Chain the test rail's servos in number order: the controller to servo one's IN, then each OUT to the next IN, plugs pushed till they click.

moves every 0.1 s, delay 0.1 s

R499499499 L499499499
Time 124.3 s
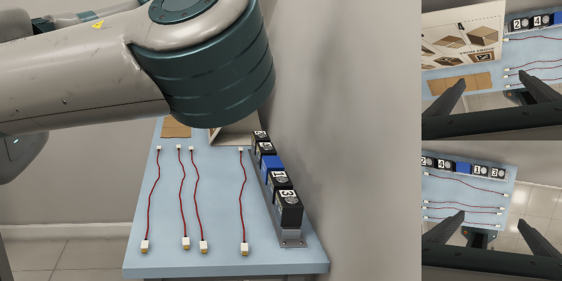C525 R504548400500600500503500400128e493518324 L499559509500600500503500400128e448528566

B495500500
B482500500
B466500500
B455500500
R492496498 B453500500
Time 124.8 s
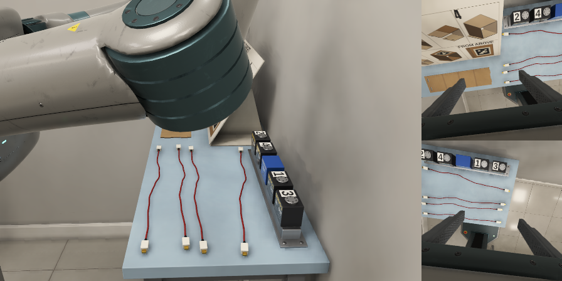C525 R495548399499600500503500400128e486518324 L490559509499600500503500400128e440528565

B458500500
B470500500
hold
hold
hold
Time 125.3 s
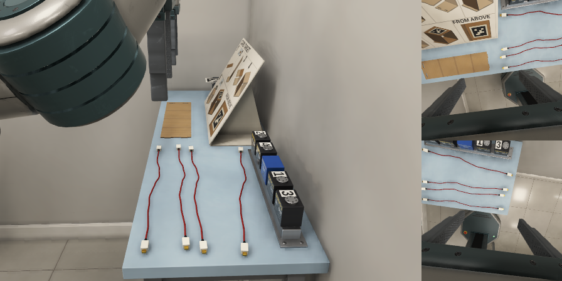C525 R476547399500600500503500400128e467518324 L472558508500600500503500400128e422529565

hold
hold
hold
hold
hold
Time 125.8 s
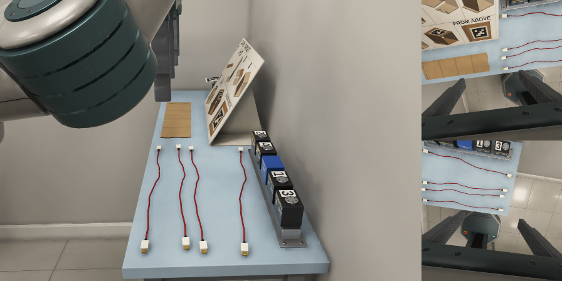C525 R478547399500600500503500400128e468518324 L473558509500600500503500400128e422528565

hold
hold
hold
hold
R503505497500506499487e497497494 L504503497500495499487e501497500
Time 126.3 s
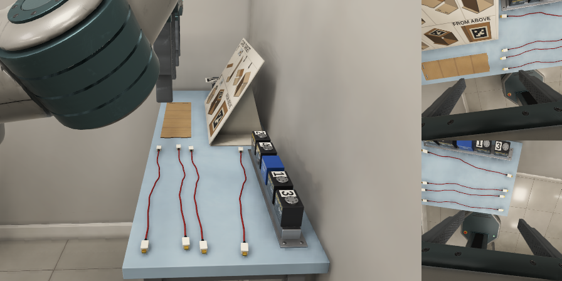C525 R478548399500600500503500400128e468518324 L474559508499600500503500400128e423529565

R508512494500512498474e494492487 L510508494500490498474e501494499
R512518492500517496500e490486482 L515513491500485496500e502491498
R513521492500520495486e489481482 L518515489500483495486e503491496
R514522492500521495500e488478485 L520516489501481495500e507495495
R514522493500522496487e491484490 L521517490501481495487
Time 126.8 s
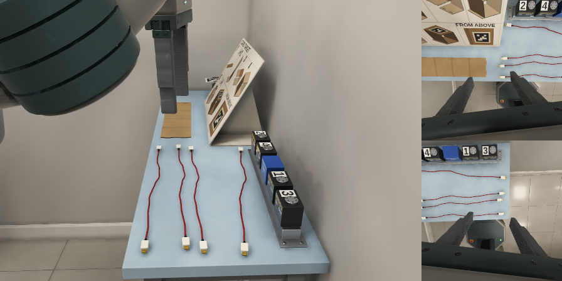C525 R482554397503600499485499401088e465513319 L479563506503600500519499402088e423526564

R515522493499522496500e496494495 L522518490501481495500
R515522493499522495487 L523519490501481495487
R515522493498521495500 L522518489501481495500
R515522492498521495487 L521518489502481495487
R515522493498522496500 L521517489502481495500
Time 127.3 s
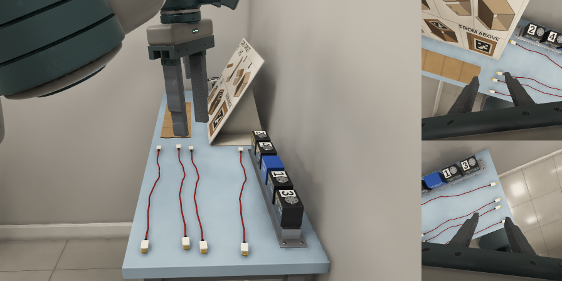C525 R490565394509599494450499414050e462510316 L490572501510599504550498413050e428527561

R514523493498522496486 L521517490502481495486
R515524493497522496500 L521518490502480495500
R515524493497521496487 L522518490503480495487
R515523492497521497500 L522518490503481496500
R515522492497522497500 L522518490503481496500
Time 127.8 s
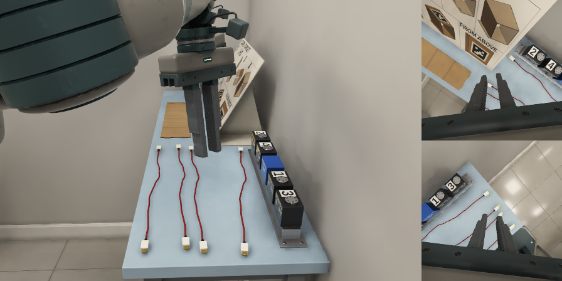C525 R496575391511598486426499433022e465514318 L499580497514598510572497430022e436529555

R515523492496522497500 L522518490504481496500
R516522492496522497500 L522517490504481496500e523503477
R515522492496521497500 L521518490504481497500
R515521491496521498500e506509514 L521518491504481497500
R515522492496521498500 L521518491504481497500
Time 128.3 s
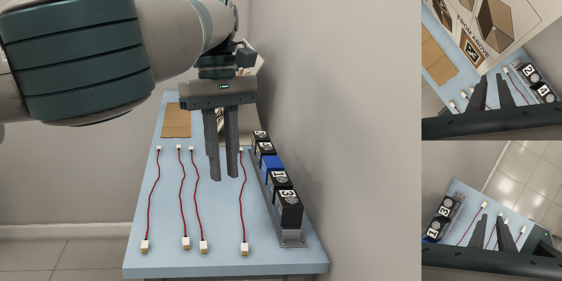C525 R504586387508597476406499465022e468518323 L510590492514597521590496457022e446531545

R516522493496522498500 L521519492505481497500
R516525493495522498500 L521523491505481497500
R516530493495521499500 L520529491504482498500
R513540493496518499500 L516537492503485498500
R509547494497513499500 L511542495503489498500
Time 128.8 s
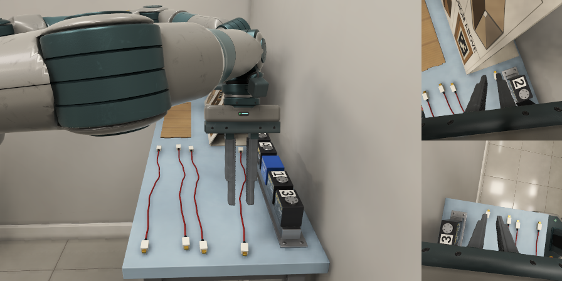C525 R511597384501595468400499495022e471524330 L519599489510595530598495482022e456535532

R504545495498508499500 L505538497
R501536497 L502528498
R499521499 L499515499
R498508500
hold
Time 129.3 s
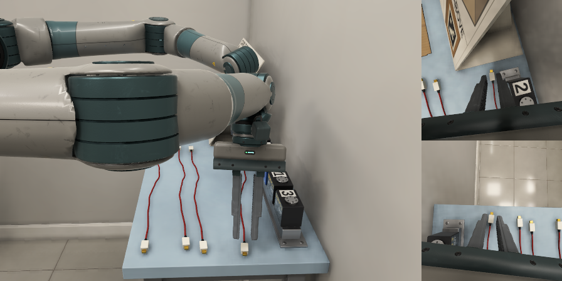C525 R514615382497594465400500508022e473534333 L522615487508594534600494492022e459543527

hold
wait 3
L499498500
R498498499 L499497499
hold
L498498499
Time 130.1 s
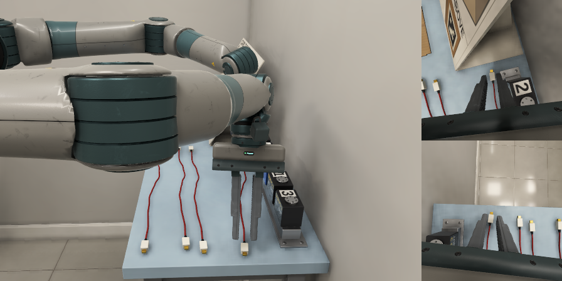C525 R513615382497594466400500508022e473535333 L522614487509594534599494492022e459544527

hold
hold
hold
R500504500 L500504501
R501509501 L500509502
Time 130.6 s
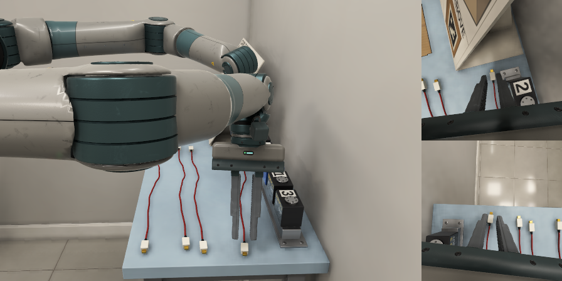C525 R513615382497594466400500508022e473535333 L522614487509594534599494492022e459544527

R500513502 L500513503
R500513502 L500514503
R499511501 L500512502
R499509500 L499509501
R499506499501500500500 L499505500
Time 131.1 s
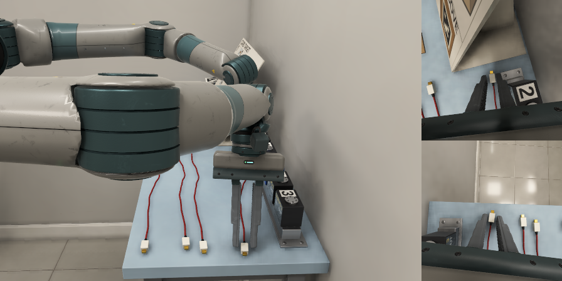C525 R514620383497594465400500508022e473538334 L522620488508594534599494492022e458546527

R500503499 L499503499
L499501499
hold
hold
R500501499500500500478 L499501499499500500478
hold
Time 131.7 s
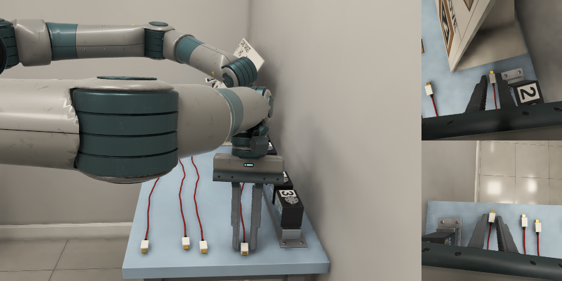C525 R514621383497594466400500508022e473539334 L522621488509594534599494492022e458547527

R499501499 L499501500500500500500
hold
R499496499 L499496499
R499487500 L499487499
R499474501 L499474498
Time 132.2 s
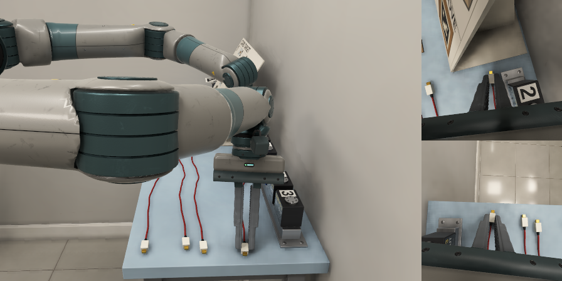C525 R514621383497594466400500508013e473539334 L522621488508594534599494492013e458547527

R499462501 L498461498
R499464500 L497464498
R500477500 L498477498
R500491500
R500498500 L500498499
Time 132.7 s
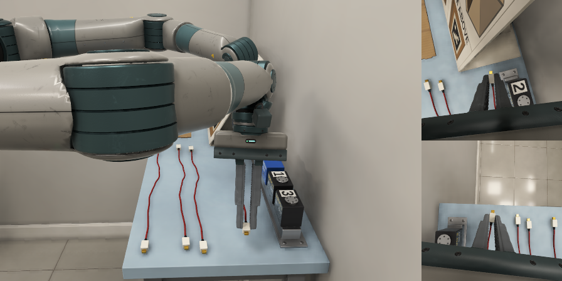C525 R514609383497594467400500508013e473532334 L521609488509594533599494492013e458541528

hold
hold
hold
hold
R499485500500495500500 L499486495500504500500
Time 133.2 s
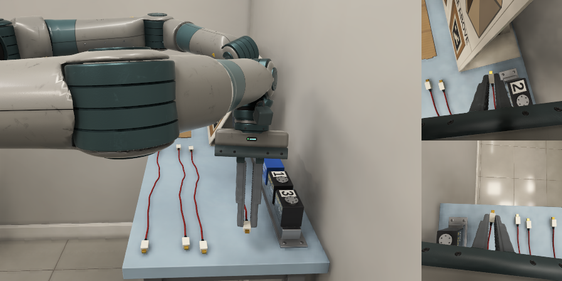C525 R514608383497594466400500508013e473531334 L522608487509594533599494492013e458541528

R499471501500490500500 L498472490500508500500
R497459503500484500500 L497459484500513500500
R495458503500481500500 L495456479500517501500
R496467503500479500500e495478495 L496464476500520501500
R498478502500478500500 L496477476500521502500
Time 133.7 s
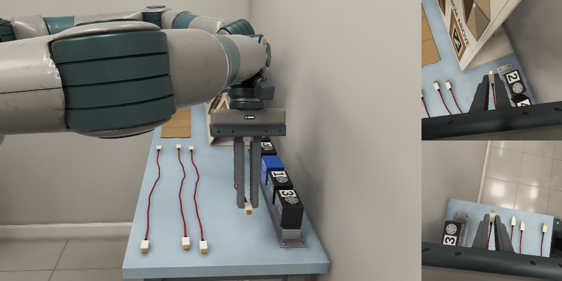C525 R514597384503594466400500491013e471524332 L521597483513594532597494478013e458534527

R499490502500478500500 L496490476500521502500
R499496502500478500500 L497496476500522501500
R499499502500478500500 L497499476500522501500
R498499502500478500500 L496499476501522501500
R498500502500478500500 L496500477501521501500
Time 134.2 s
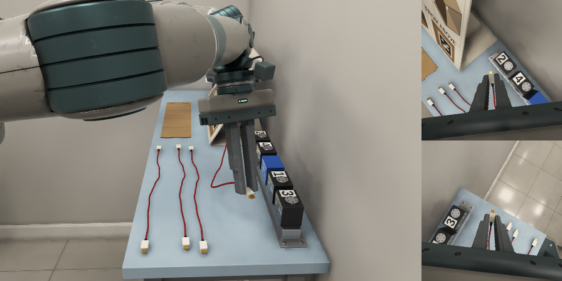C525 R514591385513594469408500461013e470520329 L520591473520594527586496450013e459531525

R498500502500478500500 L496500477500521500500
R499501502500477500500 L496500478500521500500
R499500502501477500500 L496500478500522500500
R499500501501478500500 L497501478500522501500
R498500501500478500500 L497501477501522501500
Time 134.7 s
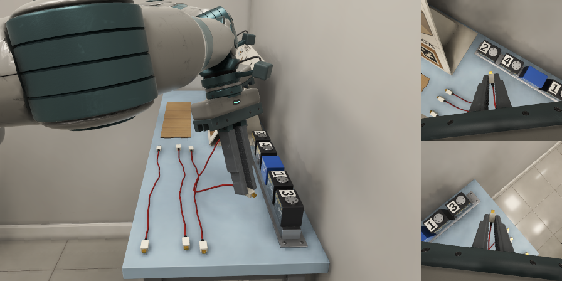C525 R514592386523594475427500432013e468520323 L518591463527594520565497424013e459531524

R498501501500478500500 L497501477501521501500
R498501502500478500500 L497501475501521500500
R499500502500478500500 L496502469500521500500
R499500502500477500500 L495504462500521500500
R499500502500477500500 L497513458501520500500
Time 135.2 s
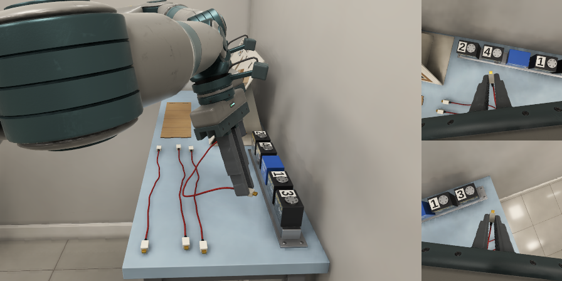C525 R513592387531594486458500409013e466521317 L517592451532594510533499406013e461531522

R499500501501478500500 L501525459501517500500
R499501503501479500500 L508539472500514500500
R500501504500480500500e496503489 L515544487499511500500
R500501506500483500500e498503494 L518538498499508500500
R500500506500487500500e499502497 L517526502499505499500
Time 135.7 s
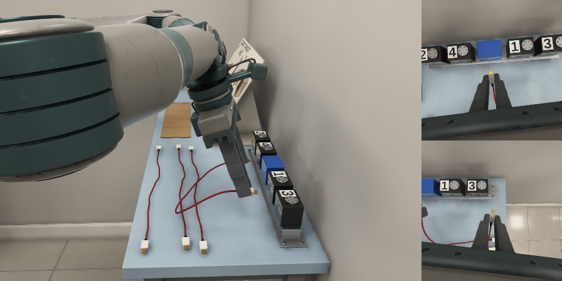C525 R513593388534594498491501400013e463523310 L518605436533594503508500400013e465539514

R499500504 L511512501
R499500501500497499500 L504504501500501499500
L501500500
hold
hold
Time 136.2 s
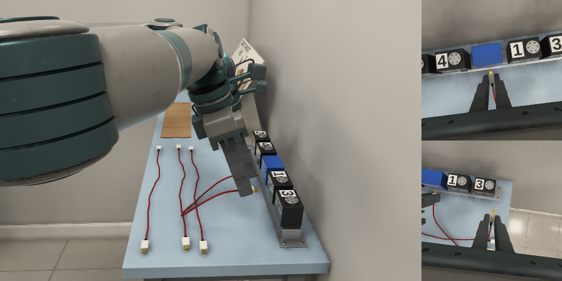C525 R514594390534594501503500400013e463523309 L523612437534594501503500400013e465543513

hold
hold
R498499501
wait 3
L501497502
L504496503
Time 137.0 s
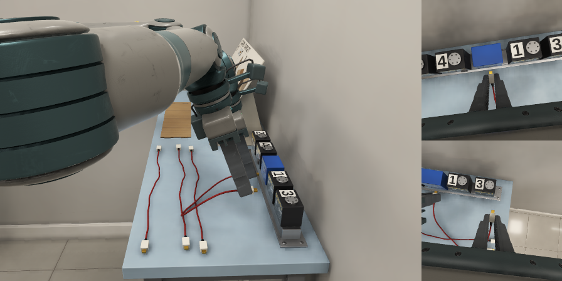C525 R514594390534594501503500400013e463523309 L523612436534594501503500400013e465543513

L505496503
L505497502
L505498501
L506498501
L506499501
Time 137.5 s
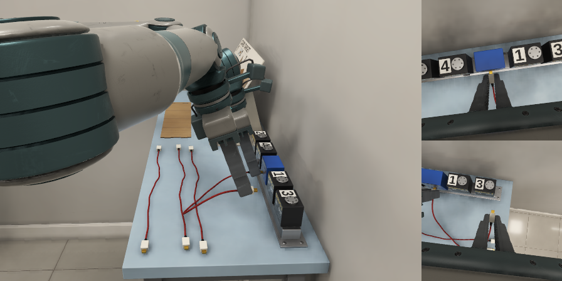C525 R514594390534594501503500400013e463523309 L526611437534594501503500400013e465543513

L508499501
L509499501
hold
L505499501
L501499501
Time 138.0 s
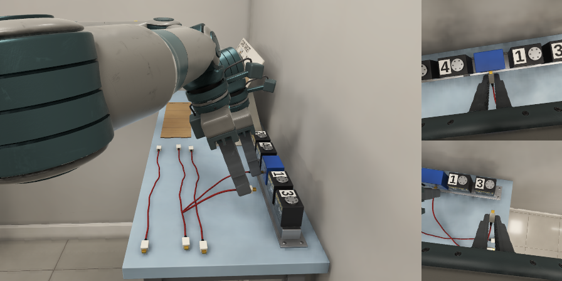C525 R513593390535594501503500400013e463523309 L526611437531595501503500400013e465543512

L500499501
hold
hold
hold
L497499501
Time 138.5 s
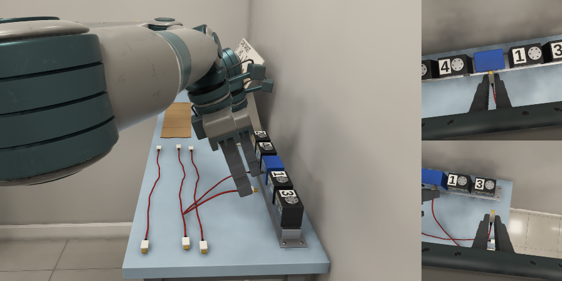C525 R514594390534594501503500400013e463523309 L526611437533594501503500400013e465543513

L493499501
L490499500
L488499499
L490499499
L493499500
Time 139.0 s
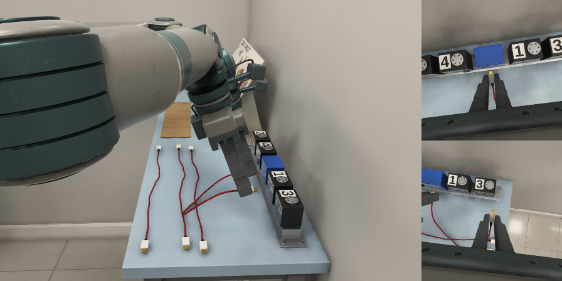C525 R514594390534594501503500400013e463523309 L523611437534594501503500400013e465543514

L497500500
L500500500
hold
hold
hold
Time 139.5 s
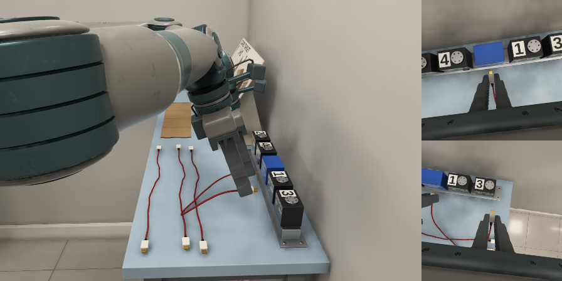C525 R514594390534594501503500400013e463523309 L523611437534594501503500400013e465543514

L503500498
L507501498
L509501498
L509500500
L508499500
L508498501
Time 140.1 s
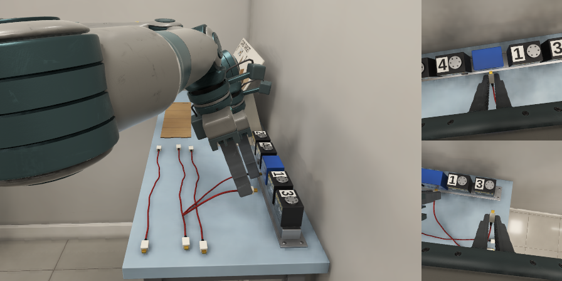C525 R514594390534594501503500400013e463523309 L526612437534594501503500400013e465543512

L508498501
L510498501
L510499500
hold
L502498500
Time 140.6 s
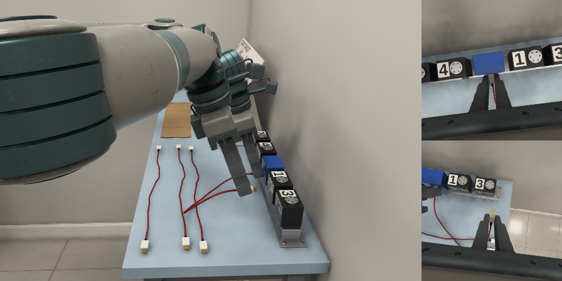C525 R513593390534594501503500400013e463523309 L528612437532595501503500400013e466543511

L498498500
L497498499
hold
hold
L497498499500500500514
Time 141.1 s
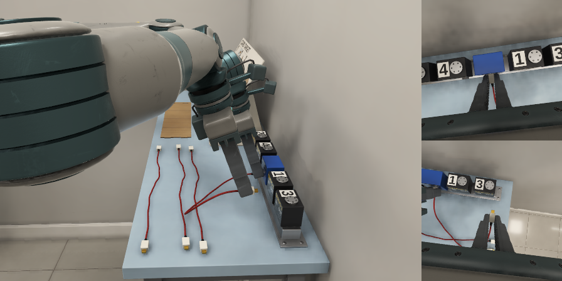C525 R514594390534594501503500400013e463523309 L528612437534594501503500400013e466543512

L497498499500500500509
L498496500
L496487501
L493476504
L484469515
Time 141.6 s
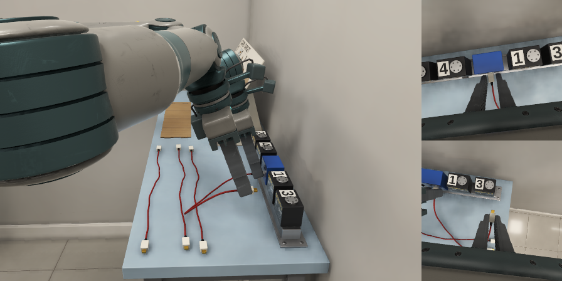C525 R514594390534594501503500400013e463523309 L527610437534594501503500400022e466542512

R499499503 L477470528
R499501514 L471478540e479487542
R499504529 L470488546e475492546
R500508545 L471495549e473496545
R501511555 L473499549
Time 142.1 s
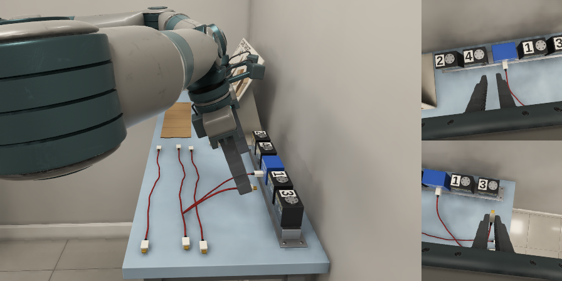C525 R514594392534594502503501400013e465523313 L519600447534594501503500400022e459536526

R503514559 L476500544
R504519557 L480499535
R509528544 L487499521
R514535528
R518533512
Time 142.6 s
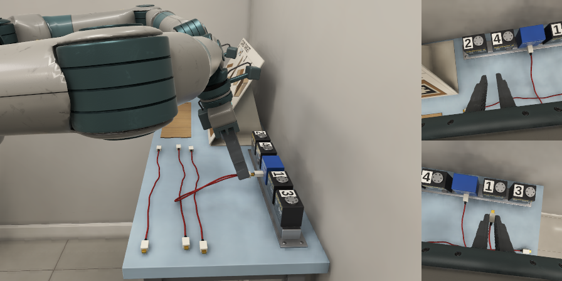C525 R517602419534594501503500400013e473528336 L509599468534594501503499400022e448536543

R518524503
R512511500
hold
hold
R499499499
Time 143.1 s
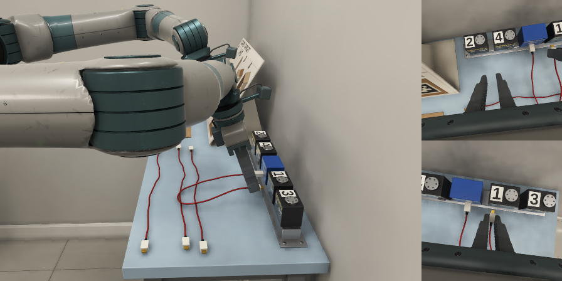C525 R523612422534594501503500400013e474535341 L509600468534594501503500400022e448536543

hold
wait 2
R499499498
hold
R499499498
hold
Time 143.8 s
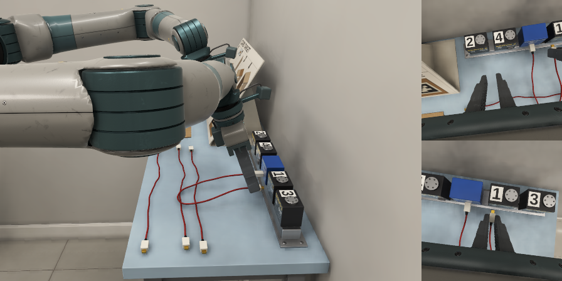C525 R523612422534594501503500400013e474535341 L509600468534594501503500400022e448536543

hold
R502498499
R505497499
R507497499
R507498499500500500500
R507499500
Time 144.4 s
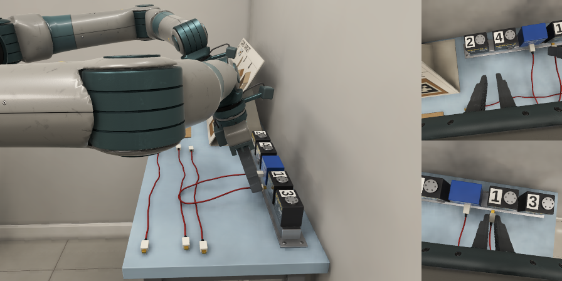C525 R524612421534594501503500400013e474535341 L509600468534594501503500400022e448536543

R507499500
R508499500
R510499500 L500499499
R510499500
hold
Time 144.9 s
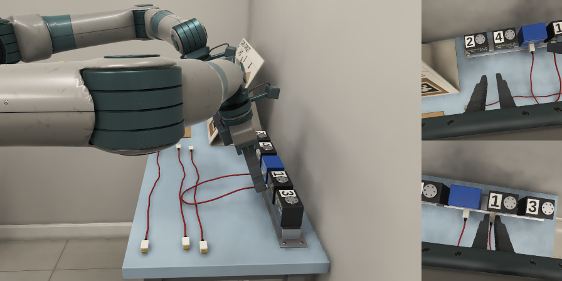C525 R527612422533594501503500400013e474535343 L509599468534594501503500400022e448536543

R503499499
R499499499 L500500499
R498499499
hold
hold
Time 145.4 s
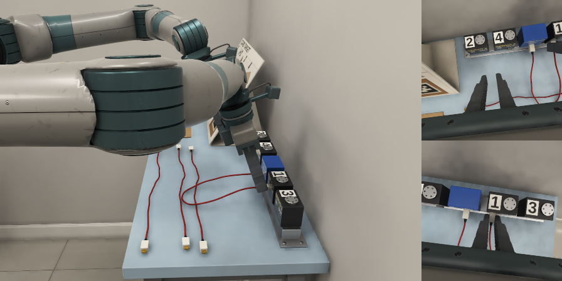C525 R527612422534594501503500400013e474535342 L509600468534594501503500400022e448536543

hold
R499499499500500500515
R499499499500500500509
hold
hold
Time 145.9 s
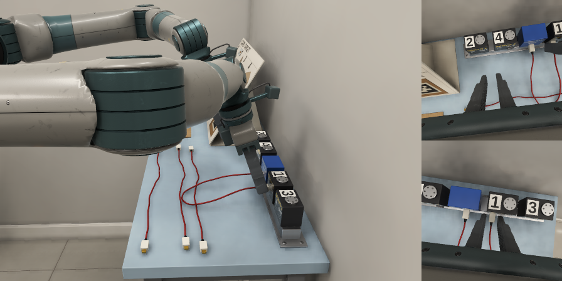C525 R527612422534594501503500400022e474535342 L509599468534594501503500400022e448536543

R497492498 L498499500500497500500
R493480498500501500500 L495500503500492500500
R487470494500505500500 L491502505500486500500
R482469488500512500500 L488503507500482500500
R480477483500518500500 L487503507500479500500
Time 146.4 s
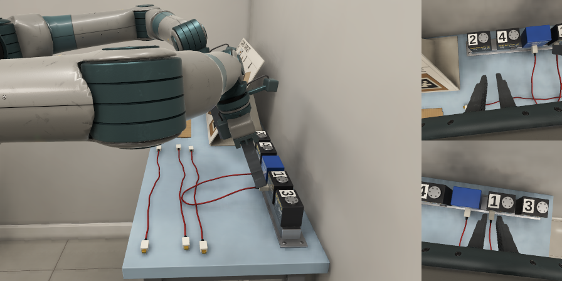C525 R526608421534594501502500400022e474531341 L508600469534594503509500400022e448536543

R482489481500521500500 L487503508500478500500
R483498481500522500500 L488503508501478500500
R485502481500522500500 L488504509501478500500
R485503481500522501500 L488503508501478500500
R485503481500522501500e500500500 L487503509500478500500
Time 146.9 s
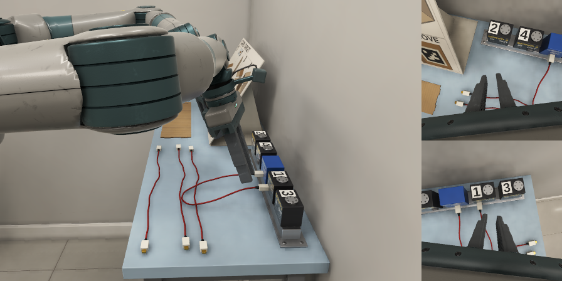C525 R518601414533594490471501404022e473527339 L503602473531594515544500410022e449537541

R485504480500522501500e500500500 L487503508500478500500
R485504480500522500500 L487503509500478500500
R484504481500521500500 L488503508500478500500
R484504481499521500500 L488503509500479500500e503501496
R484504481499522500500 L488503509500479500500
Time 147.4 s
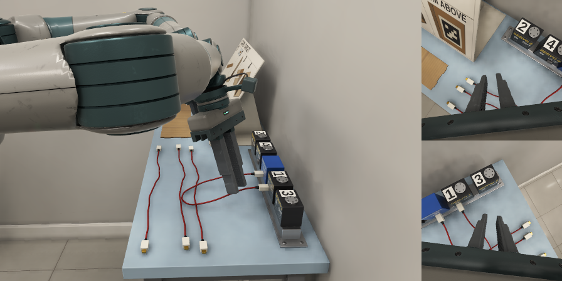C525 R512603406528594481443501418022e473527337 L498604477525594523569500428022e450538540

R484504481500522500500 L487503509501478500500e502498498
R484504481500522500500 L487504509500478500500e502492496
R485504480500522500500 L488503509500478500500e501489497
R485503480500522501500 L488502509500478500500e500490499
R485503480500522501500 L487503510500478501500e500491499
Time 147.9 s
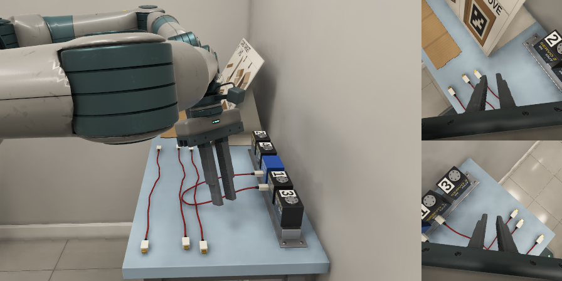C525 R504606397519594472417501444022e472528335 L493606482515594530591499458022e451536539

R485503480500521500500 L487503510500478501500e500491499
R485504480500521500500 L488503510500478500500
R485505480500521500500 L489505510500479500500
R486508480500521500500 L488508509500479500500
R488513484499518500500 L490513508501483500500
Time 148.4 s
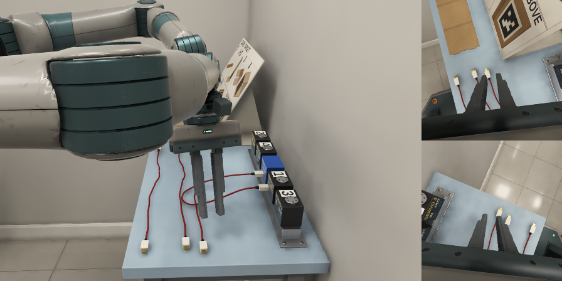C525 R498607390510594468404500472022e472530329 L488607486504594533599500488022e450533540

R492519489499512501500 L492518505501488500500
R495518495500506501500 L495518502500494500500
R498511497 L497512500500497500500
hold
hold
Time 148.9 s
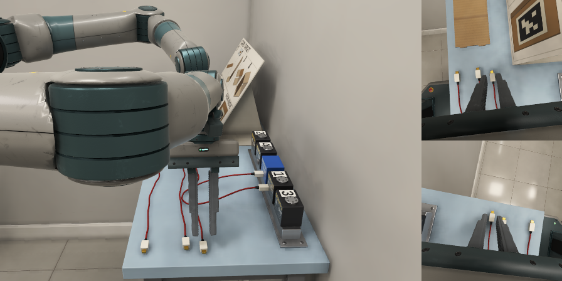C525 R494615384502594466400499493022e471535327 L485615489497594534600500509022e449537541

hold
R499499500
hold
hold
R499499501
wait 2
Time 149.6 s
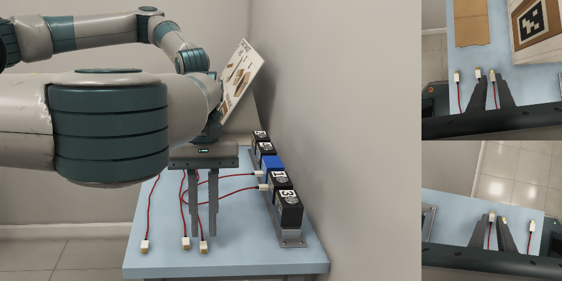C525 R494615384502594466400500492022e471535327 L485615489497594534600500509022e449537541

hold
R499504499 L500503500
R498509499 L500508500500501500500
R498513498 L500512500
R498513498500499499500 L500513500
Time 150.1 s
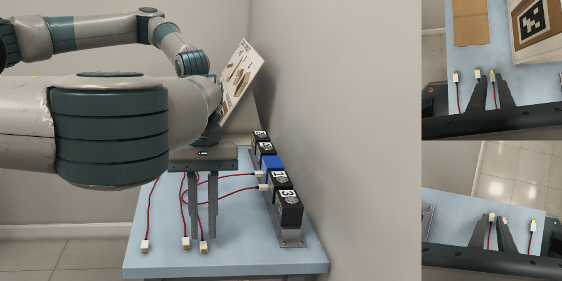C525 R494617385502594466400499492022e471536327 L485617489497594534600500509022e450538541

R499511499 L500511500
R499509499 L500508500
R499505499 L500504500
hold
R499500499 L499500499
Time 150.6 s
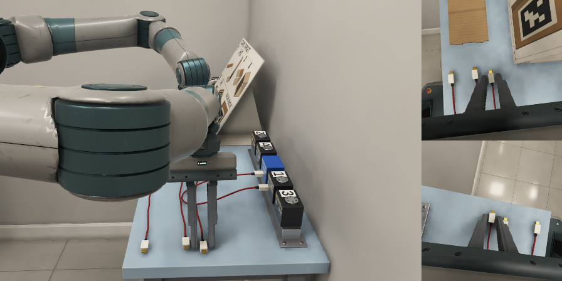C525 R494621384503594466400500492022e471539327 L485621490497594534600500509022e450541541

R499500499500500500478 L499500499500500500478
hold
R500500499
hold
R500495499 L499495499
R499486500 L499485498
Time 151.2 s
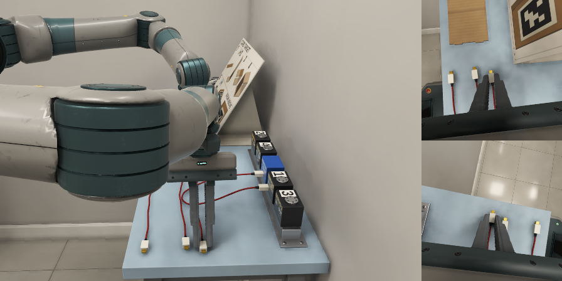C525 R494621384503594466400500492013e471539327 L486621489497594534600500509013e450541541

R499473501 L499473498
R498462501 L499463498
R498465500 L499466498e499480500
R499478500 L499478498
R499492499
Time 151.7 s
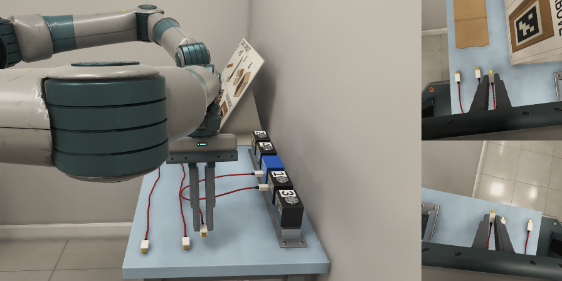C525 R494610385503594466400500491013e471532326 L485610489497594534600500508013e449535541

hold
hold
hold
R500486504500496500500e500490504 L502486499500506499500e500489498
R503474508500490500500e499474508 L506474498500511499500e498474497
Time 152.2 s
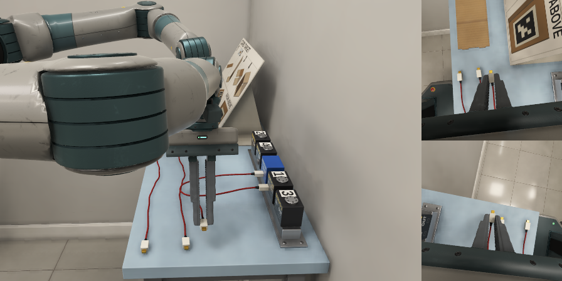C525 R494608385503594466400500492013e471531326 L486609489497594534600500509013e449534541

R506467512500485500500e497464512 L509466496500516500500e498469497
R507469513500482500500e497469511 L510467495500519500500
R509477514500480500500 L512475495500521500500
R511485515500479500500 L514484495500522500500
R511493515500479500500 L514493496500523500500
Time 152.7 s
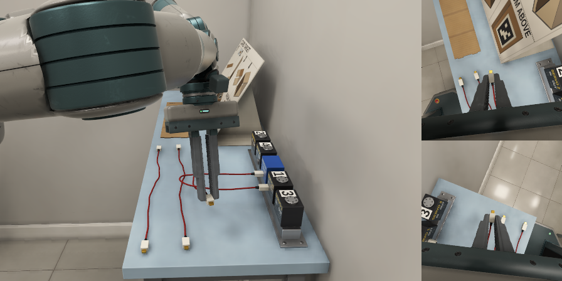C525 R497597390510594467405500470013e470519330 L490597487506594533599500484013e448523540

R510497515500479499500 L515498495500523500500
R509500515501479499500 L514500495500522499500
R509501515501479499500 L514500494500522499500
R509501515500478500500 L514500494500522499500
R510501515500478500500 L514500494500522500500
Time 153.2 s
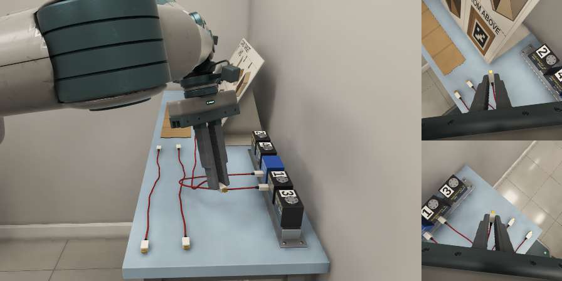C525 R502595397520594473420500441013e470519333 L496595485517594529587500451013e448523541

R510501515500479500500 L514501494500522500500
R510501515501479500500 L514501495500522500500
R510501515501479499500 L514501495500523499500
R510501515500479499500e502509501 L513501495500523499500
R510500514500479499500e502510501 L513500495500522500500
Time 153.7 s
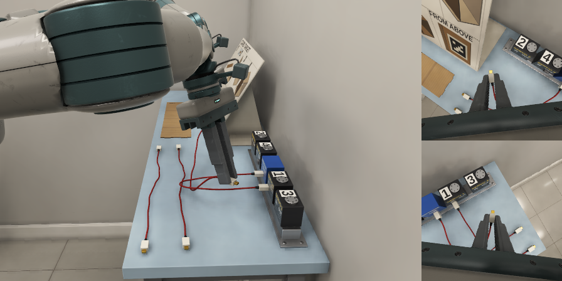C525 R507596403527594480441500419013e471520334 L503596483525594523568500427013e447525542

R511500514500479500500 L514500495500522500500
R511500514500479500500 L515500496500522500500
R511502514500479500500 L515501496500522499500
R512507513501479500500 L515505497500522499500
R514514511501479500500 L516512497500522499500
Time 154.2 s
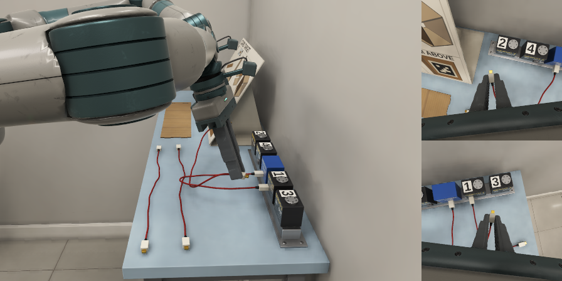C525 R513597410533594491474500404013e472523334 L510597481531594512535500406013e445527545

R516527507501481500500 L517526498500521500500
R518537504500484499500 L519537499500518500500
R519534501500489499500 L519535500500513500500
R518523500500494499500 L518524500500508499500
R511510500 L511511500
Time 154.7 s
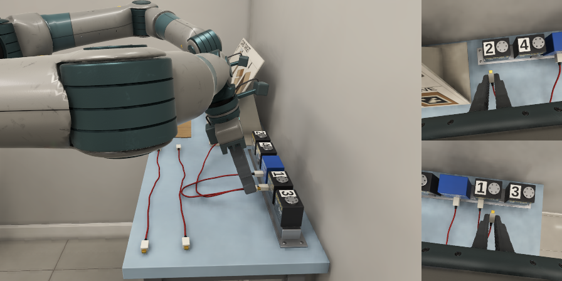C525 R521609413534594500501500400013e473532333 L518609480533594502506500400013e445534546

R504503499
hold
R499499499
hold
hold
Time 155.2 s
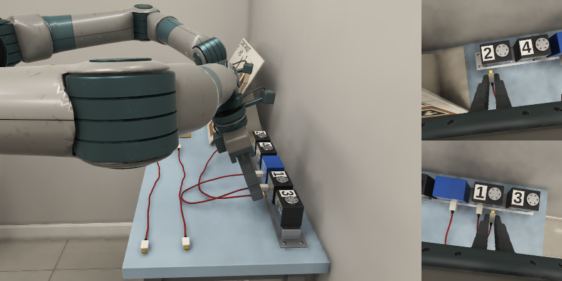C525 R524612413534594501503500400013e473534333 L521612480534594501503500400013e446536546

hold
hold
hold
R499499499500499500500
hold
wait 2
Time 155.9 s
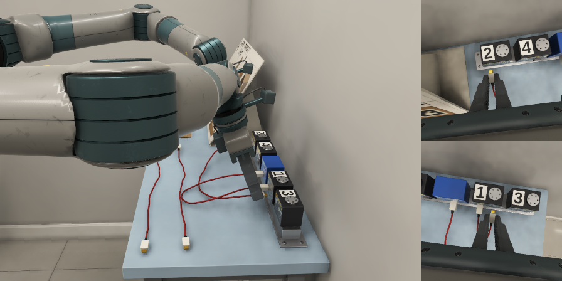C525 R524612413534594501503500400013e473534333 L521612480534594501503500400013e446536545

R502499499 L503499498
R504499499 L506499498
R505499499 L508499498
R505499499 L508498499
R505499500 L507498499
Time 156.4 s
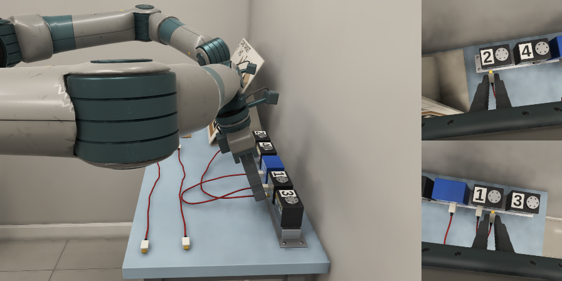C525 R525612413534594501503500400013e473534334 L523612480534594501503500400013e447536544

R505499500 L507498499
R508499500 L509498500
R510499500 L512498500
R511499500 L512498500
hold
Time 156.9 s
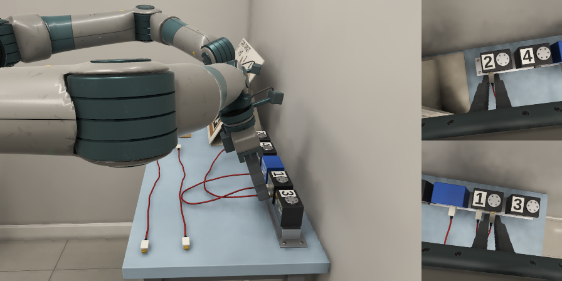C525 R528612414533594501503500400013e473535335 L526612480532595501503500400013e448537542

R501499499 L503498499
R497499499 L499498499
R495499499 L498498499
hold
hold
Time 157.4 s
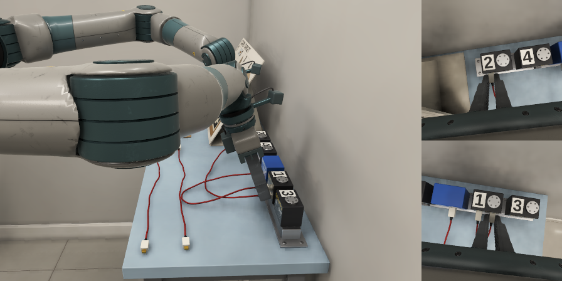C525 R528612414535594501503500400013e473535335 L526612480533594501503500400013e448537543

hold
R497499498500500501514 L499498499500500499515
R497499498500500501509 L499498499500500499509
hold
R499498499
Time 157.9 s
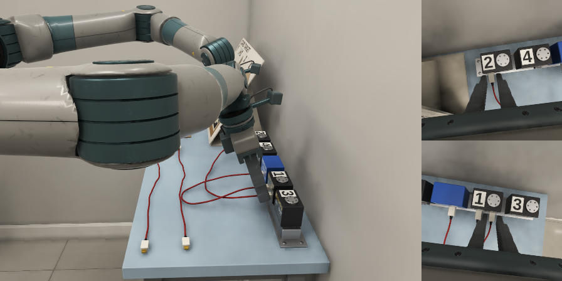C525 R527612413534594501504500400022e473535334 L526612480534594501503500400023e448537543

R497491499500501500500 L497491500
R493478498 L492477500500499500500
R486469495500506500500 L485467501500494500500
R480469491500512500500 L476469501500487500500
R477478488500518500500 L471479502500481500500
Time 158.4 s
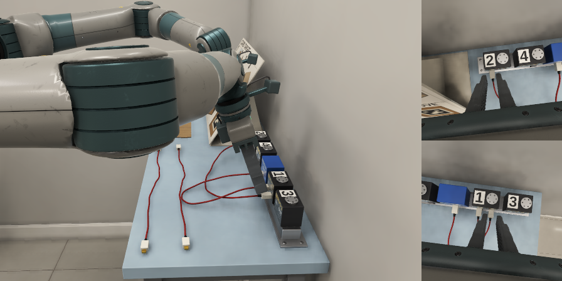C525 R524605412534594500499500400022e473531333 L523604480534594502507500400022e446534544

R478490486500520500500 L471491503500478501500
R479499486500521500500 L474499504500477501500e502495497
R480503485500522500500 L476503504500476501500e504496495
R480504486500522500500 L476504503501477500500
R479503486500522501500 L476503503501477500500
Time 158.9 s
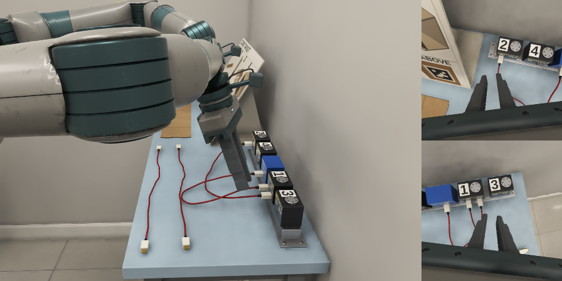C525 R515602407533594489468500405022e472527333 L511602483531594513541499409022e445530545

R479503486500521501500 L476503503500477500500
R480503486500521500500 L476504504500477501500
R481503486500521500500 L476504505500477501500
R481504486500522500500 L476504505500477500500
R480504486500522501500 L476504504500477500500
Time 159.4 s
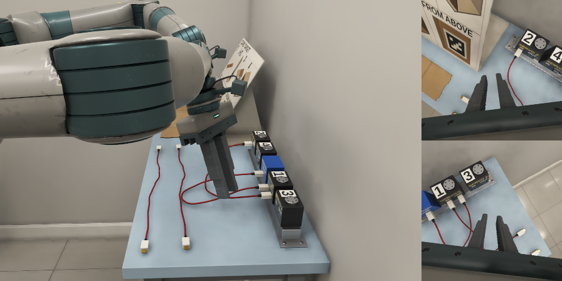C525 R506604401527594479439501421022e472527333 L501604485524594524570500429022e446530544

R480504486500522500500e500500501 L476504504500477500500
R480504485500522500500e500501500 L476503504500477501500
R480503485500521500500 L476503505500477501500
R480503485500521501500 L477503505501477500500
R481503485500521501500 L476503505501477500500e501500499
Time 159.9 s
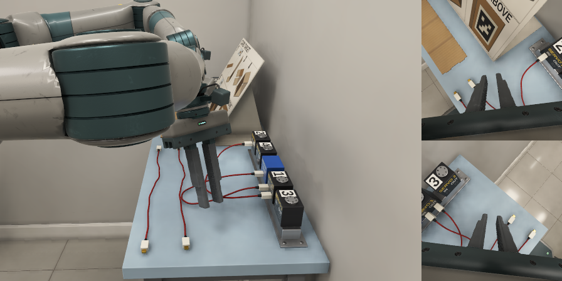C525 R497606395519594472416501446022e472528332 L491606488514594530591500458022e447532544

R481504485500522500500 L476503505500477500500
R481503486499522500500 L476502505500477500500
R481505487499521500500 L476505506500477500500
R482508487500521500500 L476508505500477501500
R484514488500517500500 L480514504500481501500
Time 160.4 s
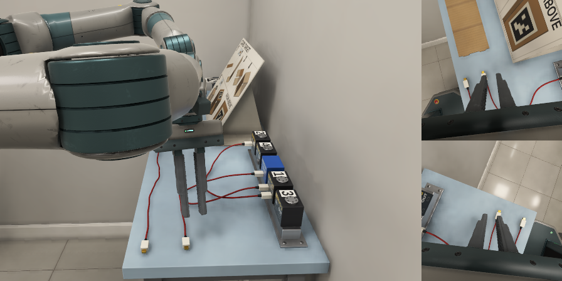C525 R489608390508594467403500477022e471530330 L480608491503594534600499493022e446532545

R489519491500512501500 L486519501500487501500
R493518494500506501500 L492518500500493500500
R497511497 L496511500
hold
hold
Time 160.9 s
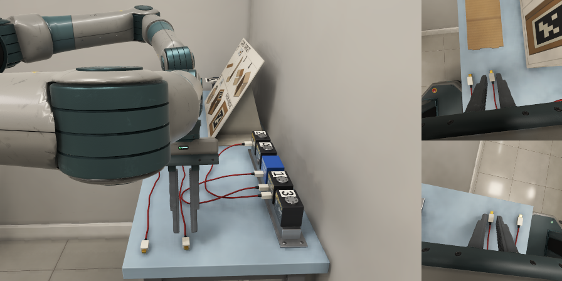C525 R485615387503594466400500491022e471534327 L476615492497594534600500509022e445537546

L499499499
hold
R500502500 L499502499
R500507500 L499507499
R500512500 L499511500
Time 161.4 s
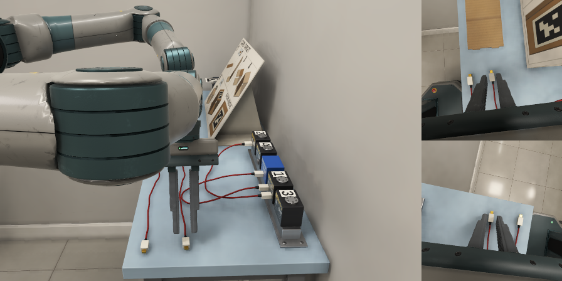C525 R485615387503594466400500491022e471535327 L476615492497594534600500509022e445537546

R500514500 L499513500
R500512500 L500512500
R499510500 L500510500
R499507499 L500506500
R499504499
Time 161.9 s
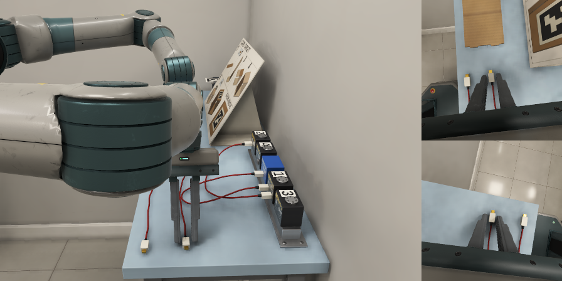C525 R486620387503594466400500491022e472538328 L476620492497594533600500509022e446541546

hold
hold
R500501499500499500478 L499500499500500500478
hold
R499501499500500500500
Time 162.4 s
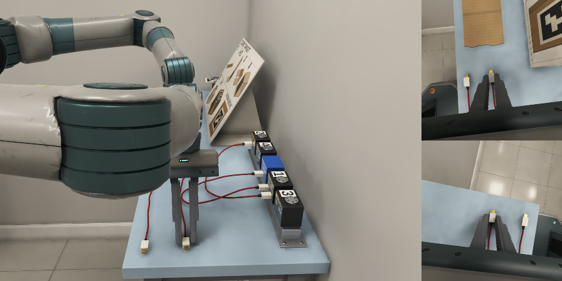C525 R486621387503594466400500491013e472539328 L476621492497594533600500509013e446541546

hold
R499500499 L499499500
R499491499 L500490499
R500481500 L500480498
R499467501 L500467498
R498463502 L499462498e500478498
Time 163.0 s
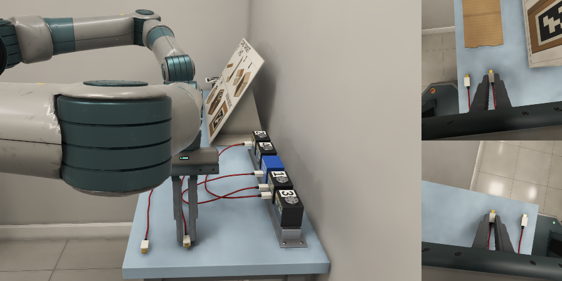C525 R486620387503594466400500491013e472537328 L476620492497594533600500509013e445540546

R498471501 L499471498
hold
hold
R500499500
hold
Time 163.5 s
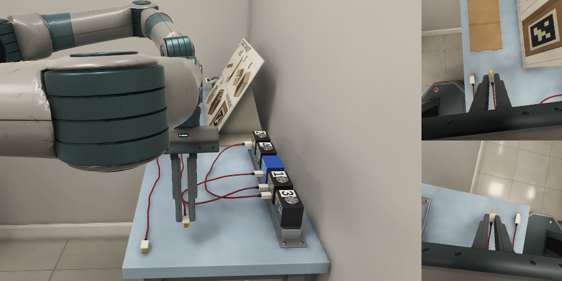C525 R486609388503594466400500491013e471532328 L476609491497594533600500509013e445534546

hold
R502486501500495500500e499485502 L503486497501505500500e503483494
R506475502500490500500e496468504 L507473494501511500500e503471493
R509467504500485500500e495463504 L512465491500517500500e503470491
R511468505500482500500 L514467490500520500500
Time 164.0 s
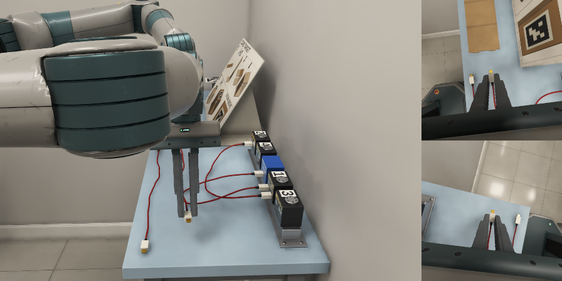C525 R487606388504594466401500488013e471526329 L477607491498594534600500506013e446529545

R513475507500480500500 L518476490500521500500
R514484507500479500500 L519485490500522500500
R515493507500479500500 L520493489500522500500
R515497507500479499500 L519497489500522499500
R514500508501479499500 L519499489500522499500
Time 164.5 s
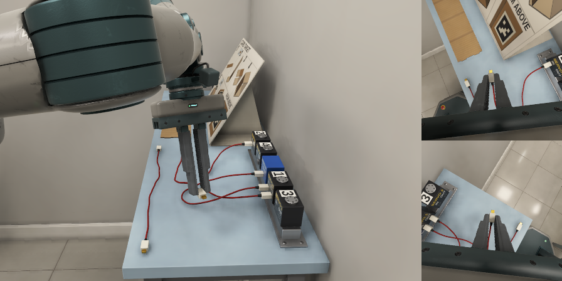C525 R493595391514594469410500456013e469518329 L485595486509594532596500471013e447522542

R514500508501479499500 L519500490500523499500
R515501508500479500500 L519501490500523500500
R515501507500479500500 L519502490500523500500
R515501507500479500500 L519502490500522500500e502501498
R515501508501479499500 L519501489500522499500
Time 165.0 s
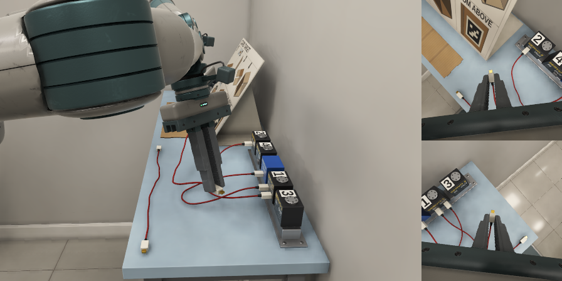C525 R500596395524594476429500430013e470519329 L494596481520594527580500440013e448524541

R515501508500479499500 L519500489500522499500
R515500508500479499500e501509495 L519500489500523499500e502510499
R515500507500479500500e501512495 L520500490500523500500
R516500507500479500500e500510493 L520500490500522500500
R516501507500479500500e500507495 L521500490500522500500
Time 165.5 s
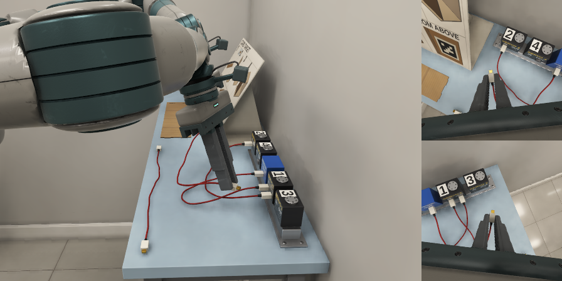C525 R508596398531594485456500410013e469522326 L503597477528594519554500416013e448525540

R517502507501479499500 L520501490500522499500
R517508506501479499500 L520506491499523499500
R518515506501480500500 L520512492499522499500
R519528505500482500500 L521526495500521500500
R519536503500485500500 L521537497500518500500
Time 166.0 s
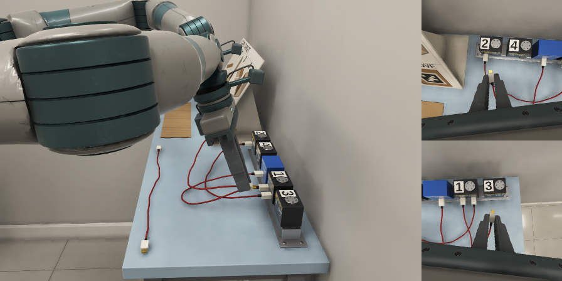C525 R516599401534594496487500401013e469526323 L513599472533594507522500402013e448528541

R519534501500489499500 L520536499500513500500
R517523500500493499500 L519524501500508499500
R511510499 L512511501
hold
hold
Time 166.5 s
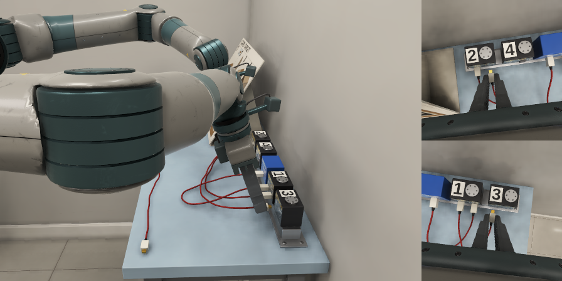C525 R524612402534594501503500400013e470534323 L522612472533594501503500400013e450536540

hold
hold
R501500500 L503498499
R503499500 L505498499
R504499500 L506498500
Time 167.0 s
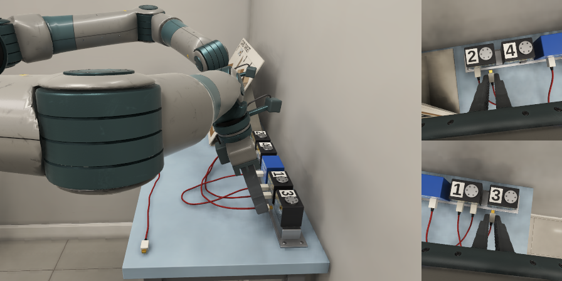C525 R525612402534594501503500400013e470534323 L522612472534594501503500400013e450536540

R504499499 L506498500
R504499499 L506498500
R505499499 L507498500
R507499500 L509498500
R509499500 L511498500
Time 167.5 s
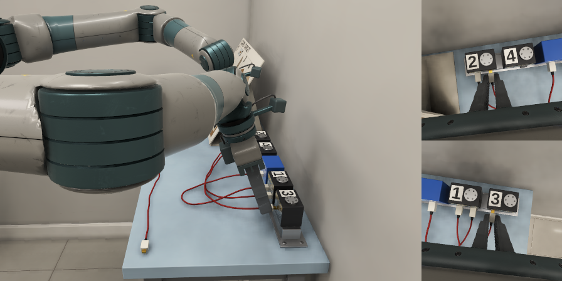C525 R526612402534594501503500400013e470535324 L525612472533594501503500400013e451537538

R510499500 L512498500
L509498500
R502499499 L504498500
R496499499 L499498500
R495499499
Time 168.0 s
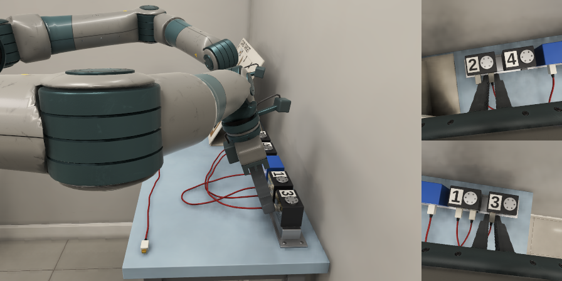C525 R528612402533594501503500400013e471535325 L526612472532595501503501400013e452537537

hold
L499498500
hold
hold
R496499498500500501515 L500498500500500499514
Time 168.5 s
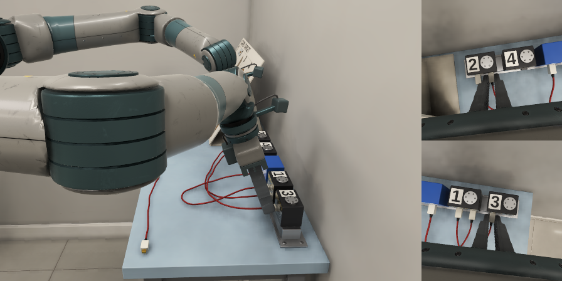C525 R528612402535594501503500400013e471535324 L526612472533594501503500400013e452537538

R496499498500500501509 L499498500500500499509
L499498499
hold
R497492500500501500500 L497492499500499500500
R492479499 L492478499
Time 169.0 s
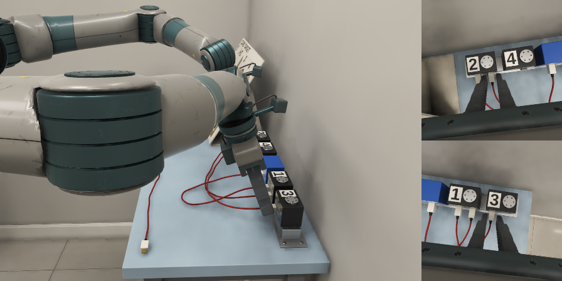C525 R527612402534594501503500400022e470535324 L526612472534594501503500400022e451537538

R484469497500505500500 L483468500500494500500
R474468494500512500500 L473467503500488500500
R469478492500518500500 L467478505500482500500
R469491491500521500500 L466490507500479500500e496490503
R471500491500522500500 L467500507500477500500
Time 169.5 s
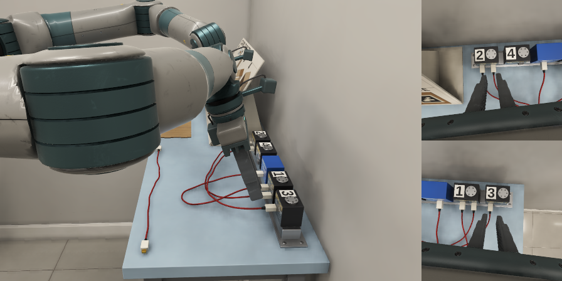C525 R519602400535594497491501400022e469528322 L518601473534594505516500401022e449531541

R471503490500522501500e501496506 L468503507500477501500
R470504490500522501500 L468504507500477501500
R470503491500522501500 L468503506500477501500
R470504491499522500500 L468503506501477500500
R471504490499522500500 L468504507501478500500
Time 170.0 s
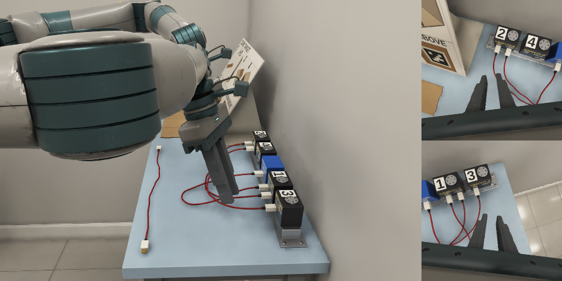C525 R506603397531594486458501409022e469526324 L504602477530594516549499413022e448529542

R471504490500522500500 L468504508500478501500
R470505490500523501500 L468503509500478501500
R469505490500523501500 L468503508500477501500
R470504490500522501500 L468504507500477500500
R470503490500522500500 L468504507500477500500e499502502
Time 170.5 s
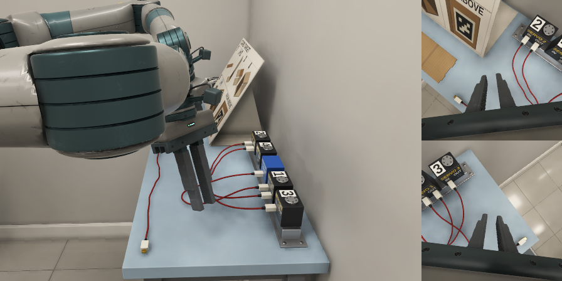C525 R493605393524594476429500430022e470527326 L490604481522594526576500435022e447530543

R471503490500522500500 L468504507500478500500e498501503
R470503490500522500500 L468503508501478501500
R471502491500522501500 L468504507500478501500
R472502491500522501500e500498501 L469504507500477501500
R472502490500522501500e499490502 L469504507500477500500
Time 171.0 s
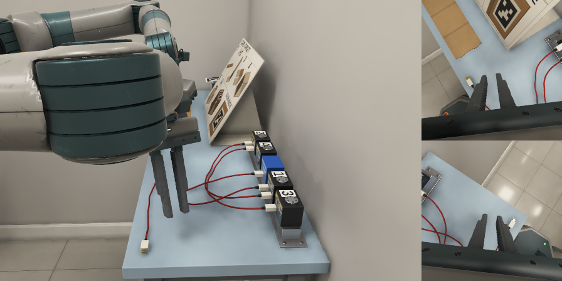C525 R480607389515594469409501458022e471529326 L476606485512594532594500465022e446531544

R472504490500522500500e498487501 L469506508500478500500
R471508489500521500500 L470508509500478500500
R475513491500518500500 L474514507500482501500
R483519494500512501500 L483519505500487501500
R491519497500507501500 L490518502501493501500
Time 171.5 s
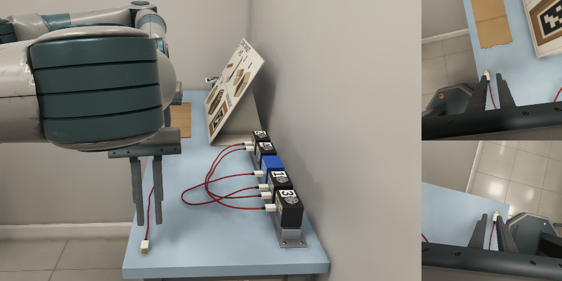C525 R469609386505594466401501487022e470526326 L465609489502594533600499496022e443535548

R496512498 L495511500
L498503499
R499500499
hold
hold
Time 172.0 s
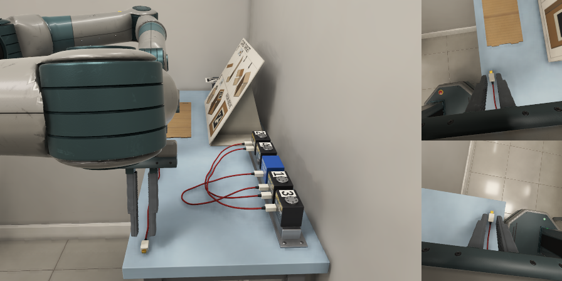C525 R466615385501594466400500495022e471530326 L461615490498594534600500505022e444538548

hold
R500504499 L499504499
R500509498 L499509499
R499513498 L498513499
R499513499 L499513500
R499511500 L500511500e501503500
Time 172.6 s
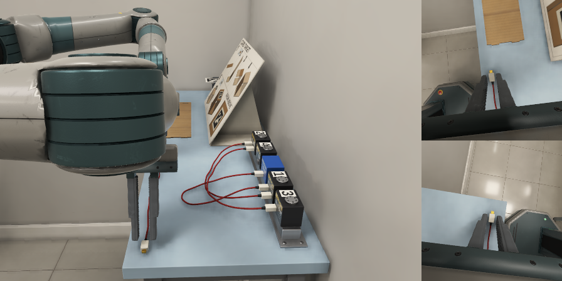C525 R466617385502594466400500495022e471532326 L461617490498594534600500505022e444540548

R499508500 L500509500e501502500
R498505499 L499505500
R498503499 L499502500
hold
hold
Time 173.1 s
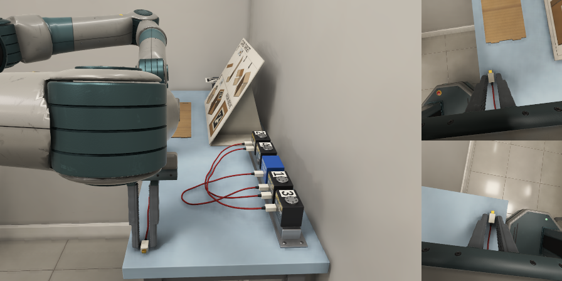C525 R466621385502594466400500495022e471535326 L461621490498594534600500505022e444541548

R499501500500500500478 L499501500499500500478
hold
L499501500500500500500
hold
R499496500 L499496499
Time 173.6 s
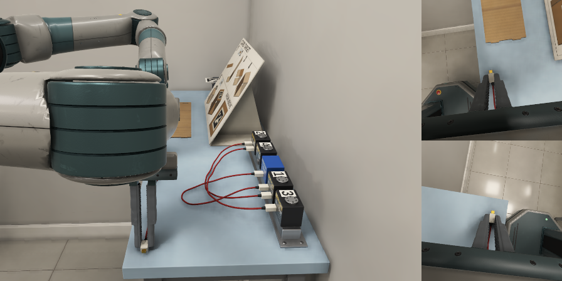C525 R466621385502594466400500495013e471535326 L461621490499594533600500505013e444541548

R498487500 L499486498
R498475501 L499473497
R498464502 L498463496e500475498
R499466502 L497466496e500474498
R499479501 L497478498e500482498
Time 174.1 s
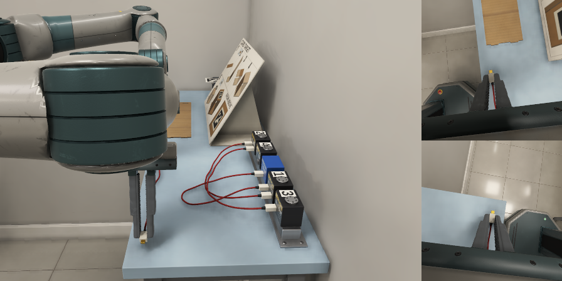C525 R466616385502594466400500495013e471530326 L462616490499594534600500505013e444536548

hold
R500498499
hold
hold
hold
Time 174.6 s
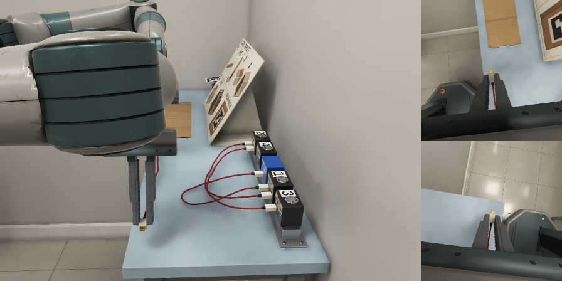C525 R466609386502594466400500495013e470527326 L461609489498594534600500505013e443532547

R504487501500495500500 L505486496500505500500
R510475503500490500500 L512474493500510500500
R516467504500485500500 L519466488500516500500e505469489
R520469504500482500500 L522467486500519500500e505465487
R523476503500479499500 L526475485500521499500e507473484
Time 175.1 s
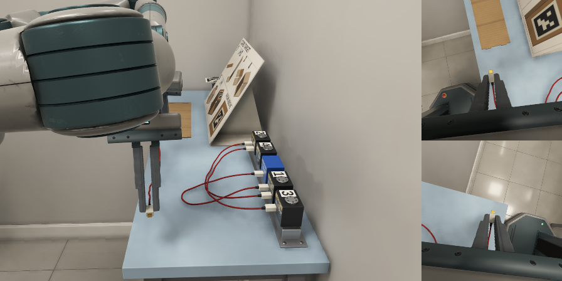C525 R470601387506594467402500482013e469522326 L466600487503594534600500491013e444527546

R525484503500478499500 L527484485500522500500
R526492504500478499500 L528493485500522500500
R526497505500479500500 L528497485500522499500
R526500504500479500500e499501496 L527499485500522499500
R526500504500479499500 L527500485500522499500
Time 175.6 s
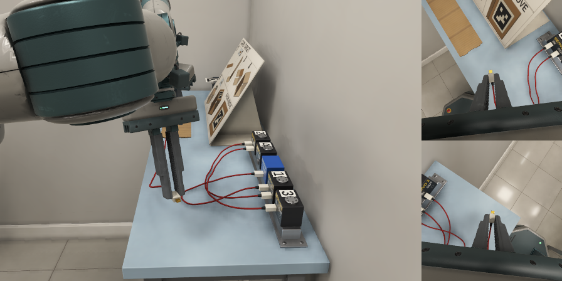C525 R482596388516594470413500451013e468519325 L478595480514594531591500459013e447519540

R526501504500478499500 L528500485500522499500
R526501504500478499500 L528500485500522499500
R526502504500478500500 L529500485500522499500
R525501505501478500500 L529500485500522500500
R525501505501479500500 L528501485500522500500
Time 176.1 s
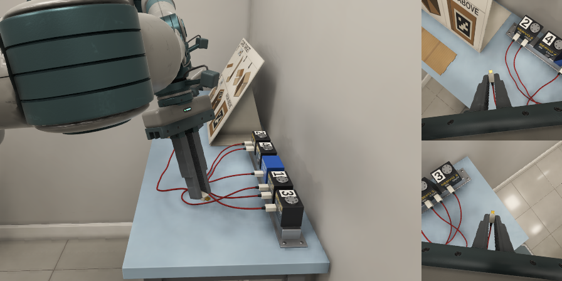C525 R493596390525594476432500427013e468520322 L490596473523594525574500433013e450521537

R525501505500479499500 L528501485500522499500
R524501505500479499500 L527501485500522499500
R525501504500478499500 L527501485499522499500
R525501504501478500500 L526501485499522500500
R526502504501478500500 L526503486500522499500
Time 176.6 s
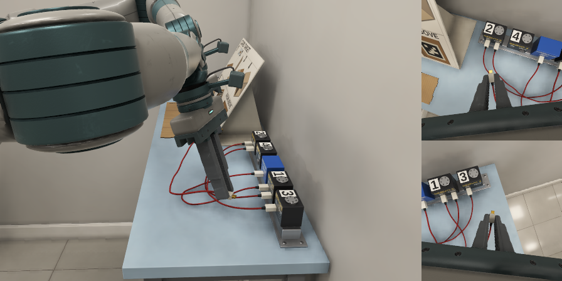C525 R506597392532594487463500407013e467522319 L504597466530594515544500410013e452523534

R526506505500479499500 L527507487500522499500
R527513504500479499500 L528513489500522499500
R527525503500481499500 L527525494500520500500
R525534502500483500500e503524499 L525536498500517499500
R522531502500488499500e503521501 L523534500500512499500
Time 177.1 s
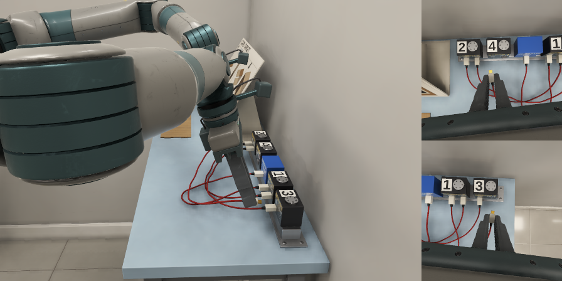C525 R518604393534594498494500400013e467527316 L516603461533594504512500401013e454528533

R518522501501493499500e503514504 L519524501499507499500
R510511501501497499500 L512510501
R504503500
L500499500
hold
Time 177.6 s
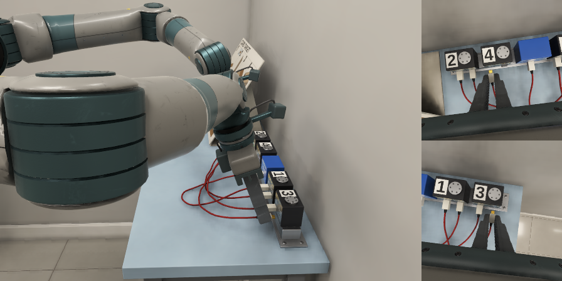C525 R525612394534594501503500400013e467533316 L523611461534594501503499400013e455534532

hold
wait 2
R501500500 L502500498
R504500501 L504501497
R505500501 L505501497
R505499501 L505500499
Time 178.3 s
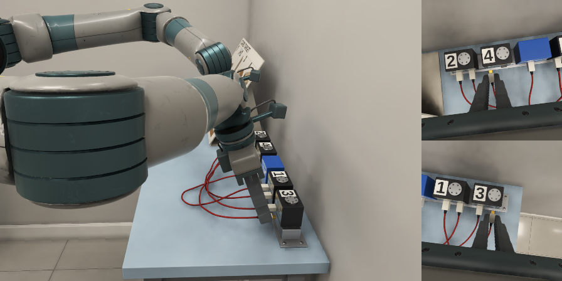C525 R525612394534594501503500400013e468533317 L523612460534594501504499400013e456535531

R505499500 L505499500
R506499500 L506499500
R508500500 L508499500
R510500501 L511499500
R510500501 L512499500
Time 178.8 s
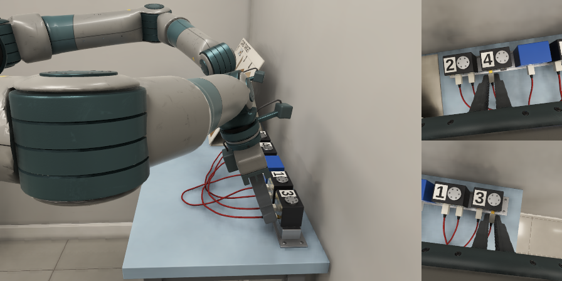C525 R527612394534594501503500400013e468534318 L525612460533594501504500400013e457535530

L509499499500501498500
R501500501 L502500498
R497500500 L497500498
R496500500 L496500497
hold
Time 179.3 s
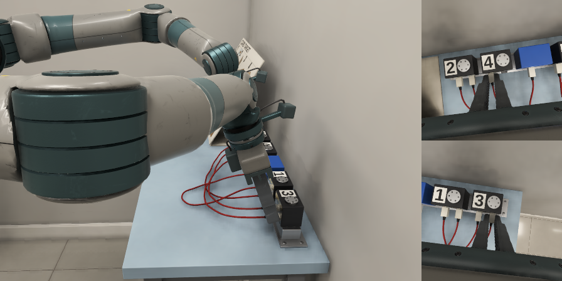C525 R529612394534594501503500400013e468534319 L527612460534594501503500400013e457535529

hold
hold
R497499500500500501515 L497500497500500501514
R497499500500500501509 L497500497500500501509
R498499500 L498499499
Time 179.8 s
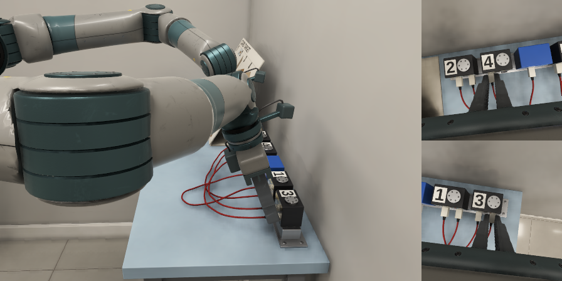C525 R528612394534594501503500400025e468533318 L526612460534594501503500400026e457535530

hold
R496492500 L497491501
R492479500 L494479501
R484464498 L485465501
R474454494 L473455502
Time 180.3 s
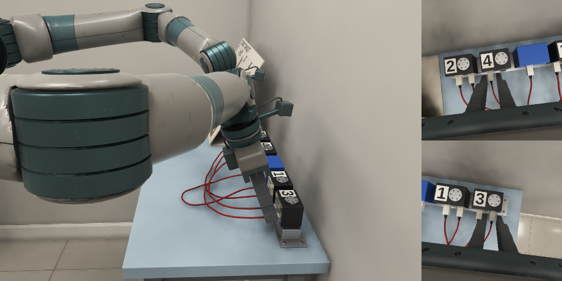C525 R527610394534594501503500400022e468532318 L525610460534594501503500400022e457534530

R464452491 L463452503
R457455488500500500500 L456454504
R453458488500500500540 L453458506500500500540
R452461486500500501540 L452461507500500501540
R455465487500500501527e485476482 L455465507500500501540e480479517
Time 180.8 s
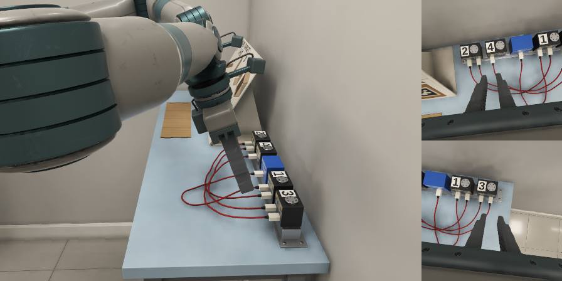C525 R512590391535594501503500400043e462520309 L510590462535594501503500400027e450523538

R462472488 L462470507500500501512e483481513
R474481491 L473479505
R486490495 L486489502
hold
L499499500
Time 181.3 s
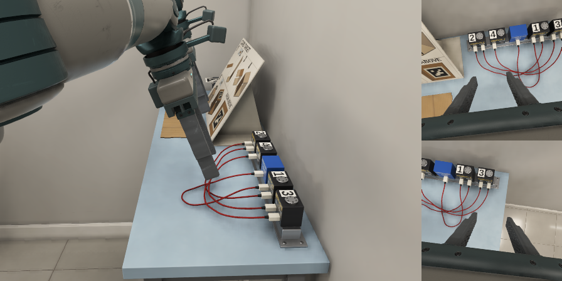C525 R497578387535594502503501400070e457512303 L495578465535594501503500400070e443516544

R499500500
hold
hold
hold
R498499501 L498499500
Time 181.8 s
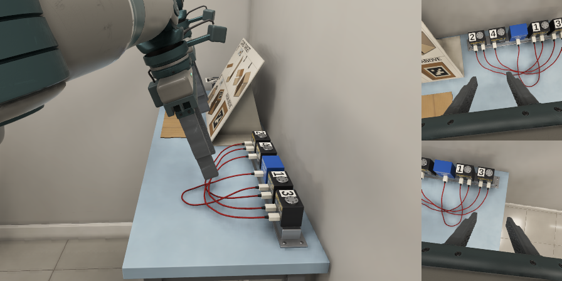C525 R497578387534594502503500400070e457512303 L495578465534594501503500400070e443515544

hold
hold
hold
L499499500
hold
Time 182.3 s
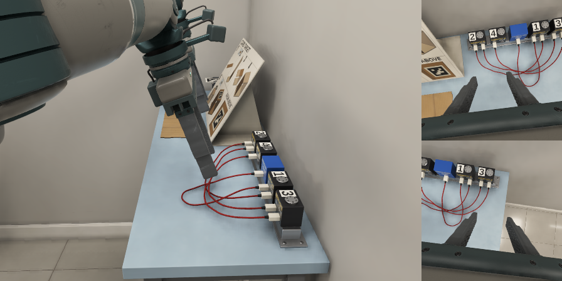C525 R497578387534594501503500400070e457512303 L495578465534594501503500400070e443515544

hold
hold
hold
hold
hold
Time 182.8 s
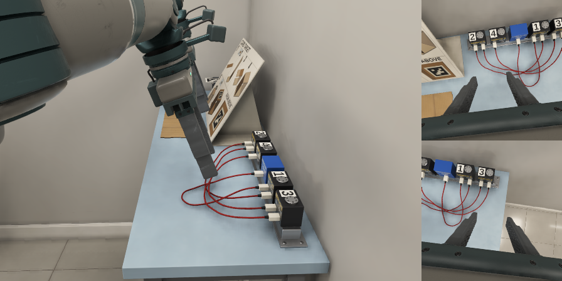C525 R497578387534594501503500400070e457512303 L495578465534594501503500400070e442515544

done
